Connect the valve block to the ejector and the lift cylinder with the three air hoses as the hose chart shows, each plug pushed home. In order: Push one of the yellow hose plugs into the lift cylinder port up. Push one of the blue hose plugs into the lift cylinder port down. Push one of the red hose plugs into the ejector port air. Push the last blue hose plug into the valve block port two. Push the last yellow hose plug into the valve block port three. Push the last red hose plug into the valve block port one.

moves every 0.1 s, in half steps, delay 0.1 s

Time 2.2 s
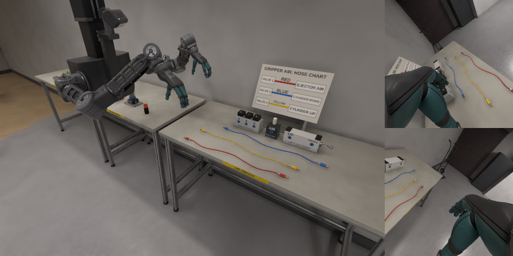C531 R478591463500600500578500437096t515488623i521606624m504606625r487607622e384591456 L508597577500600500423500563096t515512623i521394624m504394625r487393622e468602662

hold
R500494500 L500496500
R500482500e500482500 L500482500e500482500
R500464500e500464500 L500464500e500464500
R500448500e502452501 L500448500e500448500
R500444500e502448501 L500444500e501442503
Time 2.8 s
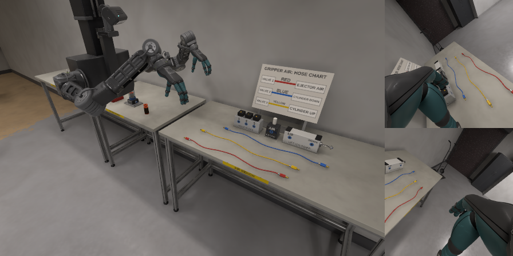C531 R478585463500600500578500437096t515488623i521606624m504606625r487607622e385587456 L508592577500600500423500563096t515512623i521394624m504394625r487393622e468598662

R502454501e502456501 L500454500e500450500
R500458500e500458500 L500458500e500458500
R500460500e498458499 L500460500e499460497
R500466500e497462498 L500466500e499468497
R500484500e497478498 L500484500e499484497
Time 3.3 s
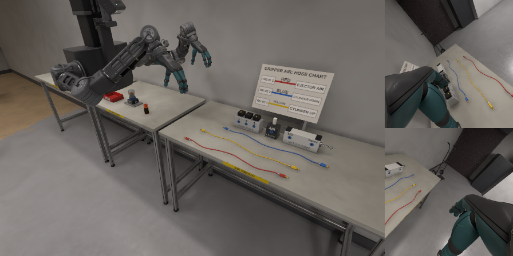C531 R478573463500600500578500437096t515488623i521606624m504606625r487607622e385573456 L508579577500600500423500563096t515512623i521394624m504394625r487393622e468584662

hold
hold
L500498500
hold
hold
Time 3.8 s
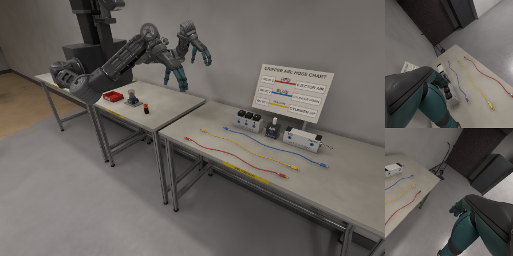C531 R478572463500600500578500437096t515488623i521606624m504606625r487607622e384573456 L508579577500600500423500563096t515512623i521394624m504394625r487393622e468584662

B503500498
B509500495
B516500491
B524501488
B531501484
B538501480
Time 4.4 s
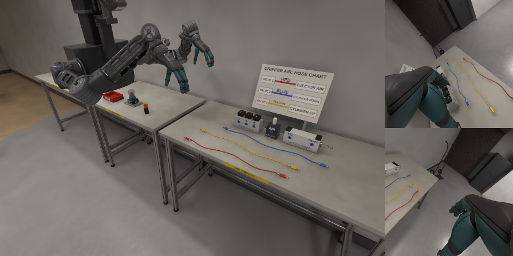C531 R480572457500600500577500436096t515488623i521606624m504606625r487607622e386573452 L512579570500600500424500565096t515512623i521394624m504394625r487393622e474584656

B544502476
B550503473
B555504471
B560506469
B564508466
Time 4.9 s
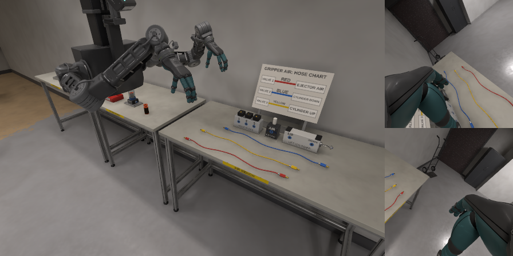C531 R488572433500600500571500429096t515488623i521606624m504606625r487607622e395573436 L530579543500600500430500571096t515512623i521394624m504394625r487393622e500584632

B568510464
B571512462
B573514462
B574517461
B574519461
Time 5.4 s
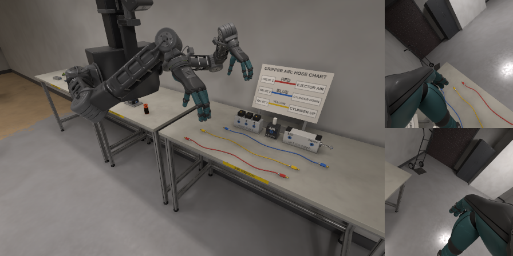C531 R500572398500600500561500421096t515488623i521606624m504606625r487607622e408573413 L556579501500600500440500580096t515512623i521394624m504394625r487393622e537584594

B573521460
B572523461
B569524462
B566525463
B562526464
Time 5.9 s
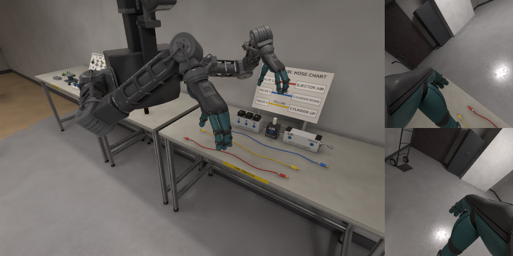C531 R511572362500600500549500413096t515488623i521606624m504606625r487607622e422573390 L582579457500600500452500587096t515512623i521394624m504394625r487393622e576584551

B558526467
B553525469
B548524472
B542522475
B536520478
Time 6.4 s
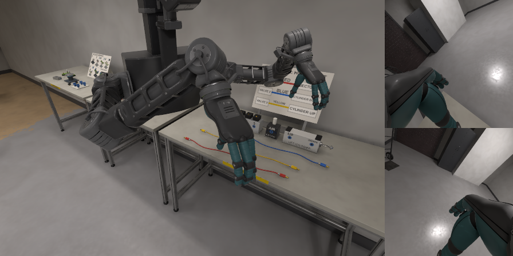C531 R520572333500600500538500408096t515488623i521606624m504606625r487607622e436573371 L601579418500600500463500593096t515512623i521394624m504394625r487393622e609584510

B530517481
B521513485
B509506489
B501501492
hold
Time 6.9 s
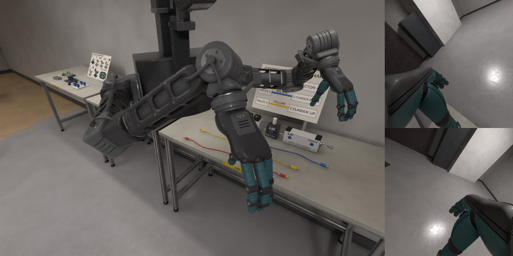C531 R522572322500600500533500406096t515488623i521606624m504606625r487607622e439572366 L608578402500600500468500595096t515512623i521394624m504394625r487393622e619584497

hold
hold
hold
hold
hold
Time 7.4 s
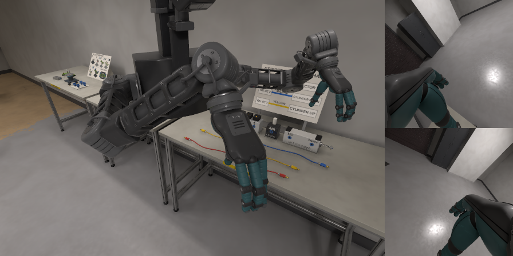C531 R520572322500600500532500405096t515488623i521606624m504606625r487607622e438572366 L607579402500600500469500595096t515512623i521394624m504394625r487393622e619584496

Li499500500m500513500r500505501
Li497500500m500539491r500528499
Li495500500m501557468r501560478
Li495500500m502547454r502559452
Lm502523460r504535447
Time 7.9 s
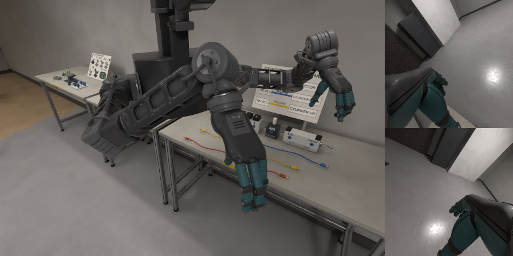C531 R520572322500600500532500405096t515488623i521606624m504606625r487607622e438572366 L607579402500600500469500595083t515512623i518394624m504433615r486425619e619584496

Lr502509470
Lm500501492r500501491
Lr500500496
hold
Lr500499497
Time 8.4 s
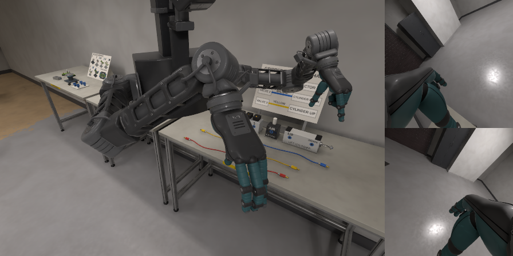C531 R520572322500600500532500405096t515488623i521606624m504606625r487607622e438572366 L607579402500600500469500595072t515512623i515395624m506456574r490461569e619584496

L499504497501502498500
L501510494502504497500
L501514491503506495500
L502518489501508494500
L502524485502510492500
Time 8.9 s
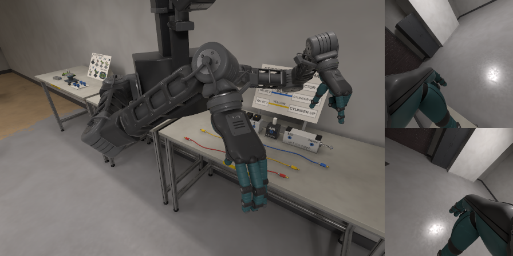C531 R520572322500600500532500405096t515488623i521606624m504606625r487607622e438572366 L607580401502600501471500596072t515512623i515395624m506457574r490460566e619583496

L501532482504512489500
L501538482507514488500
L502544480508518486500
L503550479506520485500e500500500
L502556478507522483500e501496503
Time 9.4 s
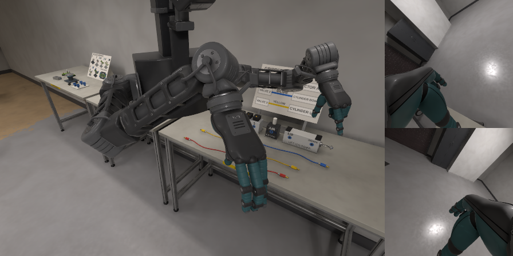C531 R520572322500600500532500405096t515488623i521606624m504606625r487607622e438572366 L608589397512599505482497598072t515512623i515395624m506457574r490460566e619584495

L502562480508524482500e500494500
L502566480509528480500e500498500
L502574480510530478500e501498503
L502580485510532478500e499500502
L503584488513534478500e500500500
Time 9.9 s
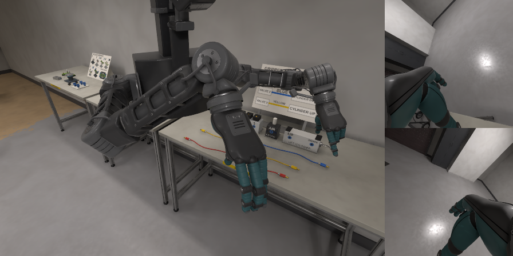C531 R520572322500600500532500405096t515488623i521606624m504606625r487607622e438572366 L609605392530595508504490599072t515512623i515395624m506457574r490460566e619583495

L501590491514538476500e502494501
L503588490509540473500e501492505
L507580488500540468500e500490512
L509562480488540465500e500480516
L507536472476540462500e500472523
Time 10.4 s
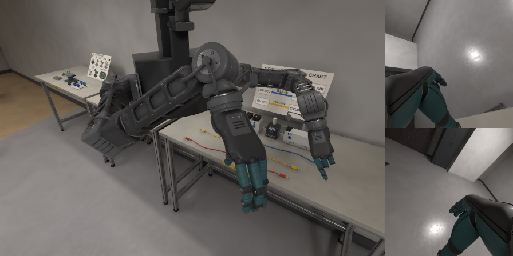C531 R520572322500600500532500405096t515488623i521606624m504606625r487607622e438572366 L611627389554584502533477592072t515512623i515395624m506457574r490460566e619582496

L501514470468542463500e500468528
L485502475466546466500e499464530
L469496482467550469500
L455490485470556473500
L447482487470562473500
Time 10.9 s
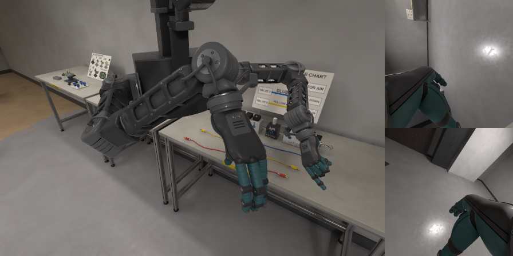C531 R520572322500600500532500405096t515488623i521606624m504606625r487607622e438572366 L609630381569560459561484578072t515512623i515395624m506457574r490460566e619575502

L445462479468566467500
L447446471465568461500
L452430463464568455500
L460428462465566449500
L463434469468566444500
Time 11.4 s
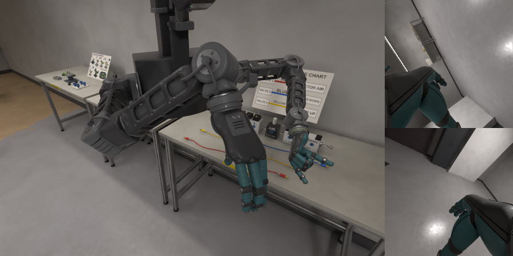C531 R520572322500600500532500405096t515488623i521606624m504606625r487607622e438572366 L593617373539518410591474533072t515512623i515395624m506457574r490460566e618570505

L466448480474564441500
L473468491481560438500
L483492502490556434500
L492514514497554433500
L500540528509550433500
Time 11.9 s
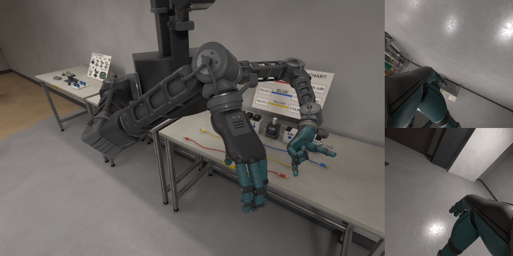C531 R520572322500600500532500405096t515488623i521606624m504606625r487607622e438572366 L585607369491494401576435497072t515512623i515395624m506457574r490460566e619572503

L506568545520546435500
L510594566529542438500
L513612589538540443500
L517618605544536445500
L525614615546532446500
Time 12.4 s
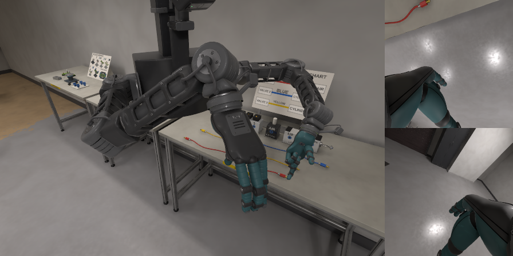C531 R520572322500600500532500405096t515488623i521606624m504606625r487607622e438572366 L585627384456527415522411460072t515512623i515395624m506457574r490460566e619572503

L533602617547528449500e496492514
L543586616546526453500e496494511
L548570612544522454500
L550554604541520454500
L551540595537516457500
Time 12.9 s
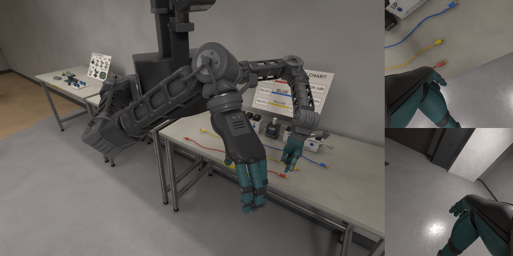C531 R520572322500600500532500405096t515488623i521606624m504606625r487607622e438573366 L595653415460575447472435430072t515512623i515395624m506457574r490460566e618570506

L549530587535514460500
L547520579531512463500
L543510569528512465500e499502509
L538504562524510468500
L534498553520508470500
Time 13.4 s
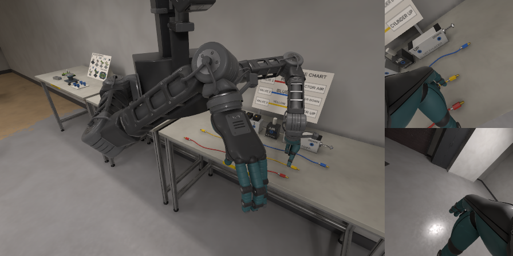C531 R520572322500600500532500405096t515488623i521606624m504606625r487607622e438573366 L609660438486596475445472422072t515512623i515395624m506457574r490460566e617567509

L530496548521506473500
L526492539517504475500
L521492531512504479500e500510507
L518492525510502483500
L515492518508502486500
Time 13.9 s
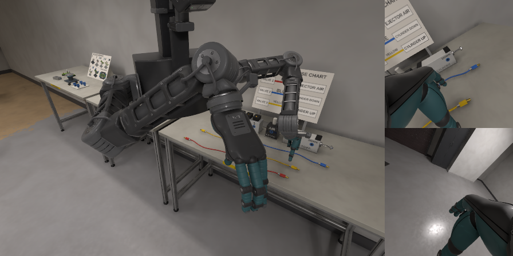C531 R520572322500600500532500405096t515488623i521606624m504606625r487607622e438572366 L618658450509599491437499423072t515512623i515395624m506457574r490460566e616567511

L510496515507502488500
L506496510
L501498505502500497500
hold
Le498516503
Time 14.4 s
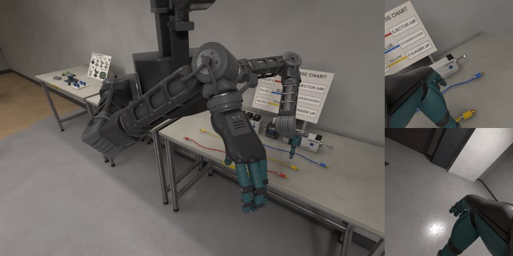C531 R520572322500600500532500405096t515488623i521606624m504606625r487607622e438572366 L620657453516599495436506423072t515512623i515395624m506457574r490460566e616567511

hold
Le497516505
hold
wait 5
L501526498t500498501i500504501
L501552498t500488502i500517499
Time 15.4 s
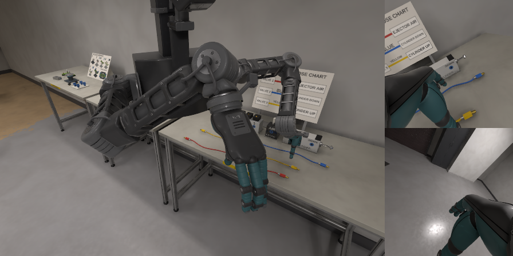C531 R520572322500600500532500405096t515488623i521606624m504606625r487607622e438572366 L620657453516599495436507423072t515512623i515395624m506457574r490460566e617569510

L500572500t500488501i500517497
L500576500t500487500i500514492
L500568500t500492500i501513484
L498554499i501511487
L500530500t500499497i501510491
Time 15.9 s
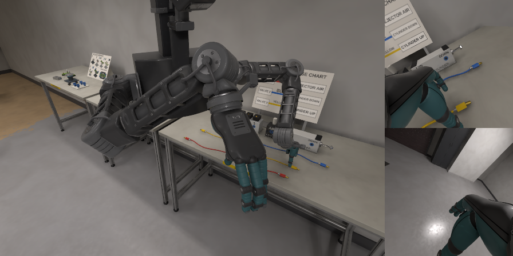C531 R520572322500600500532500405096t515488623i521606624m504606625r487607622e438572366 L621674453516599496436507423042t515496625i516421612m506457574r490460566e618577504

L500510500t500495493i501509498
Lt501489485i501505500
L500500500502500501500t500489484i500505500
Lt500491488i500502500
L500500500t500491495
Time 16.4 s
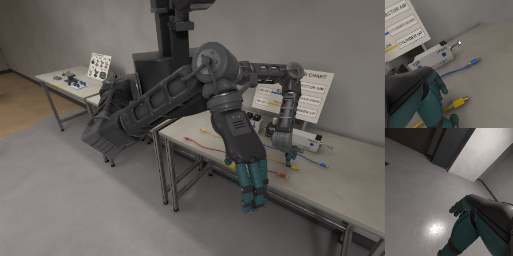C531 R520572322500600500532500405096t515488623i521606624m504606625r487607622e438572366 L620677453516599496436507424026t516484609i517431608m506457574r490460566e618578503

Lt501492499
Lt500496499i501507498m501500499r500500499
Lt500501500i500501500m501500500r500500499
Lt501498499i501504499
Lt502488496i502508496m500500498r500500498
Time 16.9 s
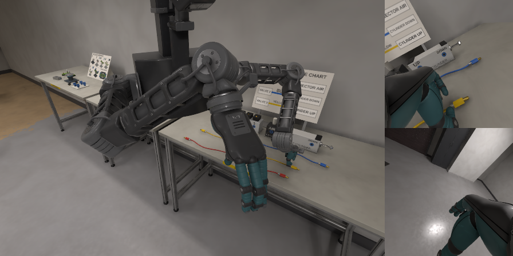C531 R520572322500600500532500405096t515488623i521606624m504606625r487607622e438572366 L620677453516599496436507424016t516477606i518435607m506457573r490460566e618578503

Lt501497500i500498501m500500501r500500501
Lr500500501
hold
hold
hold
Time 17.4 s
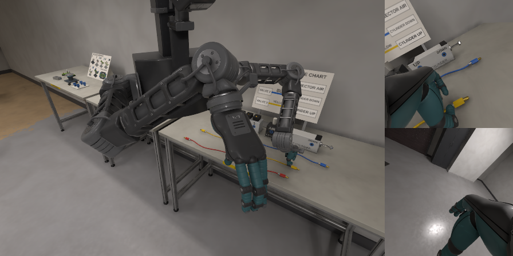C531 R520572322500600500532500405096t515488623i521606624m504606625r487607622e438572366 L620677453515599496436507424014t517473606i518433608m507457574r490460566e618578503

L503508511497500501500
L507518520497502501500
L507526523496502502500
L504530514t500499500i500501500
L501530505t500497499i500503499m500500499r500500499
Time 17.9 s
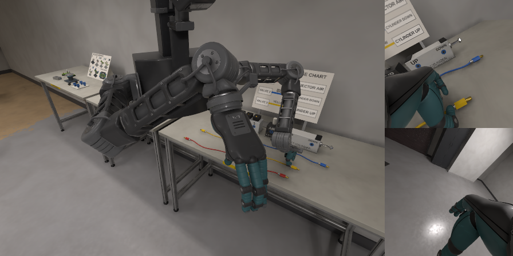C531 R520572322500600500532500405096t515488623i521606624m504606625r487607622e438572366 L622682457514599494435505424014t517474607i518433608m507457575r490460566e618577505

L500530500t500495500i500504500m499500500r500500501
L500524500t500498499i500502499m500500499r500500499
L500518500t500497500i500504500m500500501r500500501
L500510500i501505500
L500506500500502500500t500497501
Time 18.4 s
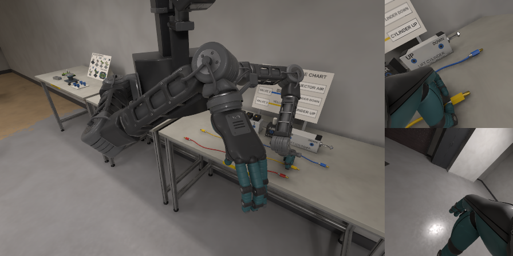C531 R520572322500600500532500405096t515488623i521606624m504606625r487607622e438572366 L622687457514599494435504424008t517470606i518437608m506457574r490460566e618580503

Lt500497500i501505500
Lt500497500i500505500
Lt500497500i500505500m500500499
Lt500497500i500505500
Lt500501500i500501499r500500499
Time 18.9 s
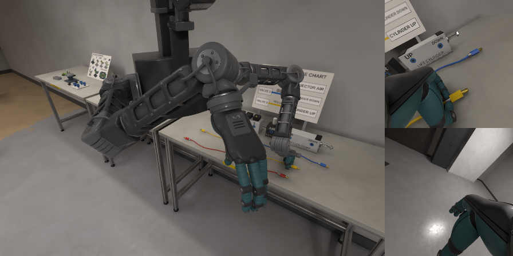C531 R520572322500600500532500405096t515488623i521606624m504606625r487607622e438572366 L622688457514599493435504424001t517466606i518444608m507457574r490460566e618581503

Lt501498498i501503497m500500498r500500498
Lt501495497i501505496m500500497r500500497
Lm500500497r500500497
Li501505498m500500497r500500497
L500496500m500500497r500500497
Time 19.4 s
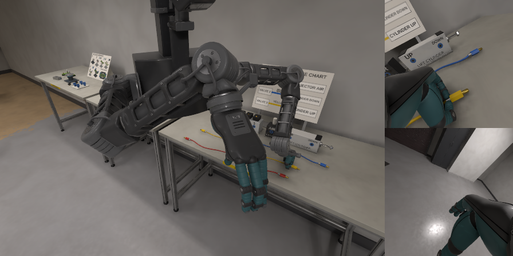C531 R520572322500600500532500405096t515488623i521606624m504606625r487607622e438572366 L622688457514599494435504424000t518465606i519445607m507457571r490460563e618581503

L499484502500498500500m500500497r500500497
L500470504500492500500m500500497r500500497
L498464511499480502500
L501466514499470502500m500500497r500499497
L500472519501464503500
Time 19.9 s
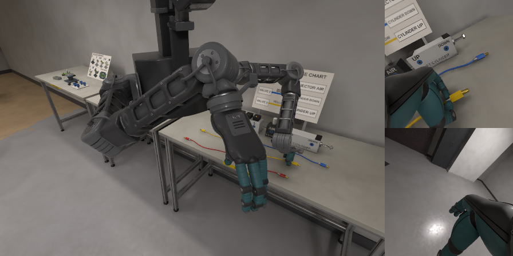C531 R520572322500600500532500405096t515488623i521606624m504606625r487607622e438572366 L621682458514599494442504419000t518465606i519445607m507457567r490460559e618578504

L499478521501462503500
L498482522501460503500m500499498r500499499
L500486523502460501500
L502488524502462501500
L501490526501462503500
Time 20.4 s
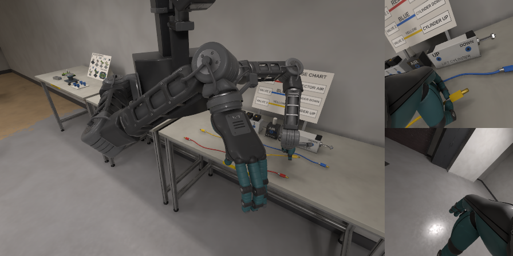C531 R520572322500600500532500405096t515488623i521606624m504606625r487607622e438572366 L621676465514599501476504403000t518465606i519445607m507456563r490458557e618574507

L501492526501462503500
L501494526501462503500m500499499r500499499
L501496526501462503500
L502496529501462503500
L503498530501462503500
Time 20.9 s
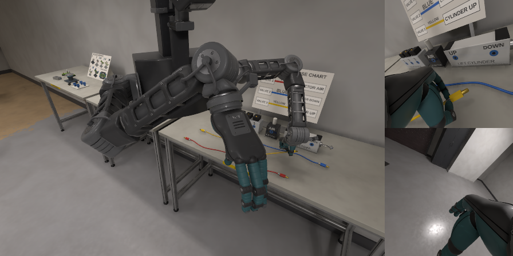C531 R520572322500600500532500405096t515488623i521606624m504606625r487607622e438572366 L621675471512599505506504400000t518465606i519445607m507455562r490457556e617571509

L503498530501460503500
L502500529501460503500
L503500527501462503500
L504502528501462503500
L506502529501462503500
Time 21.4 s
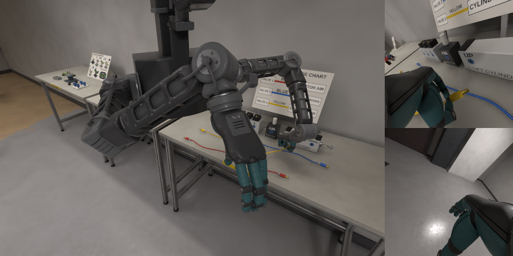C531 R520572322500600500532500405096t515488623i521606624m504606625r487607622e438572366 L622675479508599509540505408000t518465606i519445607m507455562r490457556e616567512

L506502529501462503500
L506502529501462503500e495492513
L507504527501462503500e495492513
L509504528499464502500e495494513
L512504530499468502500
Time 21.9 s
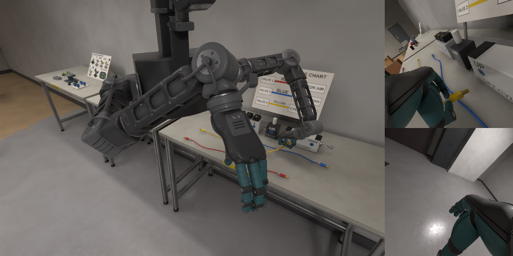C531 R520572322500600500532500405096t515488623i521606624m504606625r487607622e438573366 L623675486503599512568507427000t518465606i519445607m507455562r490457556e615565515

L514506531499474502500
L510504522
L504502509500496500500
hold
L500500500
L498498499
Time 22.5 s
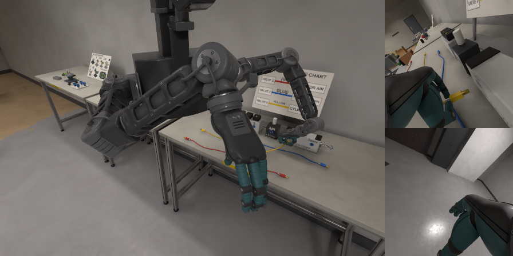C531 R520572322500600500532500405096t515488623i521606624m504606625r487607622e438572366 L625676491500599511578507438000t518465606i519445607m507455562r490457556e614563516

L490498489
L484500479
L487500483
L495500492
hold
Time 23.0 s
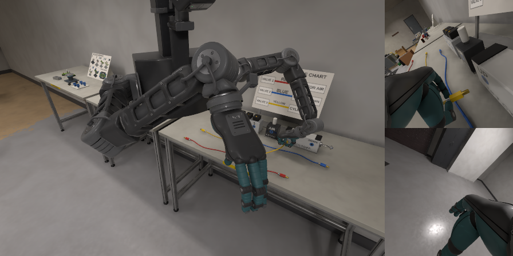C531 R520572322500600500532500405096t515488623i521606624m504606625r487607622e438572366 L623676489500599511578507438000t518465606i519445607m507455562r490457556e614564516

hold
L509500512
L520498526
L526498534
L523498532
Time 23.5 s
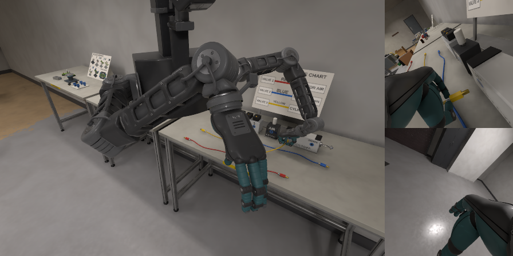C531 R520572322500600500532500405096t515488623i521606624m504606625r487607622e438572366 L625676492500599511578507438000t518465606i519445607m507455562r490457556e614563516

L514500520
hold
hold
hold
L502500504
L505500508
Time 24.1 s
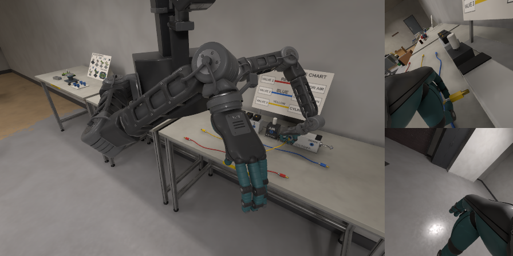C531 R520572322500600500532500405096t515488623i521606624m504606625r487607622e438572366 L628676495500599511578507438000t518465606i519445607m507455562r490457556e614562517

L508498510
L508498510
hold
L502500504
Lt500497499i500504499m500500501r500500501
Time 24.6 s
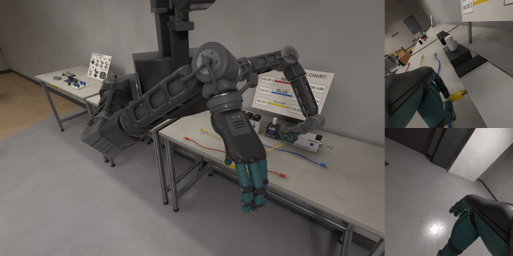C531 R520572322500600500532500405096t515488623i521606624m504606625r487607622e438572366 L629676497500599511578507438000t517465606i519445607m507455562r490457556e613562517

L503500502m500501502r500501502
hold
Lt501496498i501505497
Lt501495498i501506497r500500499
L502500501500498500500t502493497i502508496
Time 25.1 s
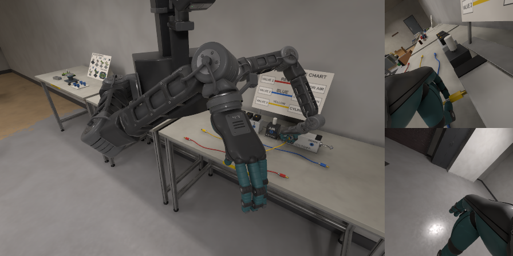C531 R520572322500600500532500405096t515488623i521606624m504606625r487607622e438572366 L629676497500599511578507438000t517465606i519445608m507456564r490458557e613562517

L506498501500488500500t503486492i503514491m500500501r500500501
L513496501500478500500t504478486i505521484r500500501
L518494508492482490500t504475483i505523481m500500499
L519494518484492479500i505522482r500499499
L518494525494498490500m500499498
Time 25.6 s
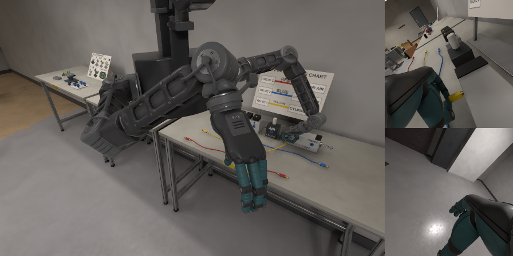C531 R520572322500600500532500405096t515488623i521606624m504606625r487607622e438572366 L631675497503600508584501446000t516463605i519446608m507456564r490458558e613561518

L517496522511500513500r500499498
L523494520523500528500i506523482
L523492520525500529500
L520492521509500508500
L513496517492500486500
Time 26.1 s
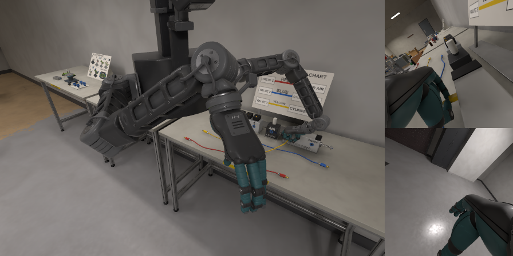C531 R520572322500600500532500405096t515488623i521606624m504606625r487607622e438572366 L632675499490598518583518448000t515463606i519445608m507455563r490457556e615565515

L506500510496500475500t506476483i506525481
L498504499510500478500
L498502496513500487500
L499502497
hold
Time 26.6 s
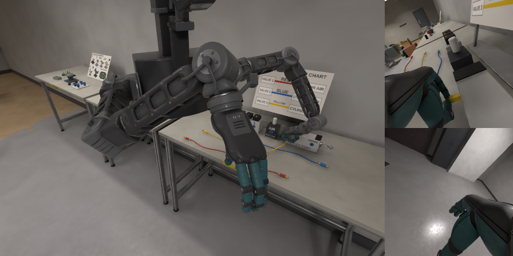C531 R521572322500600500532500405096t515488623i521606624m504606625r487607622e438572366 L632676499506598520585506448000t515463606i519446608m507455563r490457556e614562516

hold
L500500500500500500500i506524481
Lt504481489i504518486m500501502r500501502
Lt503495497i501503495m500501506r500501505
Lt502507501i499490499m500503509r500503509
Lt502510502i499488499m500501507r500501507
Lt501511503i498488501m500500503r500501505
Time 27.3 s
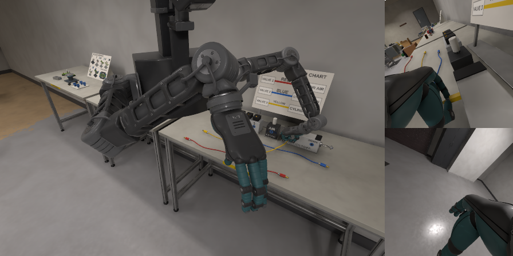C531 R520572322500600500532500405096t515488623i521606624m504606625r487607622e438572366 L632676499506598520585506448002t517466606i518441607m507457570r490459562e614562516

Lt500506500i499495501m499499503r500501503
L498498499t500501499
L498482492i500501500
L501466482i500501500m500500501
L510460471500512500500t500499500e497500510
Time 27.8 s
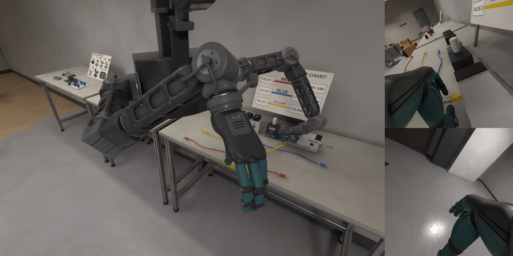C531 R520572322500600500532500405096t515488623i521606624m504606625r487607622e438572366 L632675498505598520585506448013t518473607i517433608m506457574r490460566e614562516

L516466465500524500500e500504500
L517478464500532500500e504508493
L516486470502536501500t500502500i500499500
L518490469500538500500
L520496470500540500500
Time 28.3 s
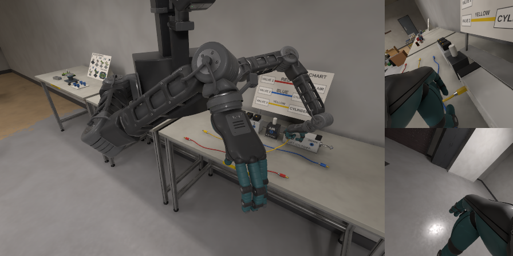C531 R520572322500600500532500405096t515488623i521606624m504606625r487607622e438572366 L635667490509598518573506432013t518473607i517433608m506457574r490460566e614562517

L520498470500538500500i500499500
L520498470500538500500
L519500472500538500500
L521502473500540500500
L521504473500540500500
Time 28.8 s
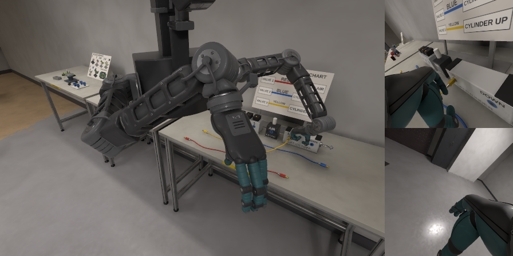C531 R520572322500600500532500405096t515488623i521606624m504606625r487607622e438572366 L641666482514598514545506411015t518474607i517432608m506457574r490460566e615565513

L522504471500538500500
L523506472500538500500
L522508474500538500500
L521508473500538500500
L521508473500538500500
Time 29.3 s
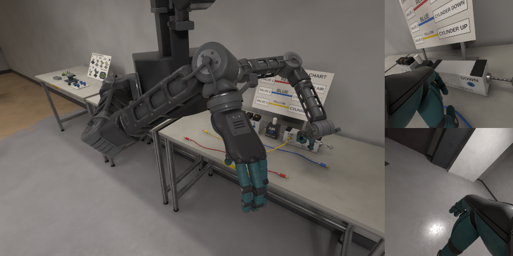C531 R520572322500600500532500405096t515488623i521606624m504606625r487607622e438572366 L647668474517598508509507401015t518474607i517432608m506457574r490460566e617568510

L521510473500540500500
L522512474500540500500
L521514475500538500500
L521514475500538500500
L520516477501538498500
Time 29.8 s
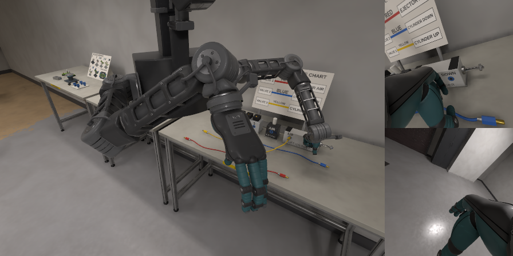C531 R520572322500600500532500405096t515488623i521606624m504606625r487607622e438572366 L652671468517598503478507403015t518474607i517432608m506457574r490460566e617570509

L520518477501538498500
L519522479500538500500
L518524481500538500500
L516530484500534500500
L513534487500526500500
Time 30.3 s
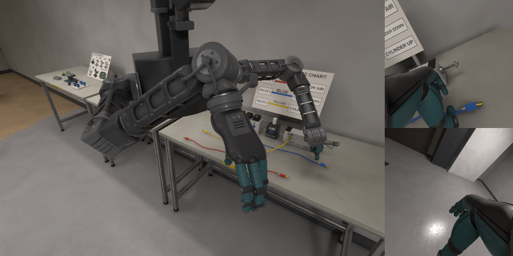C531 R520572322500600500532500405096t515488623i521606624m504606625r487607622e438572366 L658676462517599498446507416015t518474607i517432608m506457574r490460566e617572507

L508524491500514500500
hold
hold
hold
hold
L505510503496504502500
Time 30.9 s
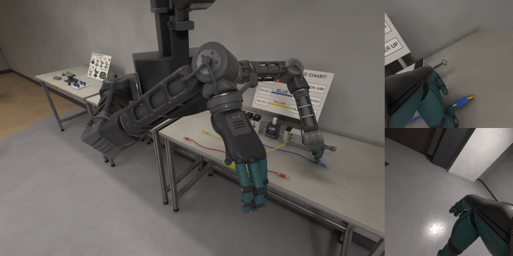C531 R520572322500600500532500405096t515488623i521606624m504606625r487607622e438572366 L659681460516599496437507423015t518474607i517432608m506457574r490460566e618574506

L510520503494508503500t500499500i500501500
L509526505t500497499i500503499m500500499r500499499
L504524500t500495500i500505500m500499500
L501522498t500498499i500502499
L501516498t500497500i501504500m500500501
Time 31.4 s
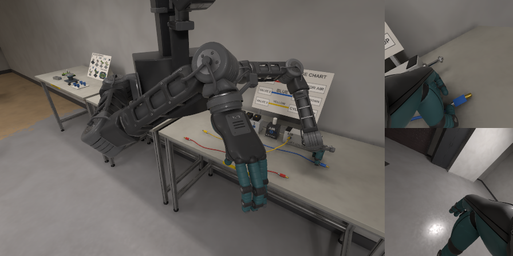C531 R520572322500600500532500405096t515488623i521606624m504606625r487607622e438572366 L661686460514599493434504425010t518471606i517435608m506456574r490459565e618576505

L500510500i501505500r500500501
Lt500498500
L500502500t500497500i500505500
Lt500497500i500505500
Lt500497500i500505500
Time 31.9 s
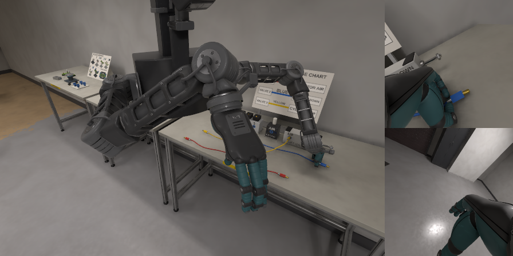C531 R520572322500600500532500405096t515488623i521606624m504606625r487607622e438572366 L661688460515599493434504425005t517468606i518440608m506457574r490459566e618577505

L500500500t500497500i501505500
Lt500499500i501505499
Li500502498r500500499
Lt501496498i501505497m500500498r500500498
Lt501492497i501507496m500500497r500500497
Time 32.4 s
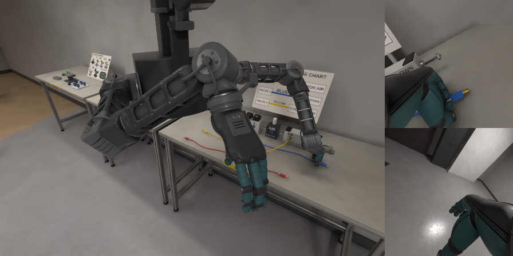C531 R520572322500600500532500405096t515488623i521606624m504606625r487607622e438572366 L661688461515599493434504425000t517466606i519445608m506457574r490459566e618577505

Lm500500497r500500497
L500498500t501493497m500500497r500500497
L497484501500496500500i502507497m500500497r500500497
L497470501499492502500m500500497r500500497
L496466502501480503500i501507496m500500497r500500497
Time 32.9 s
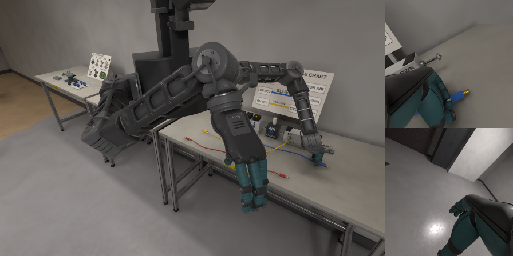C531 R520572322500600500532500405096t515488623i521606624m504606625r487607622e438572366 L660687460514599493435504424000t518465606i519446608m506457570r490459562e618576505

L494474503501470503500
L492480502501464503500t501492496i500507496m500500497r500499497
L493482500501462503500
L494484503501460503500m500500497r500499498
L491486504501462503500
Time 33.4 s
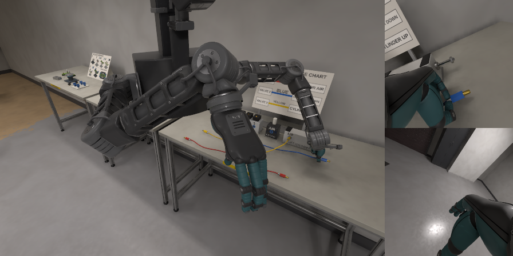C531 R520572322500600500532500405096t515488623i521606624m504606625r487607622e438572366 L659680461514599497456503410000t517465606i519446608m506456566r490458557e618575505

L490488506502462501500m500499498r500499499
L488488505501462503500
L489490503501462503500
L490490506501462503500
L489492507502462504500
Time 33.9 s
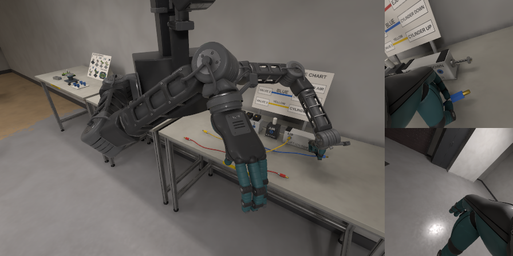C531 R520572322500600500532500405096t515488623i521606624m504606625r487607622e438572366 L656677462513599502488503401000t517465606i519446608m506456563r490457556e618577503

L486492508501462503500
L486494508501462503500
L488496509501462503500
L488498509501462503500
L488498509501462503500
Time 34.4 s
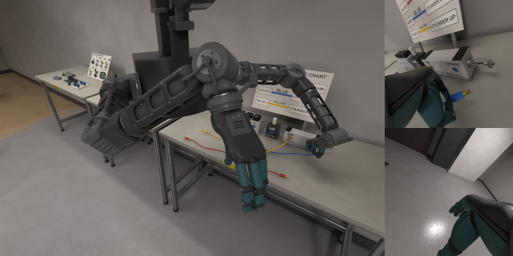C531 R520572322500600500532500405096t515488623i521606624m504606625r487607622e438572366 L653675465510599507522504403000t517465606i519446608m506456563r490457556e619579501

L487498511501462503500
L487498511501462503500
L490500513501462503500
L490502513501462503500
L492502514501462503500
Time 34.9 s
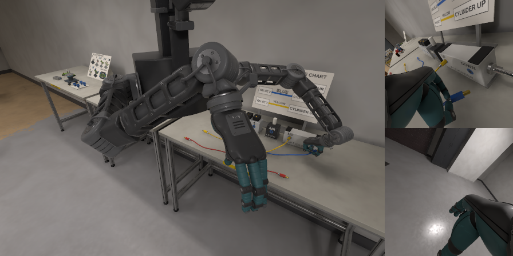C531 R520572322500600500532500405096t515488623i521606624m504606625r487607622e438572366 L649675467506599510554505416000t517465606i519446608m506456563r490457556e619579501

L494502518501462503500
L500504523501466503500
L504508525501472503500
L503506518499484502500
hold
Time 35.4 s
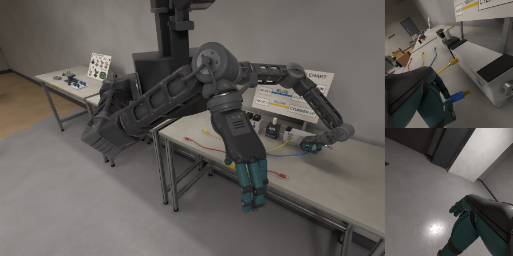C531 R520572322500600500532500405096t515488623i521606624m504606625r487607622e438572366 L648676473501599512577507436000t517465606i519446608m506456563r490457556e618579502

hold
hold
hold
L505500508
L508498514
L511498516
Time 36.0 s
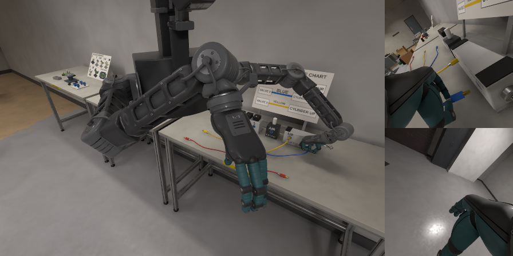C531 R520572322500600500532500405096t515488623i521606624m504606625r487607622e438572366 L649676474500599511578507438000t517465606i519446608m506456563r490457556e618578502

L511500513
L509500512
L507500511
L510500511501500498500
L508500510
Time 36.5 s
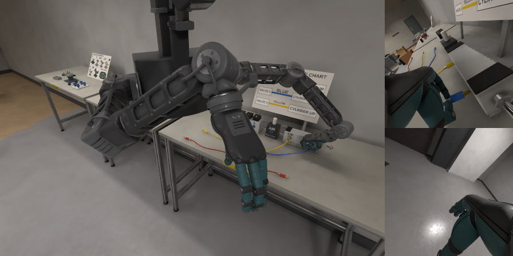C531 R520572322500600500532500405096t515488623i521606624m504606625r487607622e438572366 L651676477500599512578507438000t517465606i519446608m506456563r490457556e618578503

L506500506
hold
hold
hold
L508498502504486498500t502486493i503513492m500500501r500500501
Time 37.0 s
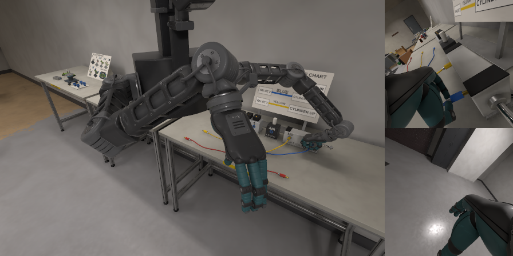C531 R520572322500600500532500405096t515488623i521606624m504606625r487607622e438572366 L652676478501599512578507438000t517465606i519446608m506456563r490457556e618578503

L512498503504476493500t503479486i504520485
L517498510493480484500t504475483i505523482
L520496521485492477500m500499500
L521494527497498494500i505523482m500499499r500500499
L521494524514500515500
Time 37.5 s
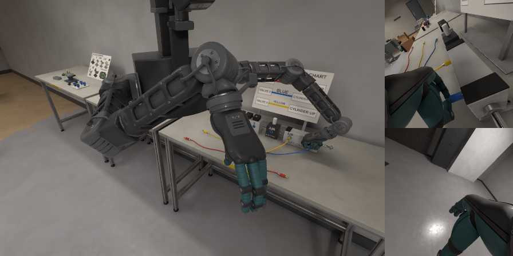C531 R520572322500600500532500405096t515488623i521606624m504606625r487607622e438572366 L654676479508599508585497447000t514463605i519446608m506455564r490457557e618574505

L523492520525500529500t507476484
L525492521524500526500
L521494524509500505500
L512496519491500483500t507476483i506525481
L504498509494500478500
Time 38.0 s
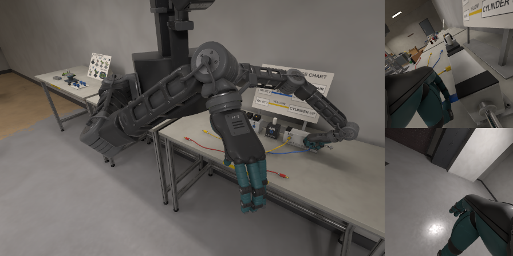C531 R520572322500600500532500405096t515488623i521606624m504606625r487607622e438572366 L655676480495598519584514448000t514462606i519446608m506455563r490457556e618585498

L498502499505500484500
L498504496507500492500
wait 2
Li506524481
L499500502501500498500t505482489i504517487m500500502r500501502
Lt503497497i500501496m500503505r500502506
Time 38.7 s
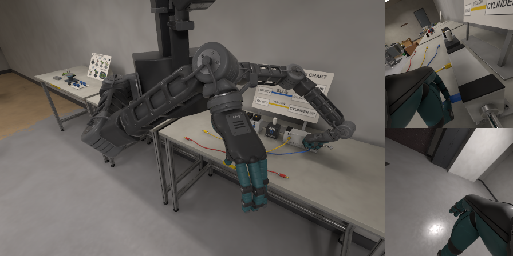C531 R521572322500600500532500405096t515488623i521606624m504606625r487607622e438572366 L655676480505598520585506448000t515463606i519446608m506455563r490457556e618580501

Lt503507501i499489499m500501507r500503507
Lt502509500i498487499m500501509r500502507
Lt502510501i498487501r500500505
Lt500505500i499495500m500501503
L499498497t500501500i500500501m500500502
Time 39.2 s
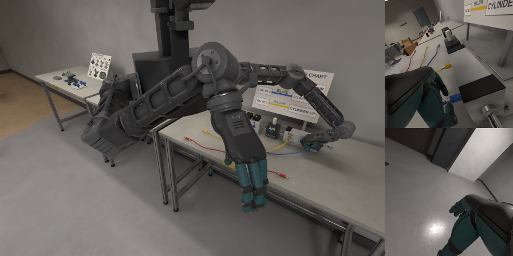C531 R520572322500600500532500405096t515488623i521606624m504606625r487607622e438572366 L655676480506598520585506448011t517471606i517434607m506457573r490460565e618580502

L489486487i500502500m500500501
L476474477500502500500
L465468468499514502500
L457470463499526502500
L454474464499534502500
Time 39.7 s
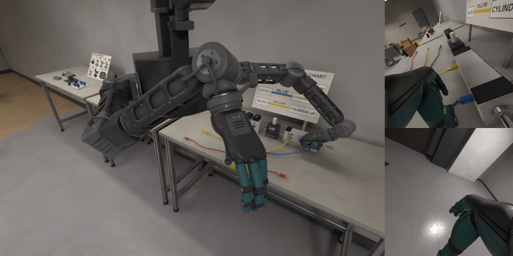C531 R520572322500600500532500405096t515488623i521606624m504606625r487607622e438572366 L651672476506598520583506445012t517473606i517434608m506457574r490459566e618577503

L455482466500538500500t500502500i500498500
L456488469500540500500
L454492468499542502500
L453494470499542502500
L454496471502540501500
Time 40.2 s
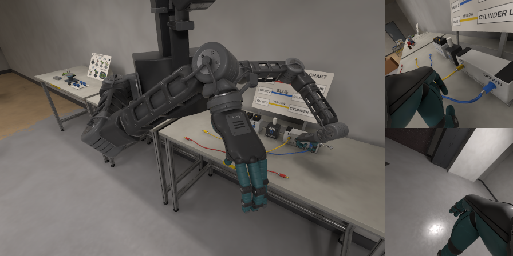C531 R520572322500600500532500405096t515488623i521606624m504606625r487607622e438572366 L638667467512598515557506418015t517474606i517432608m506457574r490459566e618573505

L454498471502540501500
L454500471499540502500
L453502473499540502500
L453504473500540500500
L453506473500540500500
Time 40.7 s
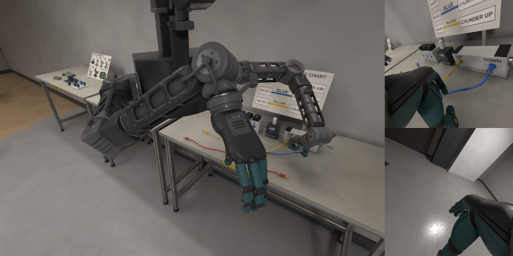C531 R520572322500600500532500405096t515488623i521606624m504606625r487607622e438572366 L627667459516598510524506403015t517474606i517432608m506457574r490459566e618576503

L453508473502540501500
L455510474502542501500
L453512473500542500500
L455514474499540502500
L454514475502540501500
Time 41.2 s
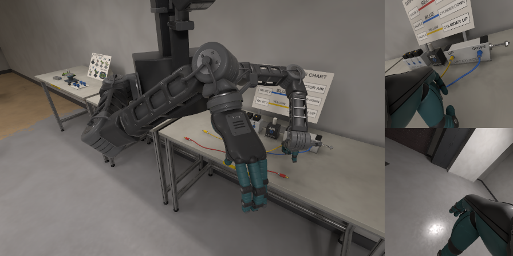C531 R520572322500600500532500405096t515488623i521606624m504606625r487607622e438572366 L616669452518598505491506401015t517474606i517432608m506457574r490459566e618581500

L457516475502540501500
L457520475500540500500
L460526477500540500500
L461530479500540500500
L466536482500534500500
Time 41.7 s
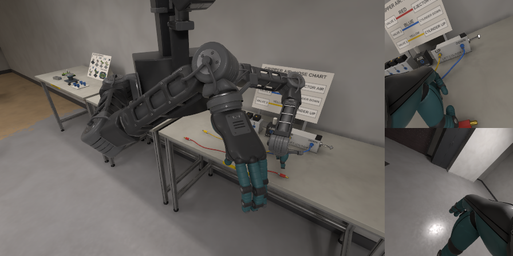C531 R520572322500600500532500405096t515488623i521606624m504606625r487607622e438572366 L605674446517598499457507410015t517474606i517432608m506457574r490459566e618589495

L475540488500526500500
L488528493500514500500
hold
hold
L500500500
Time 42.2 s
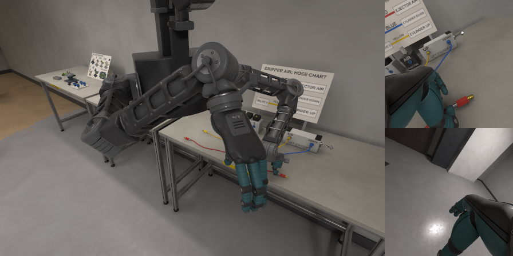C531 R520572322500600500532500405096t515488623i521606624m504606625r487607622e438572366 L600681443517599496440507420015t517474606i517432608m506457574r490459566e616595492

L500502500
L504510498498500503500
L508518498495500504500t500498500i500501500
L508524498t500497499i500503499m500500499r500500499
L505524499499500502500t500496500i500505500m500499500r500501500
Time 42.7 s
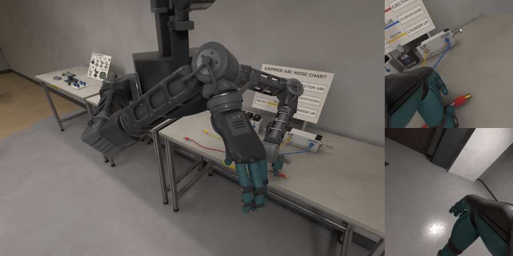C531 R520572322500600500532500405096t515488623i521606624m504606625r487607622e438572366 L601683442515599494440504420014t517474606i517432608m506457574r490459566e616595492

L501520498t500499500i500501500
L500516500t500497499i500503499m500500498r500500498
L500510500t500498500i500505500m500500501r500499500
Lt500497500i500504500m500500501r500500501
Lt500497501i500504501
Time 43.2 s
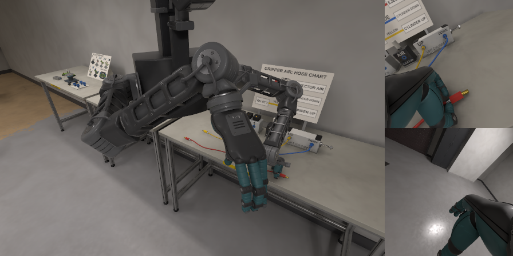C531 R520572322500600500532500405096t515488623i521606624m504606625r487607622e438572366 L601688442514599494440504420007t517469606i518439608m506456574r490460565e616597491

L500500500i500505500
Lt500497500
Lt501500500i500505500
Lt500503500i500505500
Lt500501499i500501499
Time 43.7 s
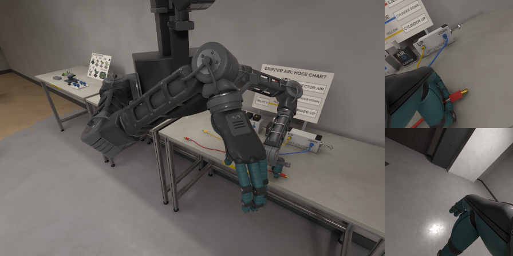C531 R520572322500600500532500405096t515488623i521606624m504606625r487607622e438572366 L601688442514599494440504420002t518467606i518443608m506456575r490460566e616597491

Lt500497498i500502498m500500498r500499498
Lt500496499m500500497r500500497
hold
L500498500t500498500i500503499m500500497r500500497
L500484504500498500500m500500497r500500497
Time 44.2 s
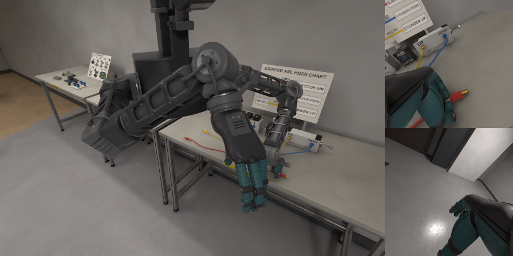C531 R520572322500600500532500405096t515488623i521606624m504606625r487607622e438572366 L601688442514599494440504420001t518466606i519444607m507456572r490460564e616597491

L499468513500494500500m500500497
L500460528500482500500t500497499m500500497r500499498
L500462544501468503500
L499470553501460503500
L500478556501460503500i501504499m500500498r500499499
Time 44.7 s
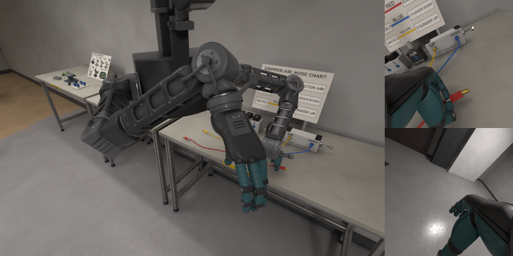C531 R520572322500600500532500405096t515488623i521606624m504606625r487607622e438572366 L601680449514599496454503411000t517466606i519445608m507456568r490459560e617591495

L499484557501458503500
L499486557502458504500
L500488558502458504500
L500492558501460503500
L500494558501460503500t500496498
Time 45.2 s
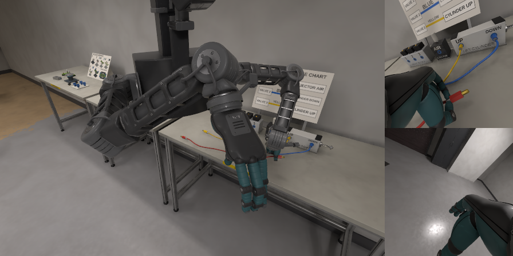C531 R520572322500600500532500405096t515488623i521606624m504606625r487607622e438572366 L601676464513599502489503401000t517466606i519445608m507456566r490458559e618580503

L500494558501460503500t500495498i500504498r500500499
L502496559501458503500
L501498561501458503500
L502498559501460503500
L502500559501460503500e487458530
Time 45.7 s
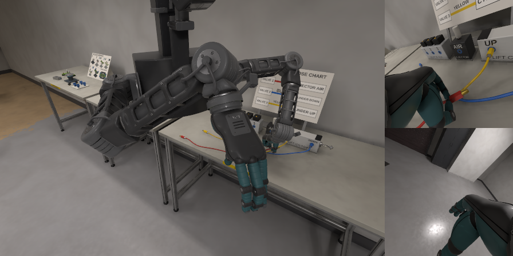C531 R520572322500600500532500405096t515488623i521606624m504606625r487607622e438572366 L601675479510599506525504403000t517465606i519445608m507456566r490458558e617567510

L504500560501458503500e485458529
L505502559501458503500
L507502560502460504500
L505502559500460504500
L507502560501460503500
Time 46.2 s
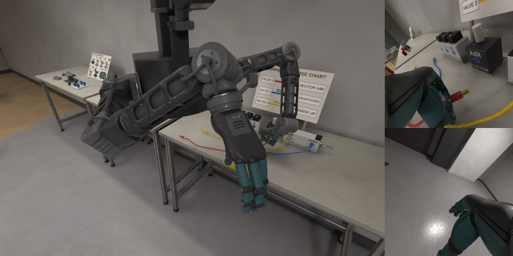C531 R520572322500600500532500405096t515488623i521606624m504606625r487607622e438572366 L602675495505599510558506418000t517465606i519445608m507456566r490458558e613556515

L509504559501462503500
L512506554499468502500
L515506549499478502500
L511504529500488500500
hold
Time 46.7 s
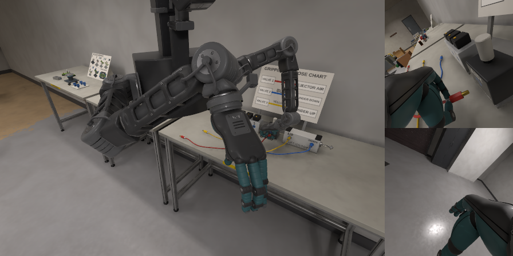C531 R520572322500600500532500405096t515488623i521606624m504606625r487607622e438572366 L604676509500599511578507437000t517465606i519445608m507456566r490458558e610550519

L500500500
hold
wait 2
L504498509
L508496518500498500500
L510498522
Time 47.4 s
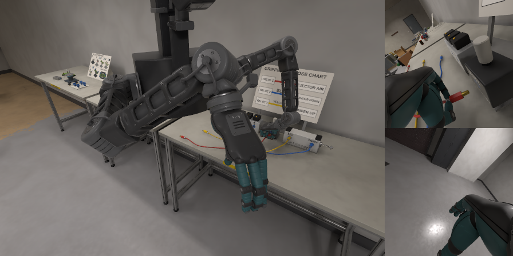C531 R520572322500600500532500405096t515488623i521606624m504606625r487607622e438572366 L604676509501599511578506438000t517465606i519445608m507456566r490458558e610549519

L510500515
L508500510
L508498510
L509500512
L509500512
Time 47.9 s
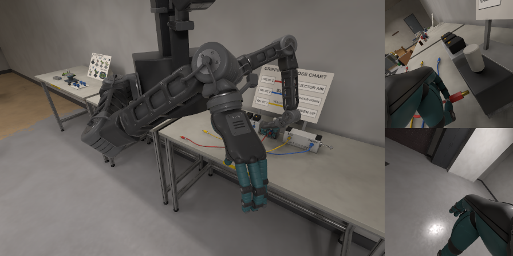C531 R520572322500600500532500405096t515488623i521606624m504606625r487607622e438572366 L607675514500599511579506439000t517465606i519445608m507456566r490458558e609548520

hold
hold
Lt502495498i501505497
Lt502494498i501506497m500499499r500499499
L503500502500498500500t502491496i502508495
L509496501499488502500t503484491i503515490
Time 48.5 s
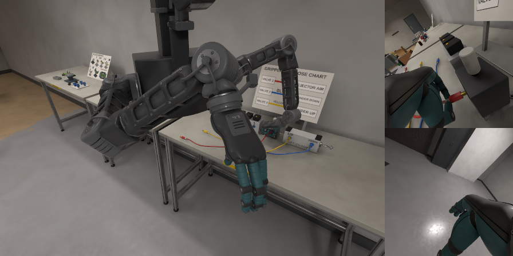C531 R520572322500600500532500405096t515488623i521606624m504606625r487607622e438572366 L607676515500599511579506439000t516465606i519445608m507455565r490458558e609547520

L515494502496478500500t504477484i505521483
L519492511488480488500t505475483i505523481m500500499r500500499
L521494519483490481500
L519494523496498495500m500500498
L522494522514502515500r500500499
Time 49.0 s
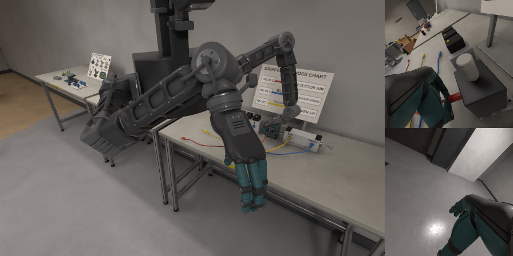C531 R520572322500600500532500405096t515488623i521606624m504606625r487607622e438572366 L609675515506600503586496449000t515462606i519445608m507455564r490457557e607544522

L525492521523502528500
L525490521524500526500
L521492524509500505500
L516494521493500484500t506476482i506525480e485478517
L506498510499500474500
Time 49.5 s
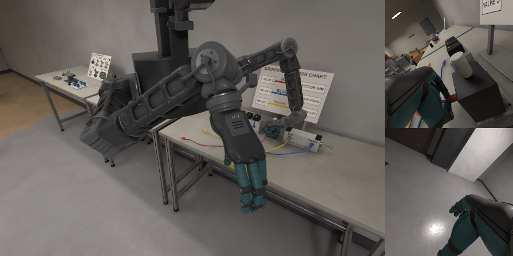C531 R520572322500600500532500405096t515488623i521606624m504606625r487607622e438572366 L610675516494599512585511449000t515462606i519445608m507455563r490457556e610549520

L500502500513500478500
L499502497513500487500
L500502500506500494500
hold
Lt506477484i505523483
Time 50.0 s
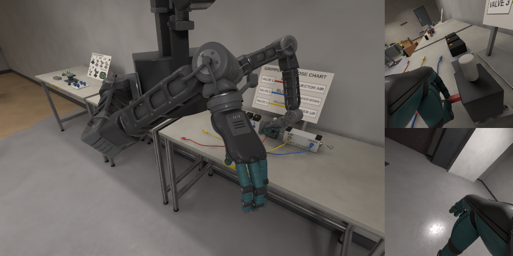C531 R520572322500600500532500405096t515488623i521606624m504606625r487607622e438572366 L610675516505598519586505449000t515462606i519446608m507455563r490457556e610548519

Lt505481487i504520486m500500499r500499499
Lt505483489i504517488m499500500r499500500
L500500500t503493495i501506494m500501505r500501504
Lt502504499i499493498m500502508r500503507
Lt502509500i499489500m500501506r500501506
Lt502510501i499488501m500500503r500501506
Lt502509501i499493501m500500502r500501505
Lt500503500m500500505
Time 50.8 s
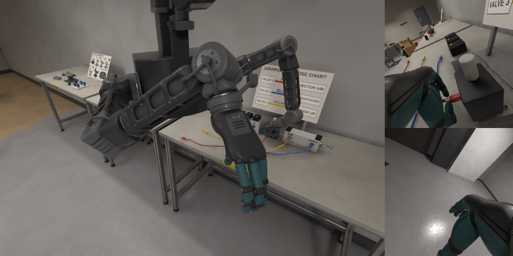C531 R520572322500600500532500405096t515488623i521606624m504606625r487607622e438572366 L610675516505598519586505449009t517470606i518436608m506457569r490459563e610548519

Lt500499500i500501500
L496492495i500501500
L488476486t500499500
L480454474
L474434466
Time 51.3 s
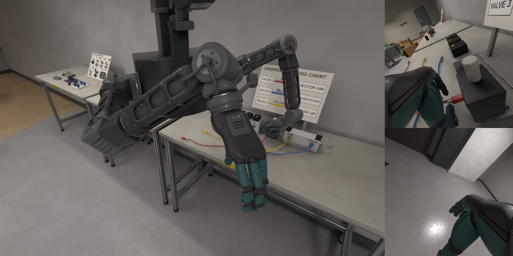C531 R520572322500600500532500405096t515488623i521606624m504606625r487607622e438572366 L609672514505598519586505449012t518472606i517434608m506457574r490460566e608545520

L468418463
L467410462
L468404463t500502500i500498500e455444522
L470400464e450448526
L472402465e448452525
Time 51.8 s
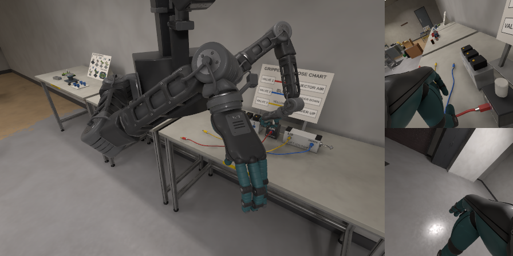C531 R520572322500600500532500405096t515488623i521606624m504606625r487607622e438572366 L602653506506598519586505449012t518473606i517434608m506457574r490460566e600533524

L473404468e448456521
L475426471
L481462477
L487492483
hold
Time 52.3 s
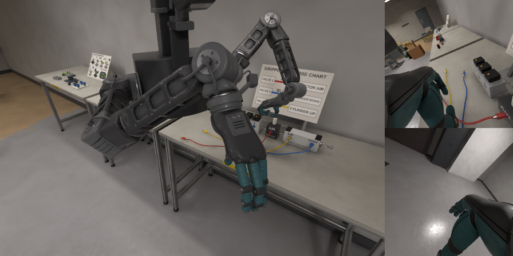C531 R520572322500600500532500405096t515488623i521606624m504606625r487607622e438572366 L595633498506598519586505449015t517474606i517432608m506457574r490460566e589523528

hold
hold
B500499502
B498498507
B497498514
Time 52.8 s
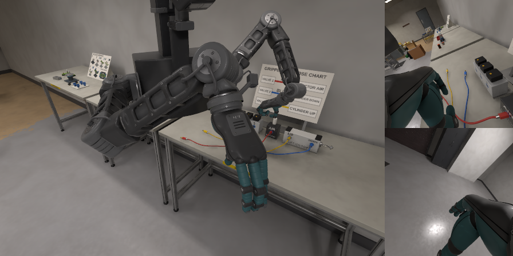C531 R521572322500600500533500405096t515488623i521606624m504606625r487607622e438572366 L594633497506598519586505449015t517474606i517432608m506457574r490460566e590523528

B495497522
B494496529
B491495537
B489494544
B488493551
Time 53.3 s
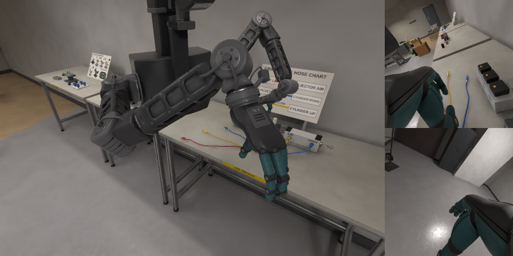C531 R533572330500600500542500409096t515488623i521606624m504606625r487607622e445572365 L589633511504598519591505458015t517474606i517432608m506457574r490460566e583523540

B486493557
B483493563
L501498503 B481492568
B479492573
B477494577
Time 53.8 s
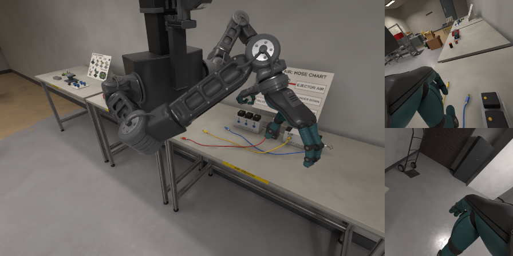C531 R556572352500600500561500420096t515488623i521606624m504606625r487607622e462572367 L571633541499598520598505479015t517474606i517432608m506457574r490460566e560523566

B475495581
B473495584
B472496586
B471499587
B471501588
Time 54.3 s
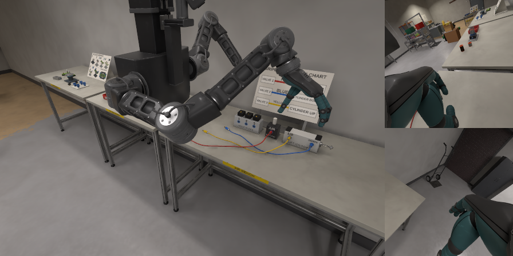C531 R580572392500600500581500442096t515488623i521606624m504606625r487607622e485572378 L539633577494598519600505508015t517474606i517432608m506457574r490460566e521523598

B471502589
L498500499499500502500 B471503589
B472506587
B473508585
L502500501 B475508583
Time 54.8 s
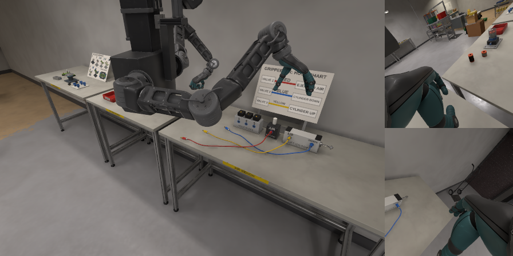C531 R593572445500600500595500470096t515488623i521606624m504606625r487607622e507572402 L497632609488598515592506539015t517474606i517432608m506457574r490460566e473523622

B477509580
B479510576
B481510571
B484510566
B486510560
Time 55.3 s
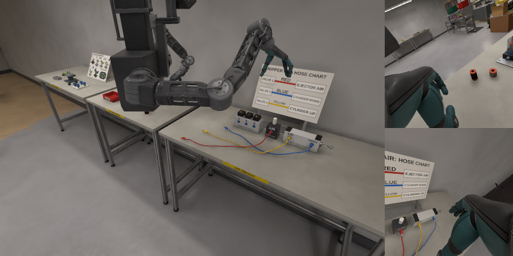C531 R592572499499600500600501499096t515488623i521606624m504606625r487607622e524572436 L452633627484598511576506564015t517474606i517432608m506457574r490460566e421523633

B488510555
B490509549
B492507542
B493506534
B495505527
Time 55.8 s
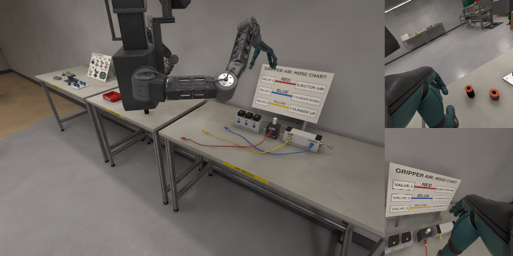C531 R587572528500600500599500515096t515488623i521606624m504606625r487607622e529572453 L429633632482598508566505575015t517474606i517432608m506457574r490460566e399523634

B497504519
B498502512
hold
hold
hold
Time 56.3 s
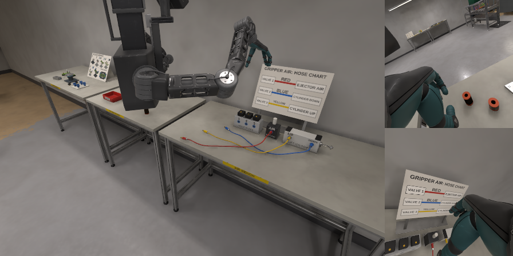C531 R585572537500600500598500520096t515488623i521606624m504606625r487607622e531572461 L421633633482598507562506579015t517474606i517432608m506457574r490460566e390523633

hold
hold
hold
Ri499500500m500490500r500497501
Ri497500500m500466493r500476499
Ri495500500m501445471r501442481
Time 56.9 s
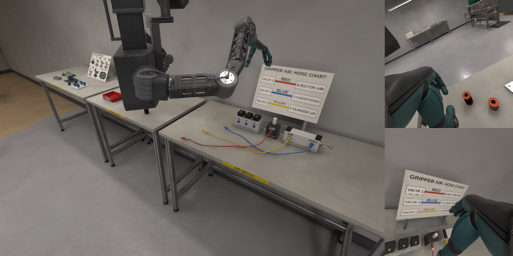C531 R585572537500600500598500520096t515488623i521606624m504604625r487606622e531572461 L422633633482598507562506578015t517474606i517432608m506457574r490460566e390523633

Ri495500500m502450457r502440455
Rm502472461r503461449
Rm501492479
Rm501497492
Rm500500495r500500495
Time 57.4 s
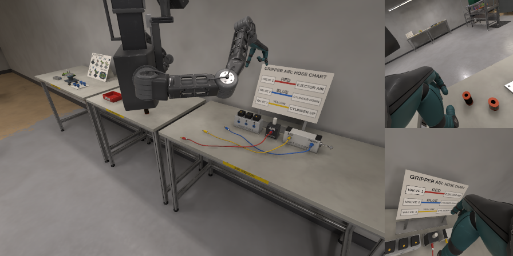C531 R585572537500600500598500520072t515488623i515605624m506544580r490540572e531572461 L422633633482598507562506578015t517474606i517432608m506457574r490460566e390523633

Rm500500496r500501496
hold
hold
hold
hold
R481518493500498500500t500505502i500490502e501508475
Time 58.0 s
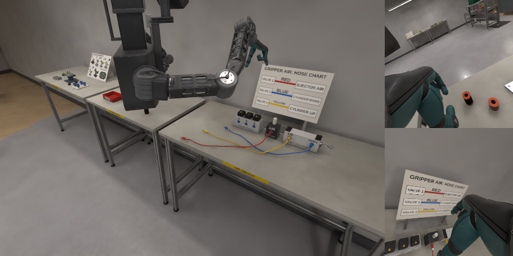C531 R585572537500600500598500520072t515488623i515605624m506543574r490540566e531572461 L422633633482598507562506578015t517474606i517432608m506457574r490460566e390523633

R462542489503496499500t500512501i500483498e501520454
R452570488503494499500t500511501i500484497e498544445
R450586494504492500500t500511499i500487489
R453598500504490500500t500510494i501488485
R459602506504488500500t500512487i501489487
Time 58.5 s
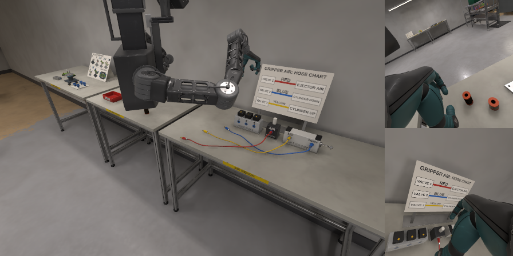C531 R575587535501600503597499524047t515502624i515583618m506543574r490540566e530581451 L422633633482598507562506578015t517474606i517432608m506457574r490460566e390523633

R464606509504488500500t500512484i501490493
R468608511504490500500t501510487i501491498
R471608513504490500500t501512494i501495500
R475608515504490500500t501510498i500496500
R476606516505490499500t500505499i501493498m500500499r500500499
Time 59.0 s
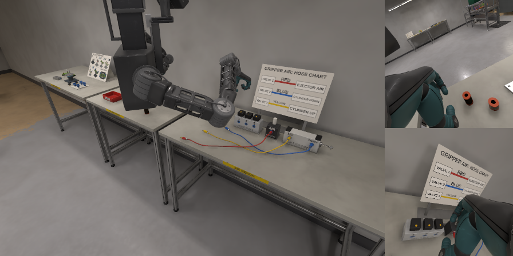C531 R566614538500600506594498534021t517521607i517569608m506543574r490540566e525598443 L422633633482598507562506578015t517474606i517432608m506457574r490460566e390523633

R476608516505490499500t500499500i500499500m500500499r500500501
R478608517504490500500t500499499m500501500r500500501
R480608518504488500500t500503499i500498499m500501500r500499500
R482608519504488500500t501512496i502489495m500500497r500500497
R483610518504490500500t500502500i500499500m500499500r500500499
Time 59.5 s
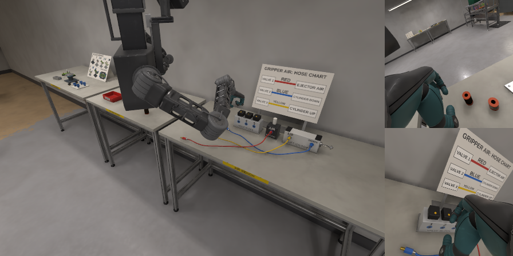C531 R561642543500599511590496542015t517525606i518566607m506544574r490540566e518612440 L422633633482598507562506578015t517474606i517432608m506457574r490460566e390523633

R484610519505490499500i499505502r500500501
R487608518507490500500m500500502r500500502e475534499
R488604516506490501500t500498501e477530503
R489598514504490500500e477528507
R491584511503492499500e481524509
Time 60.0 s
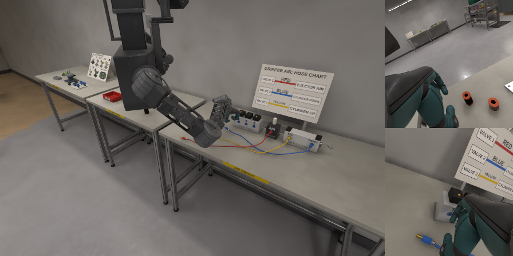C531 R557669548498599515586494550015t517526606i517568608m506543574r490540566e511622440 L422633633482598507562506578015t517474606i517432608m506457574r490460566e390524633

R493564508503496499500e486518508
R498534503
R500514500
hold
hold
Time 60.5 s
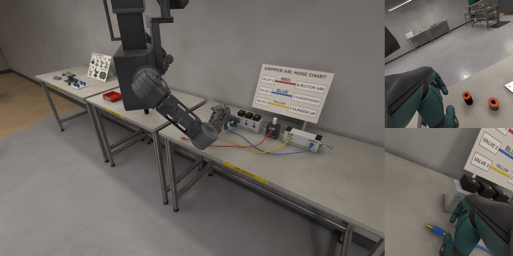C531 R556681549498599516585493552015t517526606i517568608m506543574r490540566e507626441 L422633633482598507562506578015t517474606i517432608m506457574r490460566e390523633

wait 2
R500504500498496503500
R497512501497494505500t500501500
R499518502t500503499i500497499r500500499
R497522501t501504500i501495500r500501500
R497520501t500501500i500498500r500500499
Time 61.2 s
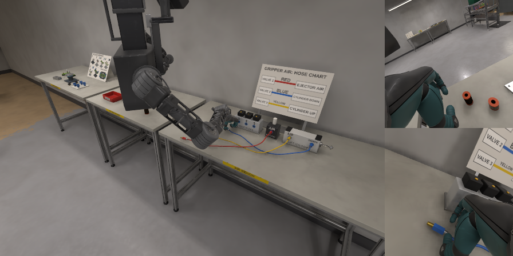C531 R556683549495599515584496555014t517527606i517568608m506543574r490540566e508625442 L422633633482598507562506578015t517474606i517432608m506457574r490460566e390523633

R500516500t501503499i501497499m500500498r500500498
R502510501t500502500i500495500m500500501r500499500
Rt500503500i500496500m500500501r500500501
Rt500502501i500496501
Rt500503500i500495500
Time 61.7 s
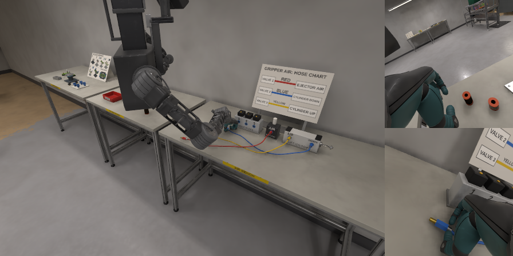C531 R556687549495599515584496555006t517531606i518561608m506543574r490540565e507626443 L422633633482598507562506578015t517474606i517432608m506457574r490460566e390523633

R500500500t500503500
Rt500503500i501495500
Rt500503500i501495500
Rt500499500i500499500
Rt500501498i500498498m500500499r500500499
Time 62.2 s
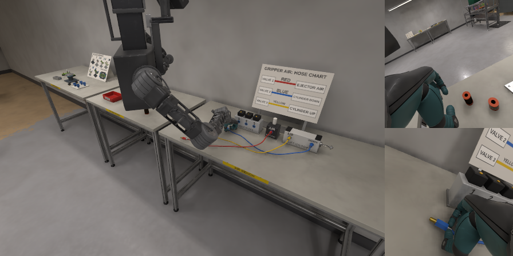C531 R556686549495599515584496555000t517534607i519556608m506543574r490540566e507626443 L422633633482598507562506578015t517474606i517432608m506457574r490460566e390523633

Rt501504497i501496497m500500497r500500497
Rt501506497i501495497
R500496500m500500497r500500497
R501484498500502500500t500503499i500498499m500500497r500500497
R502468497500508500500m500500497
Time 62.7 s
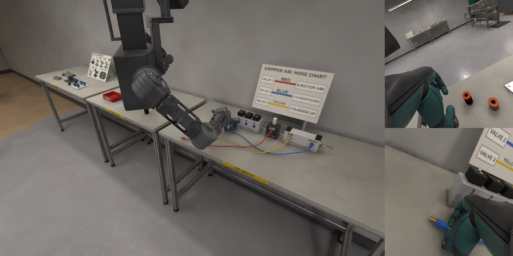C531 R555686549495599515584496555000t518534606i519555607m506544571r490540563e507626443 L422633633482598507562506578015t517474606i517432608m506457574r490460566e390523633

R505462491498520499500m500500497r500500497
R507466488498532499500m500500497r500501498
R506474485498538499500
R507478483498540499500m500501498r500501499e496506511
R508482482497540501500t500504498i500497499
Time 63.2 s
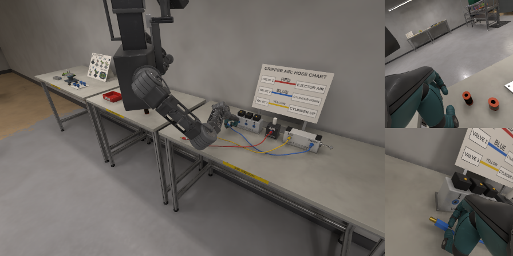C531 R557679547499599515593496537000t518534606i519555607m507544567r490541559e506627443 L422633633482598507562506578015t517474606i517432608m506457574r490460566e390523633

R512482479498540499500t500503498i500498500
R512488479497540498500t500503498
R510490478497540498500t501504498i501497498r500501499
R513492478497540498500i501496497m500500499
R516494477498540499500t500502499i500497498
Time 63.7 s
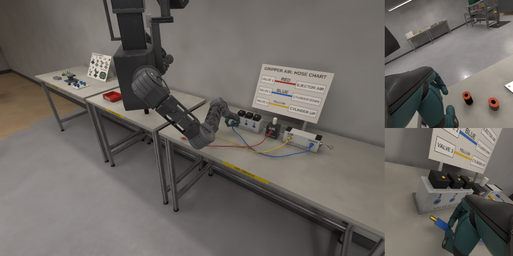C531 R560675541504599512600496502000t517535606i519555608m507545566r490542558e504629447 L422633633482598507562506578015t517474606i517432608m506457574r490460566e390523633

R516498477497538501500t500502499i500498499
R515498479498538499500m500500501e503500527
R517500480497540498500t500503499i500497499r500499501
R518500481497540498500
R520502482497540498500
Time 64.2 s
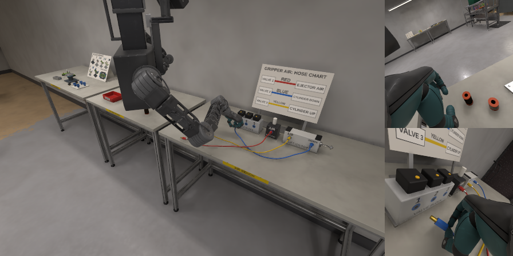C531 R564674535509599508594495468000t518535606i519555608m507545565r490542558e504631453 L422633633482598507562506578015t517474606i517432608m506457574r490460566e390523633

R521504484498538499500
R526506492497534501500
R529508498497526501500
R521506503498516499500
hold
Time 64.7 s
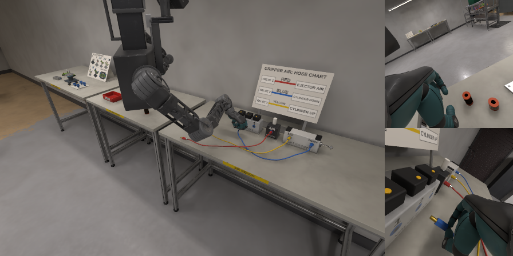C531 R570675532510599503580494440000t517535606i519555608m507545566r490542559e504630463 L422633633482598507562506578015t517474606i517432608m506457574r490460566e390523633

R501500498
hold
hold
hold
R510500511496500502500
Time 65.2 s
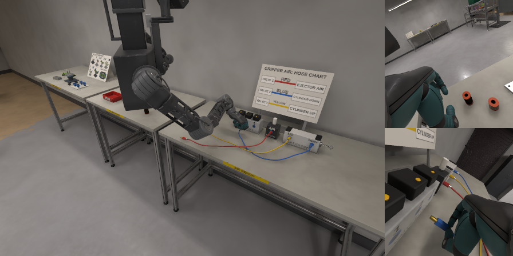C531 R571676532511599503578493438000t517535606i519555608m507545566r490542559e504629465 L422633633482598507562506578015t517474606i517432608m506457574r490460566e390523633

R520502521492502505500
R521500524
R513500517
R508502507
R509500508
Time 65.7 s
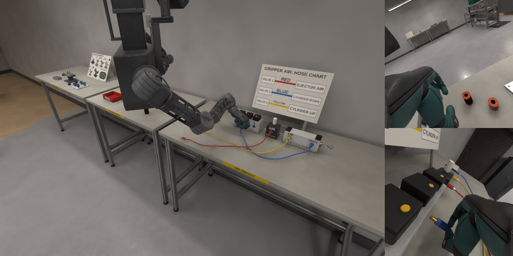C531 R575676536509600499578493438000t517535606i519555608m507545566r490542559e506626473 L422633633482598507562506578015t517474606i517432608m506457574r490460566e390523633

R509498512
R509500512
hold
R502498504
Rt501504499i501495497
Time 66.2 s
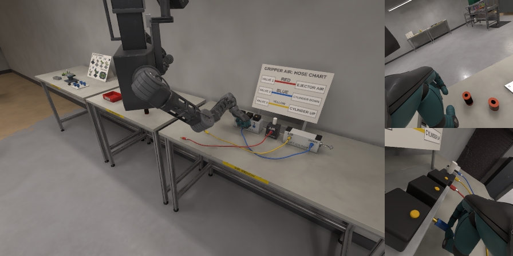C531 R577676538509600499578493438000t517535606i519555608m507545566r490542559e506625475 L422633633482598507562506578015t517474606i517432608m506457574r490460566e390523633

R501498503m500500499r500501499
Rt502505498i501494497m500500498r500501498
R501496505500502500500t502511494i502489493m500500499r500500499e508490502
R501490510499504502500t503519488i504482487e513484510
R505486515506504510500t505525483i505477481e520476509
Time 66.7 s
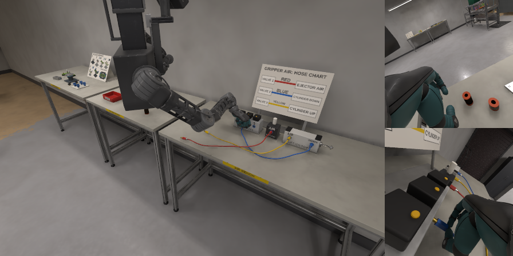C531 R577676538508600499577493436000t517536606i522555609m507545564r490542557e507623475 L422633633482598507562506578015t517474606i517432608m506457574r490460566e390523633

R511488525516500521500t504525483i503477480m500500499r500501499e523468504
R515490525512498512500i505476480e528460507
R515490523496500491500t505526482e523462520
R512488528483502474500t505526481e516460535
R511486529477504468500e509460547
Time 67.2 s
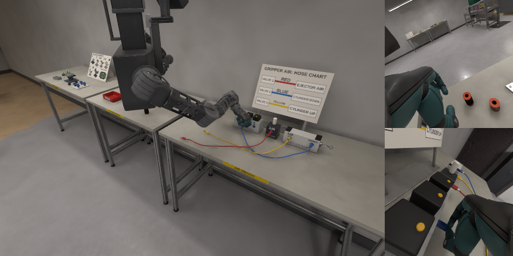C531 R577675540505600500576496436000t516537607i519555609m507545564r490543556e512617477 L421633633482598507562506578015t517474606i517432608m506457574r490460566e390523633

R512486523487502483500e511462532
R512490519508498507500t506526480i507474478m500501499r500500499e522466502
R513494510524496510500e528476461
R505498499528496496500e522496434
R501500494522498490500
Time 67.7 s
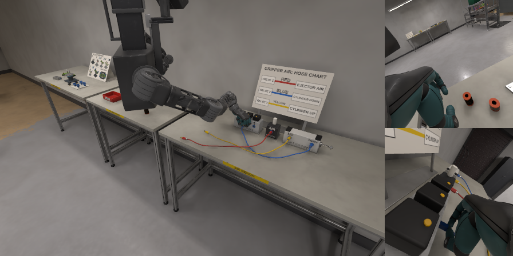C531 R578675541513599503576493435000t515537608i518555610m507546563r490543556e518610473 L421633633482598507562506578015t517474606i517432608m506457574r490460566e390523633

hold
hold
hold
R500498500t505523483i505477481m500499501r500500501
R499498502501500498500t503511492i502491491m500499505r500498505
Rt502496498i500506497m500498509r500500507
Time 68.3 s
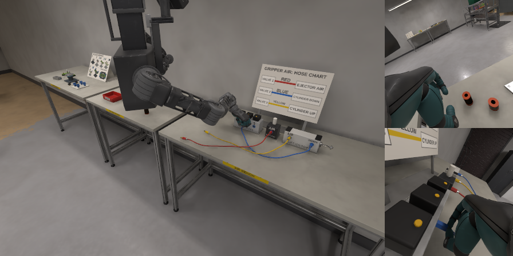C531 R578675541515599508576494435000t516537608i518555610m507545564r490542557e518611470 L422633633482598507562506578015t517474606i517432608m506457574r490460566e390524633

R502500501500500500500t502491499i499511498m500499507r500498508
Rt502489501i499512499r500499506
Rt501489502i499508501m500500502
Rt501494500i500502500m500500503
R496498500t500500499
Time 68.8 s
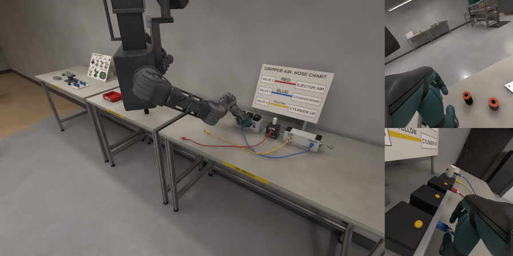C531 R578675541515599508576493435015t518526607i517567608m507543572r490541566e518611470 L422633633482598507562506578015t517474606i517432608m506457574r490460566e390523633

R489482496t500503499i500499500
R479468492500498500500
R467462490500488500500
R452468490500476500500
R447476492500466500500e509492438
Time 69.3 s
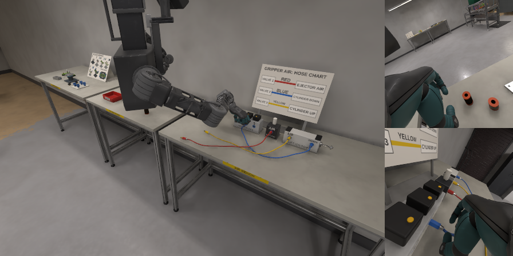C531 R573668540515598509580493440012t518528606i517566608m507543574r490541566e519611465 L422633633482598507562506578015t517474606i517432608m506457574r490460566e390524633

R446486494499462502500t499498500i499502500e507490441
R449492496499460502500e505492445
R449496496500460500500i500502500e502496450
R448498497500460500500e501494452
R450498498499462502500
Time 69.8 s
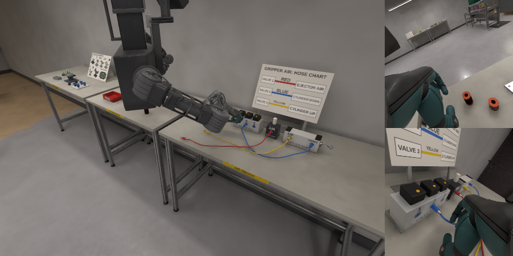C531 R559665538512598513595493470015t517526606i517568608m507543574r490541566e521609450 L422633633482598507562506578015t517474606i517432608m506457574r490460566e390523633

R450502498499462502500
R450504498500460500500
R450508498500460500500
R449508500500460500500e496490463
R449510500500462500500e497488466
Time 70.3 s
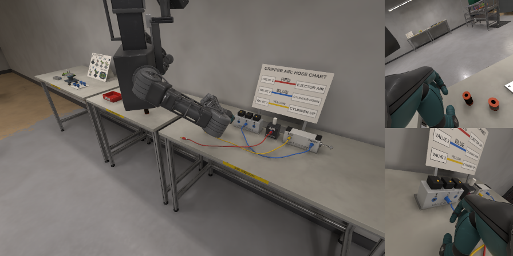C531 R544667538506599516599493508015t517526606i517568608m507543574r490541566e520607437 L422633633482598507562506578015t517474606i517432608m506457574r490460566e390523633

R451512501500460500500e496490467
R452514499499460502500e495492469
R452516499499460502500e496492472
R452518499502462501500e495492474
R453520500502462501500
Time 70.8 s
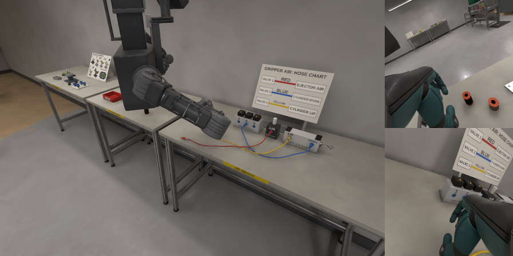C531 R533670538501599516592493539015t517526606i517568608m507543574r490541566e519605431 L422633633482598507562506578015t517474606i517432608m506457574r490460566e390523633

R455524501500460500500
R460530502500462500500
R465536500500468500500
R472540500500476500500
R486526501500486500500
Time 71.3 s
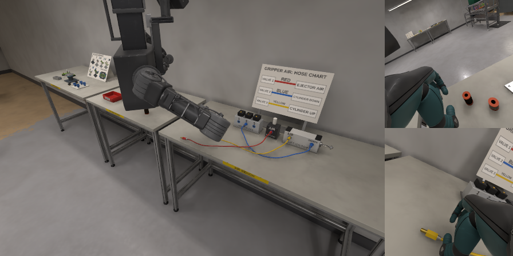C531 R522677538496599516575493566015t517526606i517568608m507543574r490541566e517605427 L422633633482598507562506578015t517474606i517432608m506457574r490460566e390523633

R495510501
hold
hold
R501512503498500503500
R504522505496502507500t500501500i500499500e508498518
R503528506t500502499i500497499
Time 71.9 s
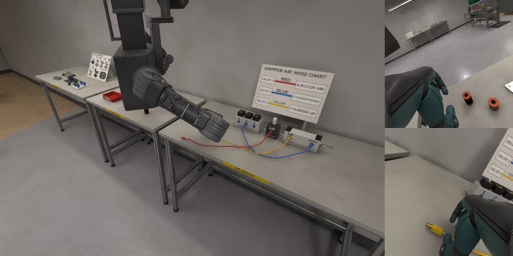C531 R521680538495599515572493569015t517526606i517568608m507543574r490541566e517606427 L422633633482598507562506578015t517474606i517432608m506457574r490460566e390523633

R501524503t500504500i500495500
R498522499t500501500i500499500
R498516499t501503499i501497499m500500498r500500498
R502510501t501503500i501495500m499500501r500499500
Ri500496501
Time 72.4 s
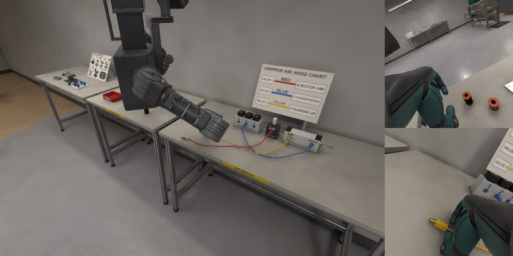C531 R521687539492599514573496568010t517529605i518564607m507544573r490541565e517608430 L422633633482598507562506578015t517474606i517432608m506457574r490460566e390523633

Rt500503501i500496501
Ri500495500r500500501
Rt500503501i501495500
Rt500503500i501495500
Rt500503500i501495500
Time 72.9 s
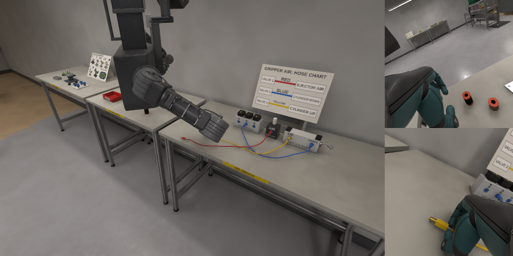C531 R521687539492599514573496568002t518533606i518558608m506543574r490540566e517608430 L422633633482598507562506578015t517474606i517432608m506457574r490460566e390523633

Rt500499499i500499499
Rt500501498i500497497m500500498r500501498
Rt500502498m501500497r500500497
Rt500504498i500497498
R500498500m500500497r500500497
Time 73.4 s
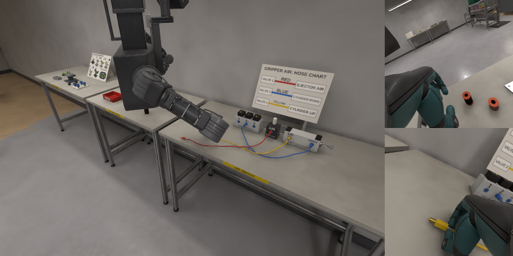C531 R521687539492599514573496568000t518534606i519555607m506543572r490540564e517608430 L422633633482598507562506578015t517474606i517432608m506457574r490460566e390523633

R503484499t500502499i500497499m500500497r500500497
R509470496499504502500m500500497
R523456493497516501500m500500497r500501498
R535454488498528499500m500500497r500501498
R544456484498534499500e506486494
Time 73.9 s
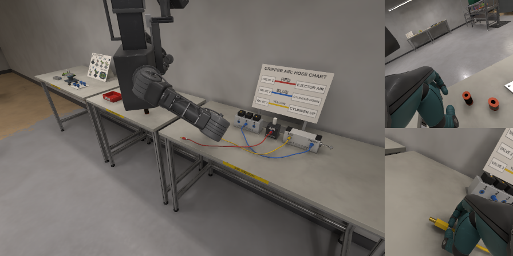C531 R523682538493599514576497565000t517535606i519555607m507544568r490540561e518606429 L422633633482598507562506578015t517474606i517432608m506457574r490460566e390523633

R548462482498538499500e505488499
R554464483498538499500e505492503
R554470483498538499500e504496505
R556476480498538499500e505496508
R558476481498538499500e506496510
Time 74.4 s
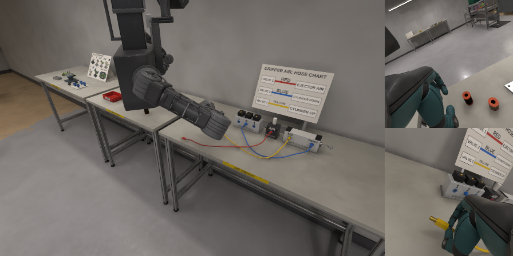C531 R537671533498599514594497534000t517535606i519555607m507543566r490541559e519603429 L422633633482598507562506578015t517474606i517432608m506457574r490460566e390523633

R560480482497540498500e506498513
R560484482497540498500e508498518
R561486483498538499500
R561488483498538499500
R562490481498538499500
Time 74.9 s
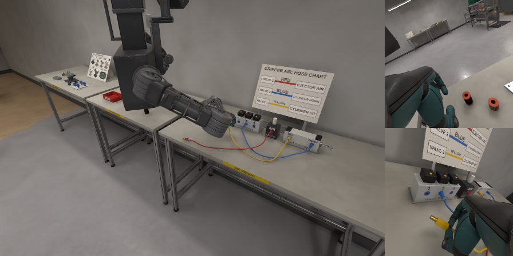C531 R553667529503599512600497500000t518535606i519555607m507543566r490541559e521603433 L422633633482598507562506578015t517474606i517432608m506457574r490460566e390523633

R561494483497538498500
R563498484497538498500
R564502486498540496500e508502537
R563508488499540497500e508502542
R562512490498538499500e507504548
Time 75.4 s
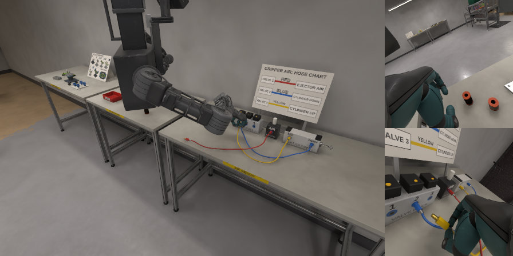C531 R568666525508599508595495469000t518535606i519555607m507543566r490541559e522604439 L422633633482598507562506578015t517474606i517432608m506457574r490460566e390523633

R558522492498538499500
R552532498498536499500m500501500r500501499
R540538503498528499500t501503499m500501499
R526538506498518499500i501496498r500501499
R513524505499510497500t501504499i501495498m500501498r500501498
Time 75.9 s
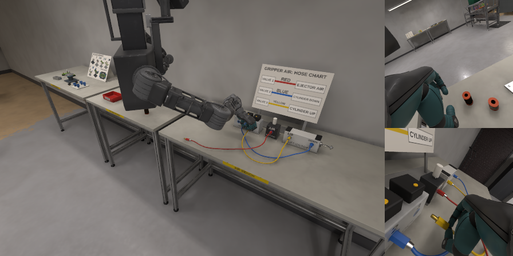C531 R583673523510599504580494440000t518535606i519555607m507544566r490542558e522608456 L422632633482598507562505578015t517474606i517432608m506457574r490460566e390523633

R503510502t500502499i501497499
Rt500503499i501497499r499500500
Rm500499501r500499501
hold
R502502504499500502500
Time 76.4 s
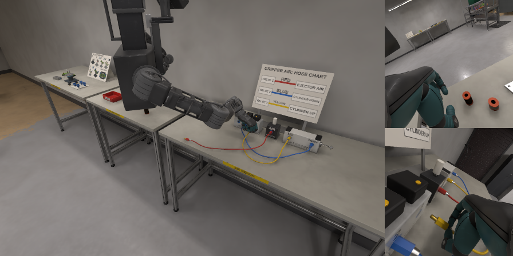C531 R584676524511599503578494438000t518535606i519555608m507545564r490542557e521608457 L422633633482598507562506578015t517474606i517432608m506457574r490460566e390523633

R507504511496500502500
R509504517496500502500
R509506519496500502500
R506506513496500502500
hold
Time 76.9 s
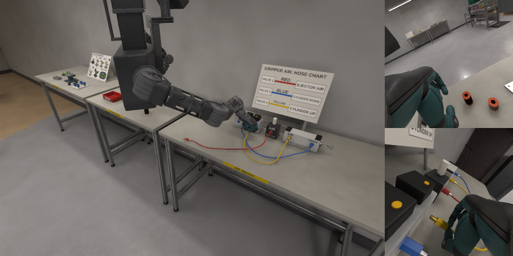C531 R585677527509600501578493438000t518535606i520555608m507544565r490542558e521608462 L422633633482598507562506578015t517474606i517432608m506457574r490460566e390523633

hold
hold
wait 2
R503498499
R504498500
R507498504
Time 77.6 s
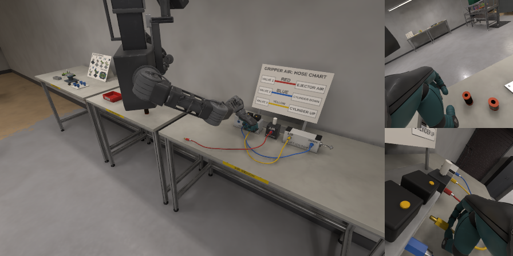C531 R586677527509600500578493438000t518535606i520555608m507544565r490542558e521608464 L422633633482598507562506578015t517474606i517432608m506457574r490460566e390523633

R507500509
R508500510
R508500510
R507498509
hold
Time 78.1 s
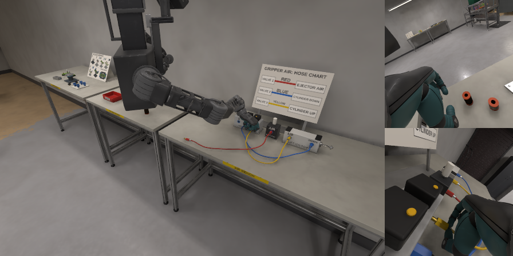C531 R587677529509600500578493438000t517535606i520555608m507544565r490542558e521608467 L422633633482598507562506578015t517474606i517432608m506457574r490460566e390523633

Rt501504499i500495498
Rt501505498i500495497
Rt502507497i501492496m500500499
R500494507499506502500t503514492i503487491m500501500
R500488512500512504500t504522486i505480485
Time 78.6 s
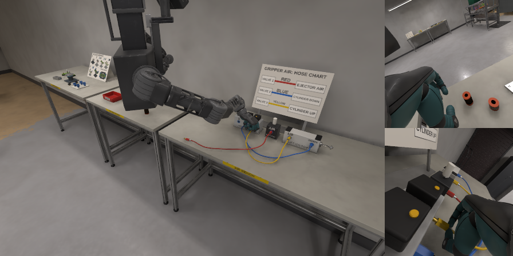C531 R587677529509600500578493438000t517535606i519554608m507544565r490542558e521607467 L422633633482598507562506578015t517474606i517432608m506457574r490460566e390523633

R507486520508508514500t504525483i505478482m500500499r500501499
R514490524517502519500
R516492524506500506500m500500498r500501498
R513490526489500484500i505477482
R508488530479502469500t506524483
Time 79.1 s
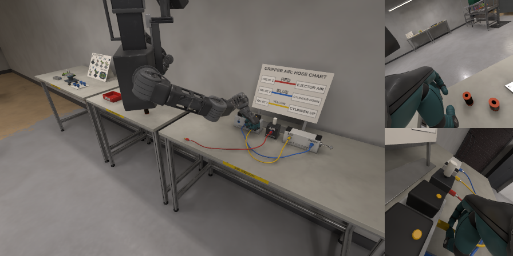C531 R588676531500600504574503433000t515537606i519554608m507544564r490543557e520606472 L422633633482598507562506578015t517474606i517432608m506457574r490460566e390523633

R508486533481502470500e487492553
R511488529496498491500t506524483i506476481
R510492518514496511500
R508498507525494505500
R502502497526496492500t506525482i506475480
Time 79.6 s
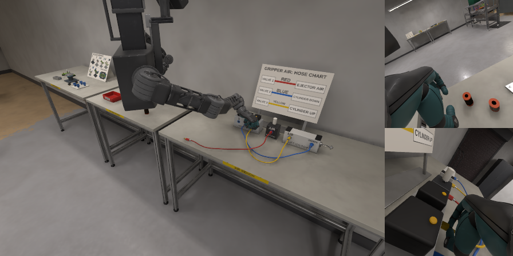C531 R589675532511599496573489432000t515538606i519555609m507545563r490543556e519605477 L421633633482598507562506578015t517474606i517432608m506457574r490460566e390523633

R499502497518498490500
hold
R500500500t505523483i505476482
Rt505521485i505478484
Rt505520486i505479485
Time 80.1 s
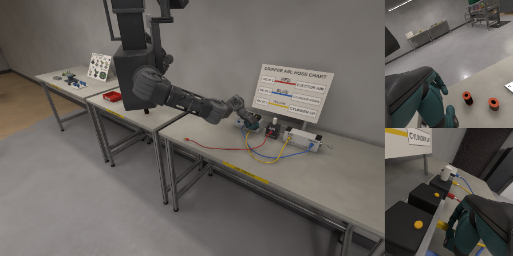C531 R589676532515599508574494433000t516537606i519554608m507545563r490543556e521608467 L422633633482598507562506579015t517474606i517432608m506457574r490460566e390523633

Rt504514492i503486490m500500502r500499502
R501500503t502502497i500500497m500499507r500499505
Rt501492500i499511499m500499509r500496507
Rt501491500i499512499m500499505r500498507
Rt501490501i498512500m500500502r500499506
Ri499504501m499500503
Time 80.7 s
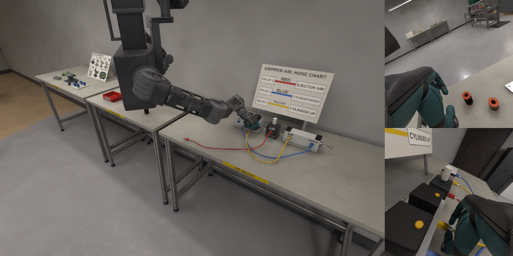C531 R589676532515599508574494433009t517530606i518564607m507543571r490540564e520608467 L422633633482598507562506578015t517474606i517432608m506457574r490460566e390523633

Rt500499500
R498498499t500501500
R489484496m500500501
R476470490500498500500
R454464487500488500500
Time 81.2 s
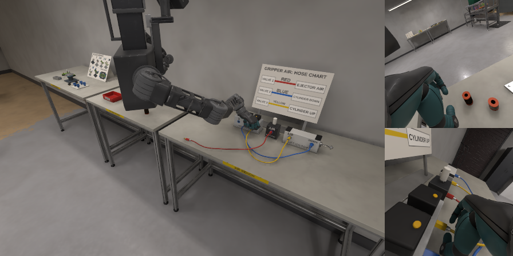C531 R587674532515599508574494433013t517527606i517567608m506543574r490540566e521608466 L422632633482598507562506578015t517474606i517432608m506457574r490460566e390523633

R436468486500476500500e509492426
R425478486500466500500e506490420
R425484486499462502500t500498500i500501499
R425490489499460502500
R424494490499460502500
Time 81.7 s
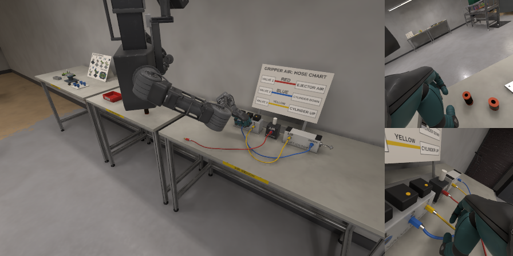C531 R571667528513598512588494453013t517527606i517567608m506543574r490540566e522606448 L422633633482598507562506578015t517474606i517432608m506457574r490460566e390523633

R423496492500460500500e493490440
R424498490500460500500
R426498491499458502500
R424502490499458502500
R423502492500460500500e488490453
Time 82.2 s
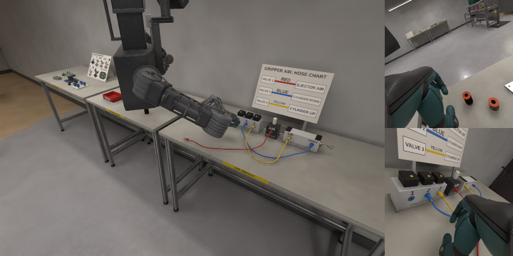C531 R551666526508599515599494488015t517526606i517568607m506543574r490540566e520604433 L422633633482598507562506578015t517474606i517432608m506457574r490460566e390523633

R423504492500460500500e489488456
R425504493500460500500e488488461
R425506493499460502500
R425508493499460502500
R425510493499460502500
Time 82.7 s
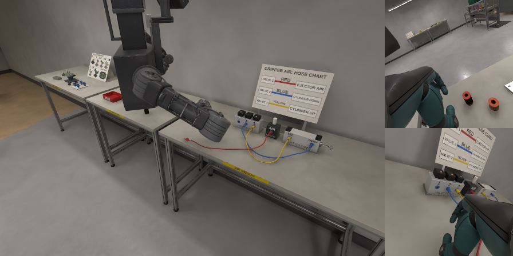C531 R531667524503599516597493524015t517526606i517568607m506543574r490540566e517602422 L422633633482598507562506578015t517474606i517432608m506457574r490460566e390523633

R425510493500460500500e488490470
R425510493500458500500
R428512492500458500500
R425516493502460501500
R425518493502460501500e490496482
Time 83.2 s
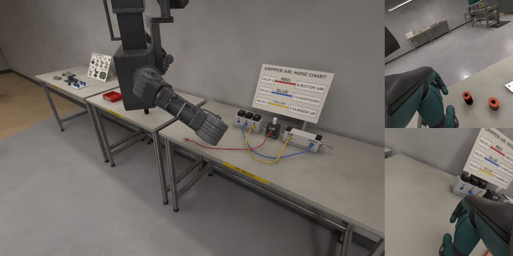C531 R510670522497599516580493560015t517526606i517568607m506543574r490540566e512600413 L422633633482598507562506578015t517474606i517432608m506457574r490460566e390523633

R427518494499460502500e495494488
R431522494500460500500e497496494
R430526496500460500500
R442534496500468500500
R457536498500478500500
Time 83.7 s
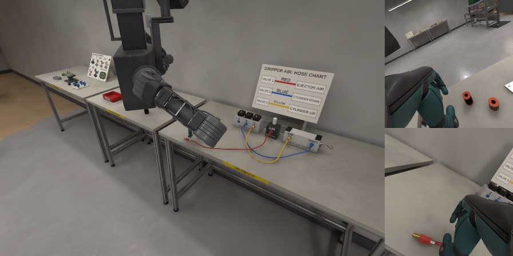C531 R493675520492599514557493582015t517526606i517568607m506543574r490540566e511600411 L422633633482598507562506578015t517474606i517432608m506457574r490460566e390523633

R476526497499488502500
hold
hold
hold
hold
hold
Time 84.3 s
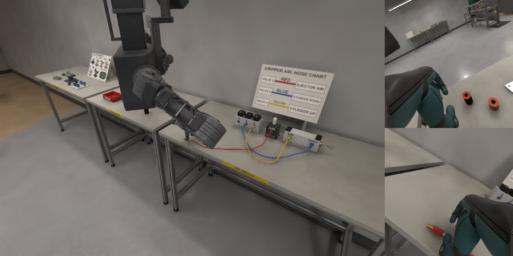C531 R489680520490599513551494586015t517526606i517568607m506543574r490540566e511602412 L422633633482598507562506578015t517474606i517432608m506457574r490460566e390523633

R502510501499500502500
R503520502496500502500t500502500
R502526501t500503499i500498499r500500499
R502524501t500505500i500496500r500501500
R498520499t500501500i500499500r500500499
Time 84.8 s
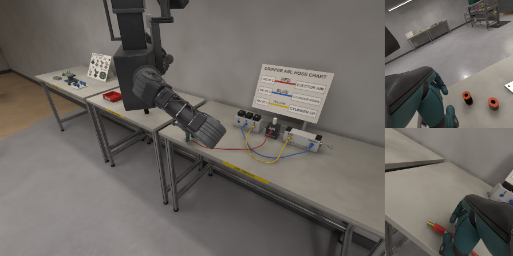C531 R489684520489599511551496586011t517528606i517566607m506543574r490540566e511604413 L422633633482598507562506578015t517474606i517432608m506457574r490460566e390523633

R500516500t500503499i500497499m500500498r500500498
R500510500t500502500i500496500m500500501r500499500
Rm500500501r500500501
R500502500t500502501i500496501
Rt500503500i500496500
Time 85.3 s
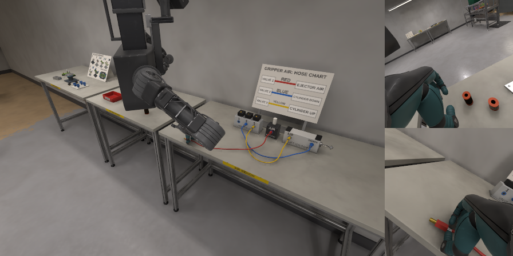C531 R489686520489599512551495586006t517531606i518562607m506543574r490540566e510605413 L422633633482598507562506578015t517474606i517432608m506457574r490460566e390523633

Ri500495500
Rt500501500i500495500
Rt500497500i500495500
Ri500495500
Rt500500499i500499499
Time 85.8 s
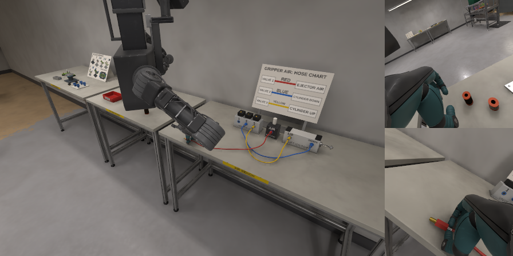C531 R489687520489599512551495586002t517532606i518556608m506543574r490540566e510605413 L422633633482598507562506578015t517474606i517432608m506457574r490460566e390523633

Rt501505499i501498498m500501498r500500498
Rm500500497r500500497
R500498500m500500497
R503484502i500498499m500500497r500500497e510486503
R512470503500504500500t500503499i500497499m500500497r500500497
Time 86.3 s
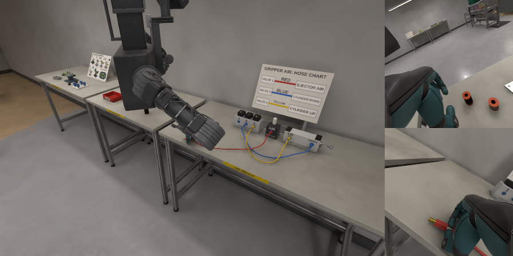C531 R489686520489599512551495586000t518534606i519555607m506543571r490540563e511604414 L422633633482598507562506578015t517474606i517432608m506457574r490460566e390523633

R528462507500516500500m500500497
R540466507498528499500m500500497r500501497
R547470511498534499500i501496499m500500497
R551476512498538499500m500501498
R555482514498540499500e508510521
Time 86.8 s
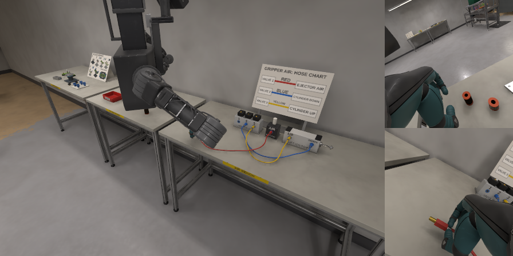C531 R499677523492599513570496572000t518534606i519554608m506544566r490541559e512603415 L422633633482598507562506578015t517474606i517432608m506457574r490460566e390523633

R555488514498540499500t500504498m500501499r500501499e511510525
R555488514499538497500e510512527
R556490512499538497500e509514528
R555492514499538497500
R555494514498538499500
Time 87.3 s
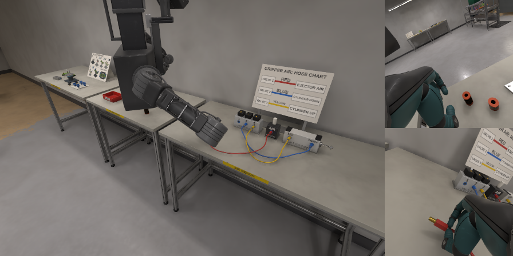C531 R512675525498599513588496547000t517535606i519554608m506545565r490542558e514606420 L422633633482598507562506578015t517474606i517432608m506457574r490460566e390523633

R555496514498538499500
R555496514498538499500
R555498514498538499500e509514545
R556498515497540498500e511512548
R558498516498540496500e508512549
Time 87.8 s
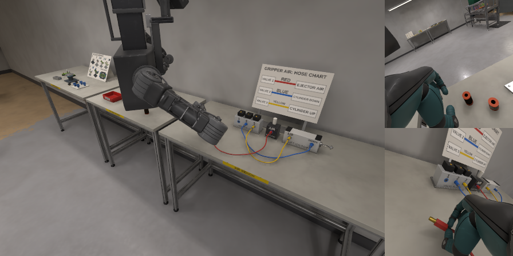C531 R527674529502599512599496514000t517535606i519554608m506545565r490542558e515610429 L422632633482598507562506578015t517474606i517432608m506457574r490460566e390523633

R555498516499538497500e507514548
R554500515499538497500e504514549
R555500516498538499500e505512551
R554500518498538499500
R555502516498538499500
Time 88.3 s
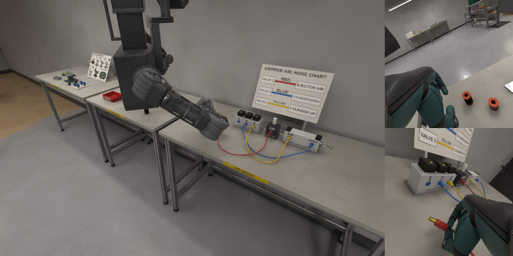C531 R541674533507599509598495480000t517535606i519554608m506545565r490542558e517613442 L422633633482598507562506578015t517474606i517432608m506457574r490460566e390523633

R553504517498538499500
R554504518499538497500
R553502520499538497500
R553502520499538497500t501504498e499498569
R547504523498530499500t501505498i500496498m500500499r500500499
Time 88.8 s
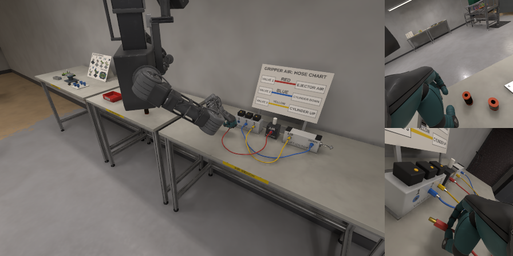C531 R555675538510599505585494448000t517535606i519554608m506545565r490542558e516616457 L422633633482598507562506578015t517474606i517432608m506457574r490460566e390523633

R541504522498520499500t501506498i500495497m500500498
R524502514t501507497i501494496r500501498
hold
Rm500500499
hold
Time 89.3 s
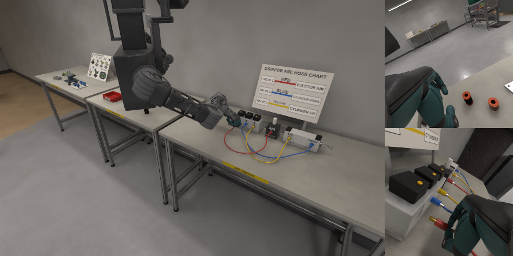C531 R562675541511599503578493438000t518535606i519554608m506545563r490543556e516615468 L422633633482598507562506578015t517474606i517432608m506457574r490460566e390523633

hold
R502502508
R507504516
R509502517
R509500512
R508500510
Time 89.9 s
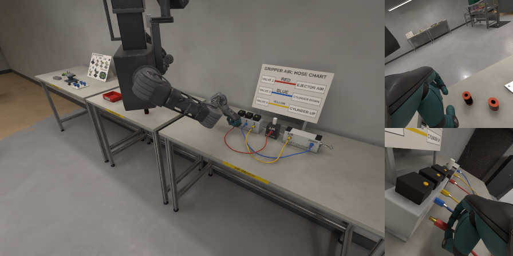C531 R563676544511599503578493438000t518535606i519554608m506545563r490543556e515615471 L422632633482598507562506578015t517474606i517432608m506457574r490460566e390523633

R510500511
R510500511
R507498511
R505500508
hold
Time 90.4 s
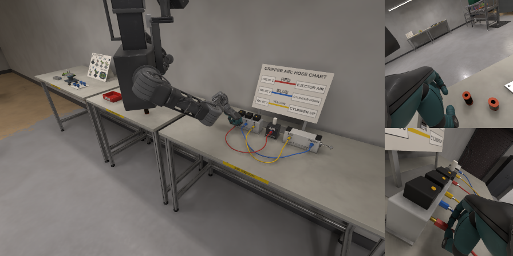C531 R565676546511599503578493438000t518535606i519554608m506545563r490543556e515614474 L422633633482598507562506578015t517474606i517432608m506457574r490460566e390523633

Rt501508496i501493496
hold
Rt501510495i501491495
R503494506496502502500t502518490i503484489m500500502r500499501e504486516
R504492509493502508500t504525483i505478482m500500501e508476526
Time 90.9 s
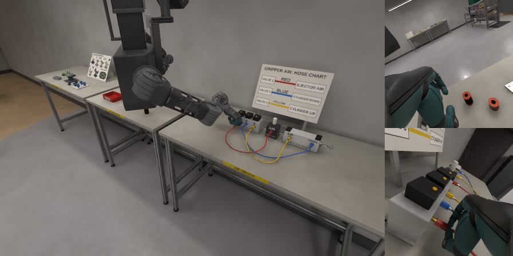C531 R565676547511599502578493438000t517535606i519554608m506545563r490543556e515614475 L422633633482598507562506578015t517474606i517432608m506457574r490460566e390523633

R510490518504502516500e510472518
R516492521513500522500i506477481m500500499r500501500
R517490522504500505500t504524483r500501499
R514490524489500484500i506476481
R509488528480500472500
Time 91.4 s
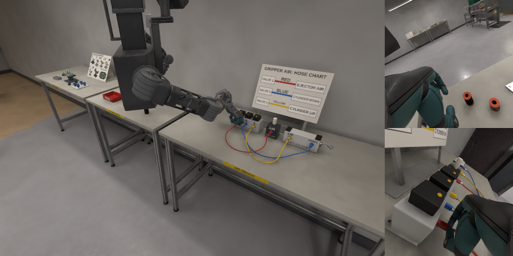C531 R567675548505600500577496437000t515537606i519555609m506545563r490543556e516609480 L421633633482598507562506578015t517474606i517432608m506457574r490460566e390523633

R509486528480498472500t506525482
R508490521496498491500
R511494516514498511500i506475479
R509498505525498505500
R502502497526498492500
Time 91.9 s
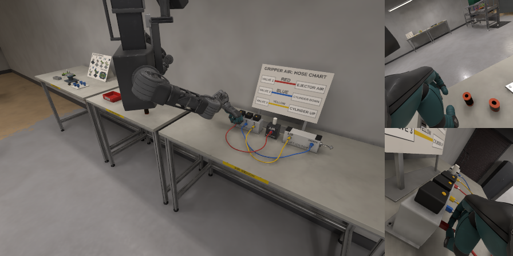C531 R567675549510599498577491437000t515538607i519555609m506545563r490543556e515609483 L421633633482598507562506578015t517474606i517432608m506457574r490460566e390523633

R500502496518498490500
hold
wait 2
R500500500t505523484i505477482m500500501r500500501
Rt503511492i502490491m500499505r500498504
R500502500501500498500t502497498i500506497m500501507r500499505
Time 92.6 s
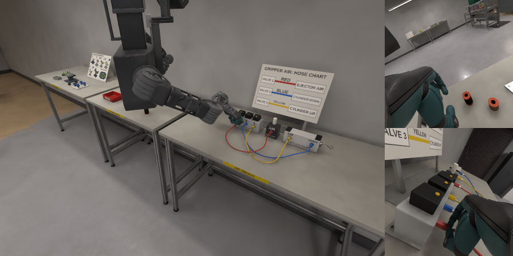C531 R567675549516598508577493437000t516538607i519554609m506545563r490543556e516612475 L422633633482598507562506578015t517474606i517432608m506457574r490460566e390523633

Rt501490501i499511499m500499510r500497507
R502498504t500489502i497512499r500498507
Rt500489503i497509501r500499505
Rt500497499i499502500m500500501
R498498499t500501499
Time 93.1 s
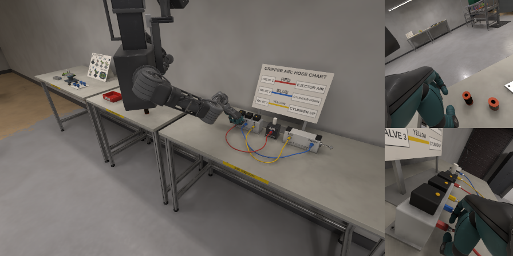C531 R567675549516598508577492437013t518527608i518567607m506543574r490540565e516612475 L422633633482598507562506578015t517474606i517432608m506457574r490460566e390523633

R498482499e509488496
R498460496
R493434489
R484422479
R473414468
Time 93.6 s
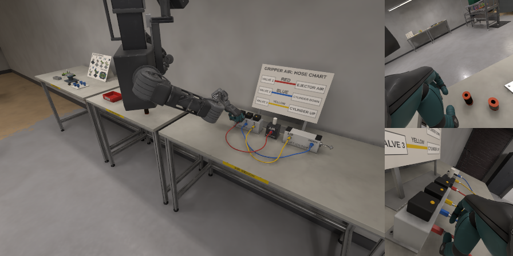C531 R566668548517598508577492437012t518527607i518566607m506543574r490540566e518609472 L422633633482598507562506578015t517474606i517432608m506457574r490460566e390523633

R466418459t499494499i499506500e521476449
R465432456t499491500i499509500
R470450461i499508500
R480474474
R492490490
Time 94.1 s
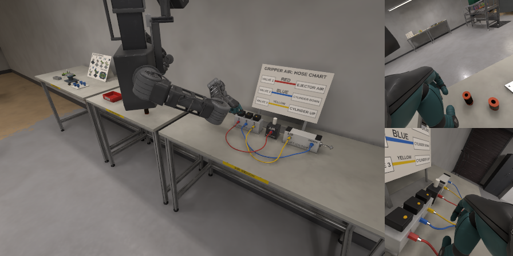C531 R559649539517598509577492437024t517520607i517574607m506543574r490540566e523605460 L422633633482598507562506578015t517474606i517432608m506457574r490460566e390523633

hold
hold
hold
hold
hold
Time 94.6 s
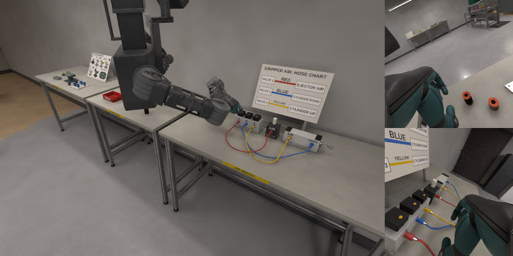C531 R558648538516598508577492437025t517519607i517575607m506543574r490540566e523605459 L422633633482598507562506578015t517474606i517432608m506457574r490460566e390523633

hold
hold
hold
hold
hold
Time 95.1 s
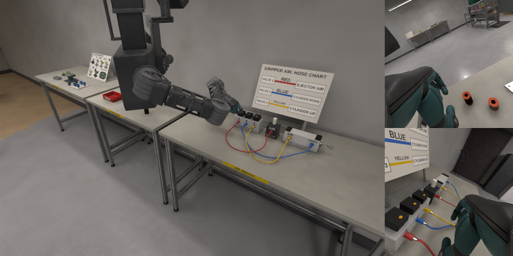C531 R558648538516598508577492437025t517519607i517575607m506543574r490540566e523605459 L422633633482598507562506578015t517474606i517432608m506457574r490460566e390523633

done
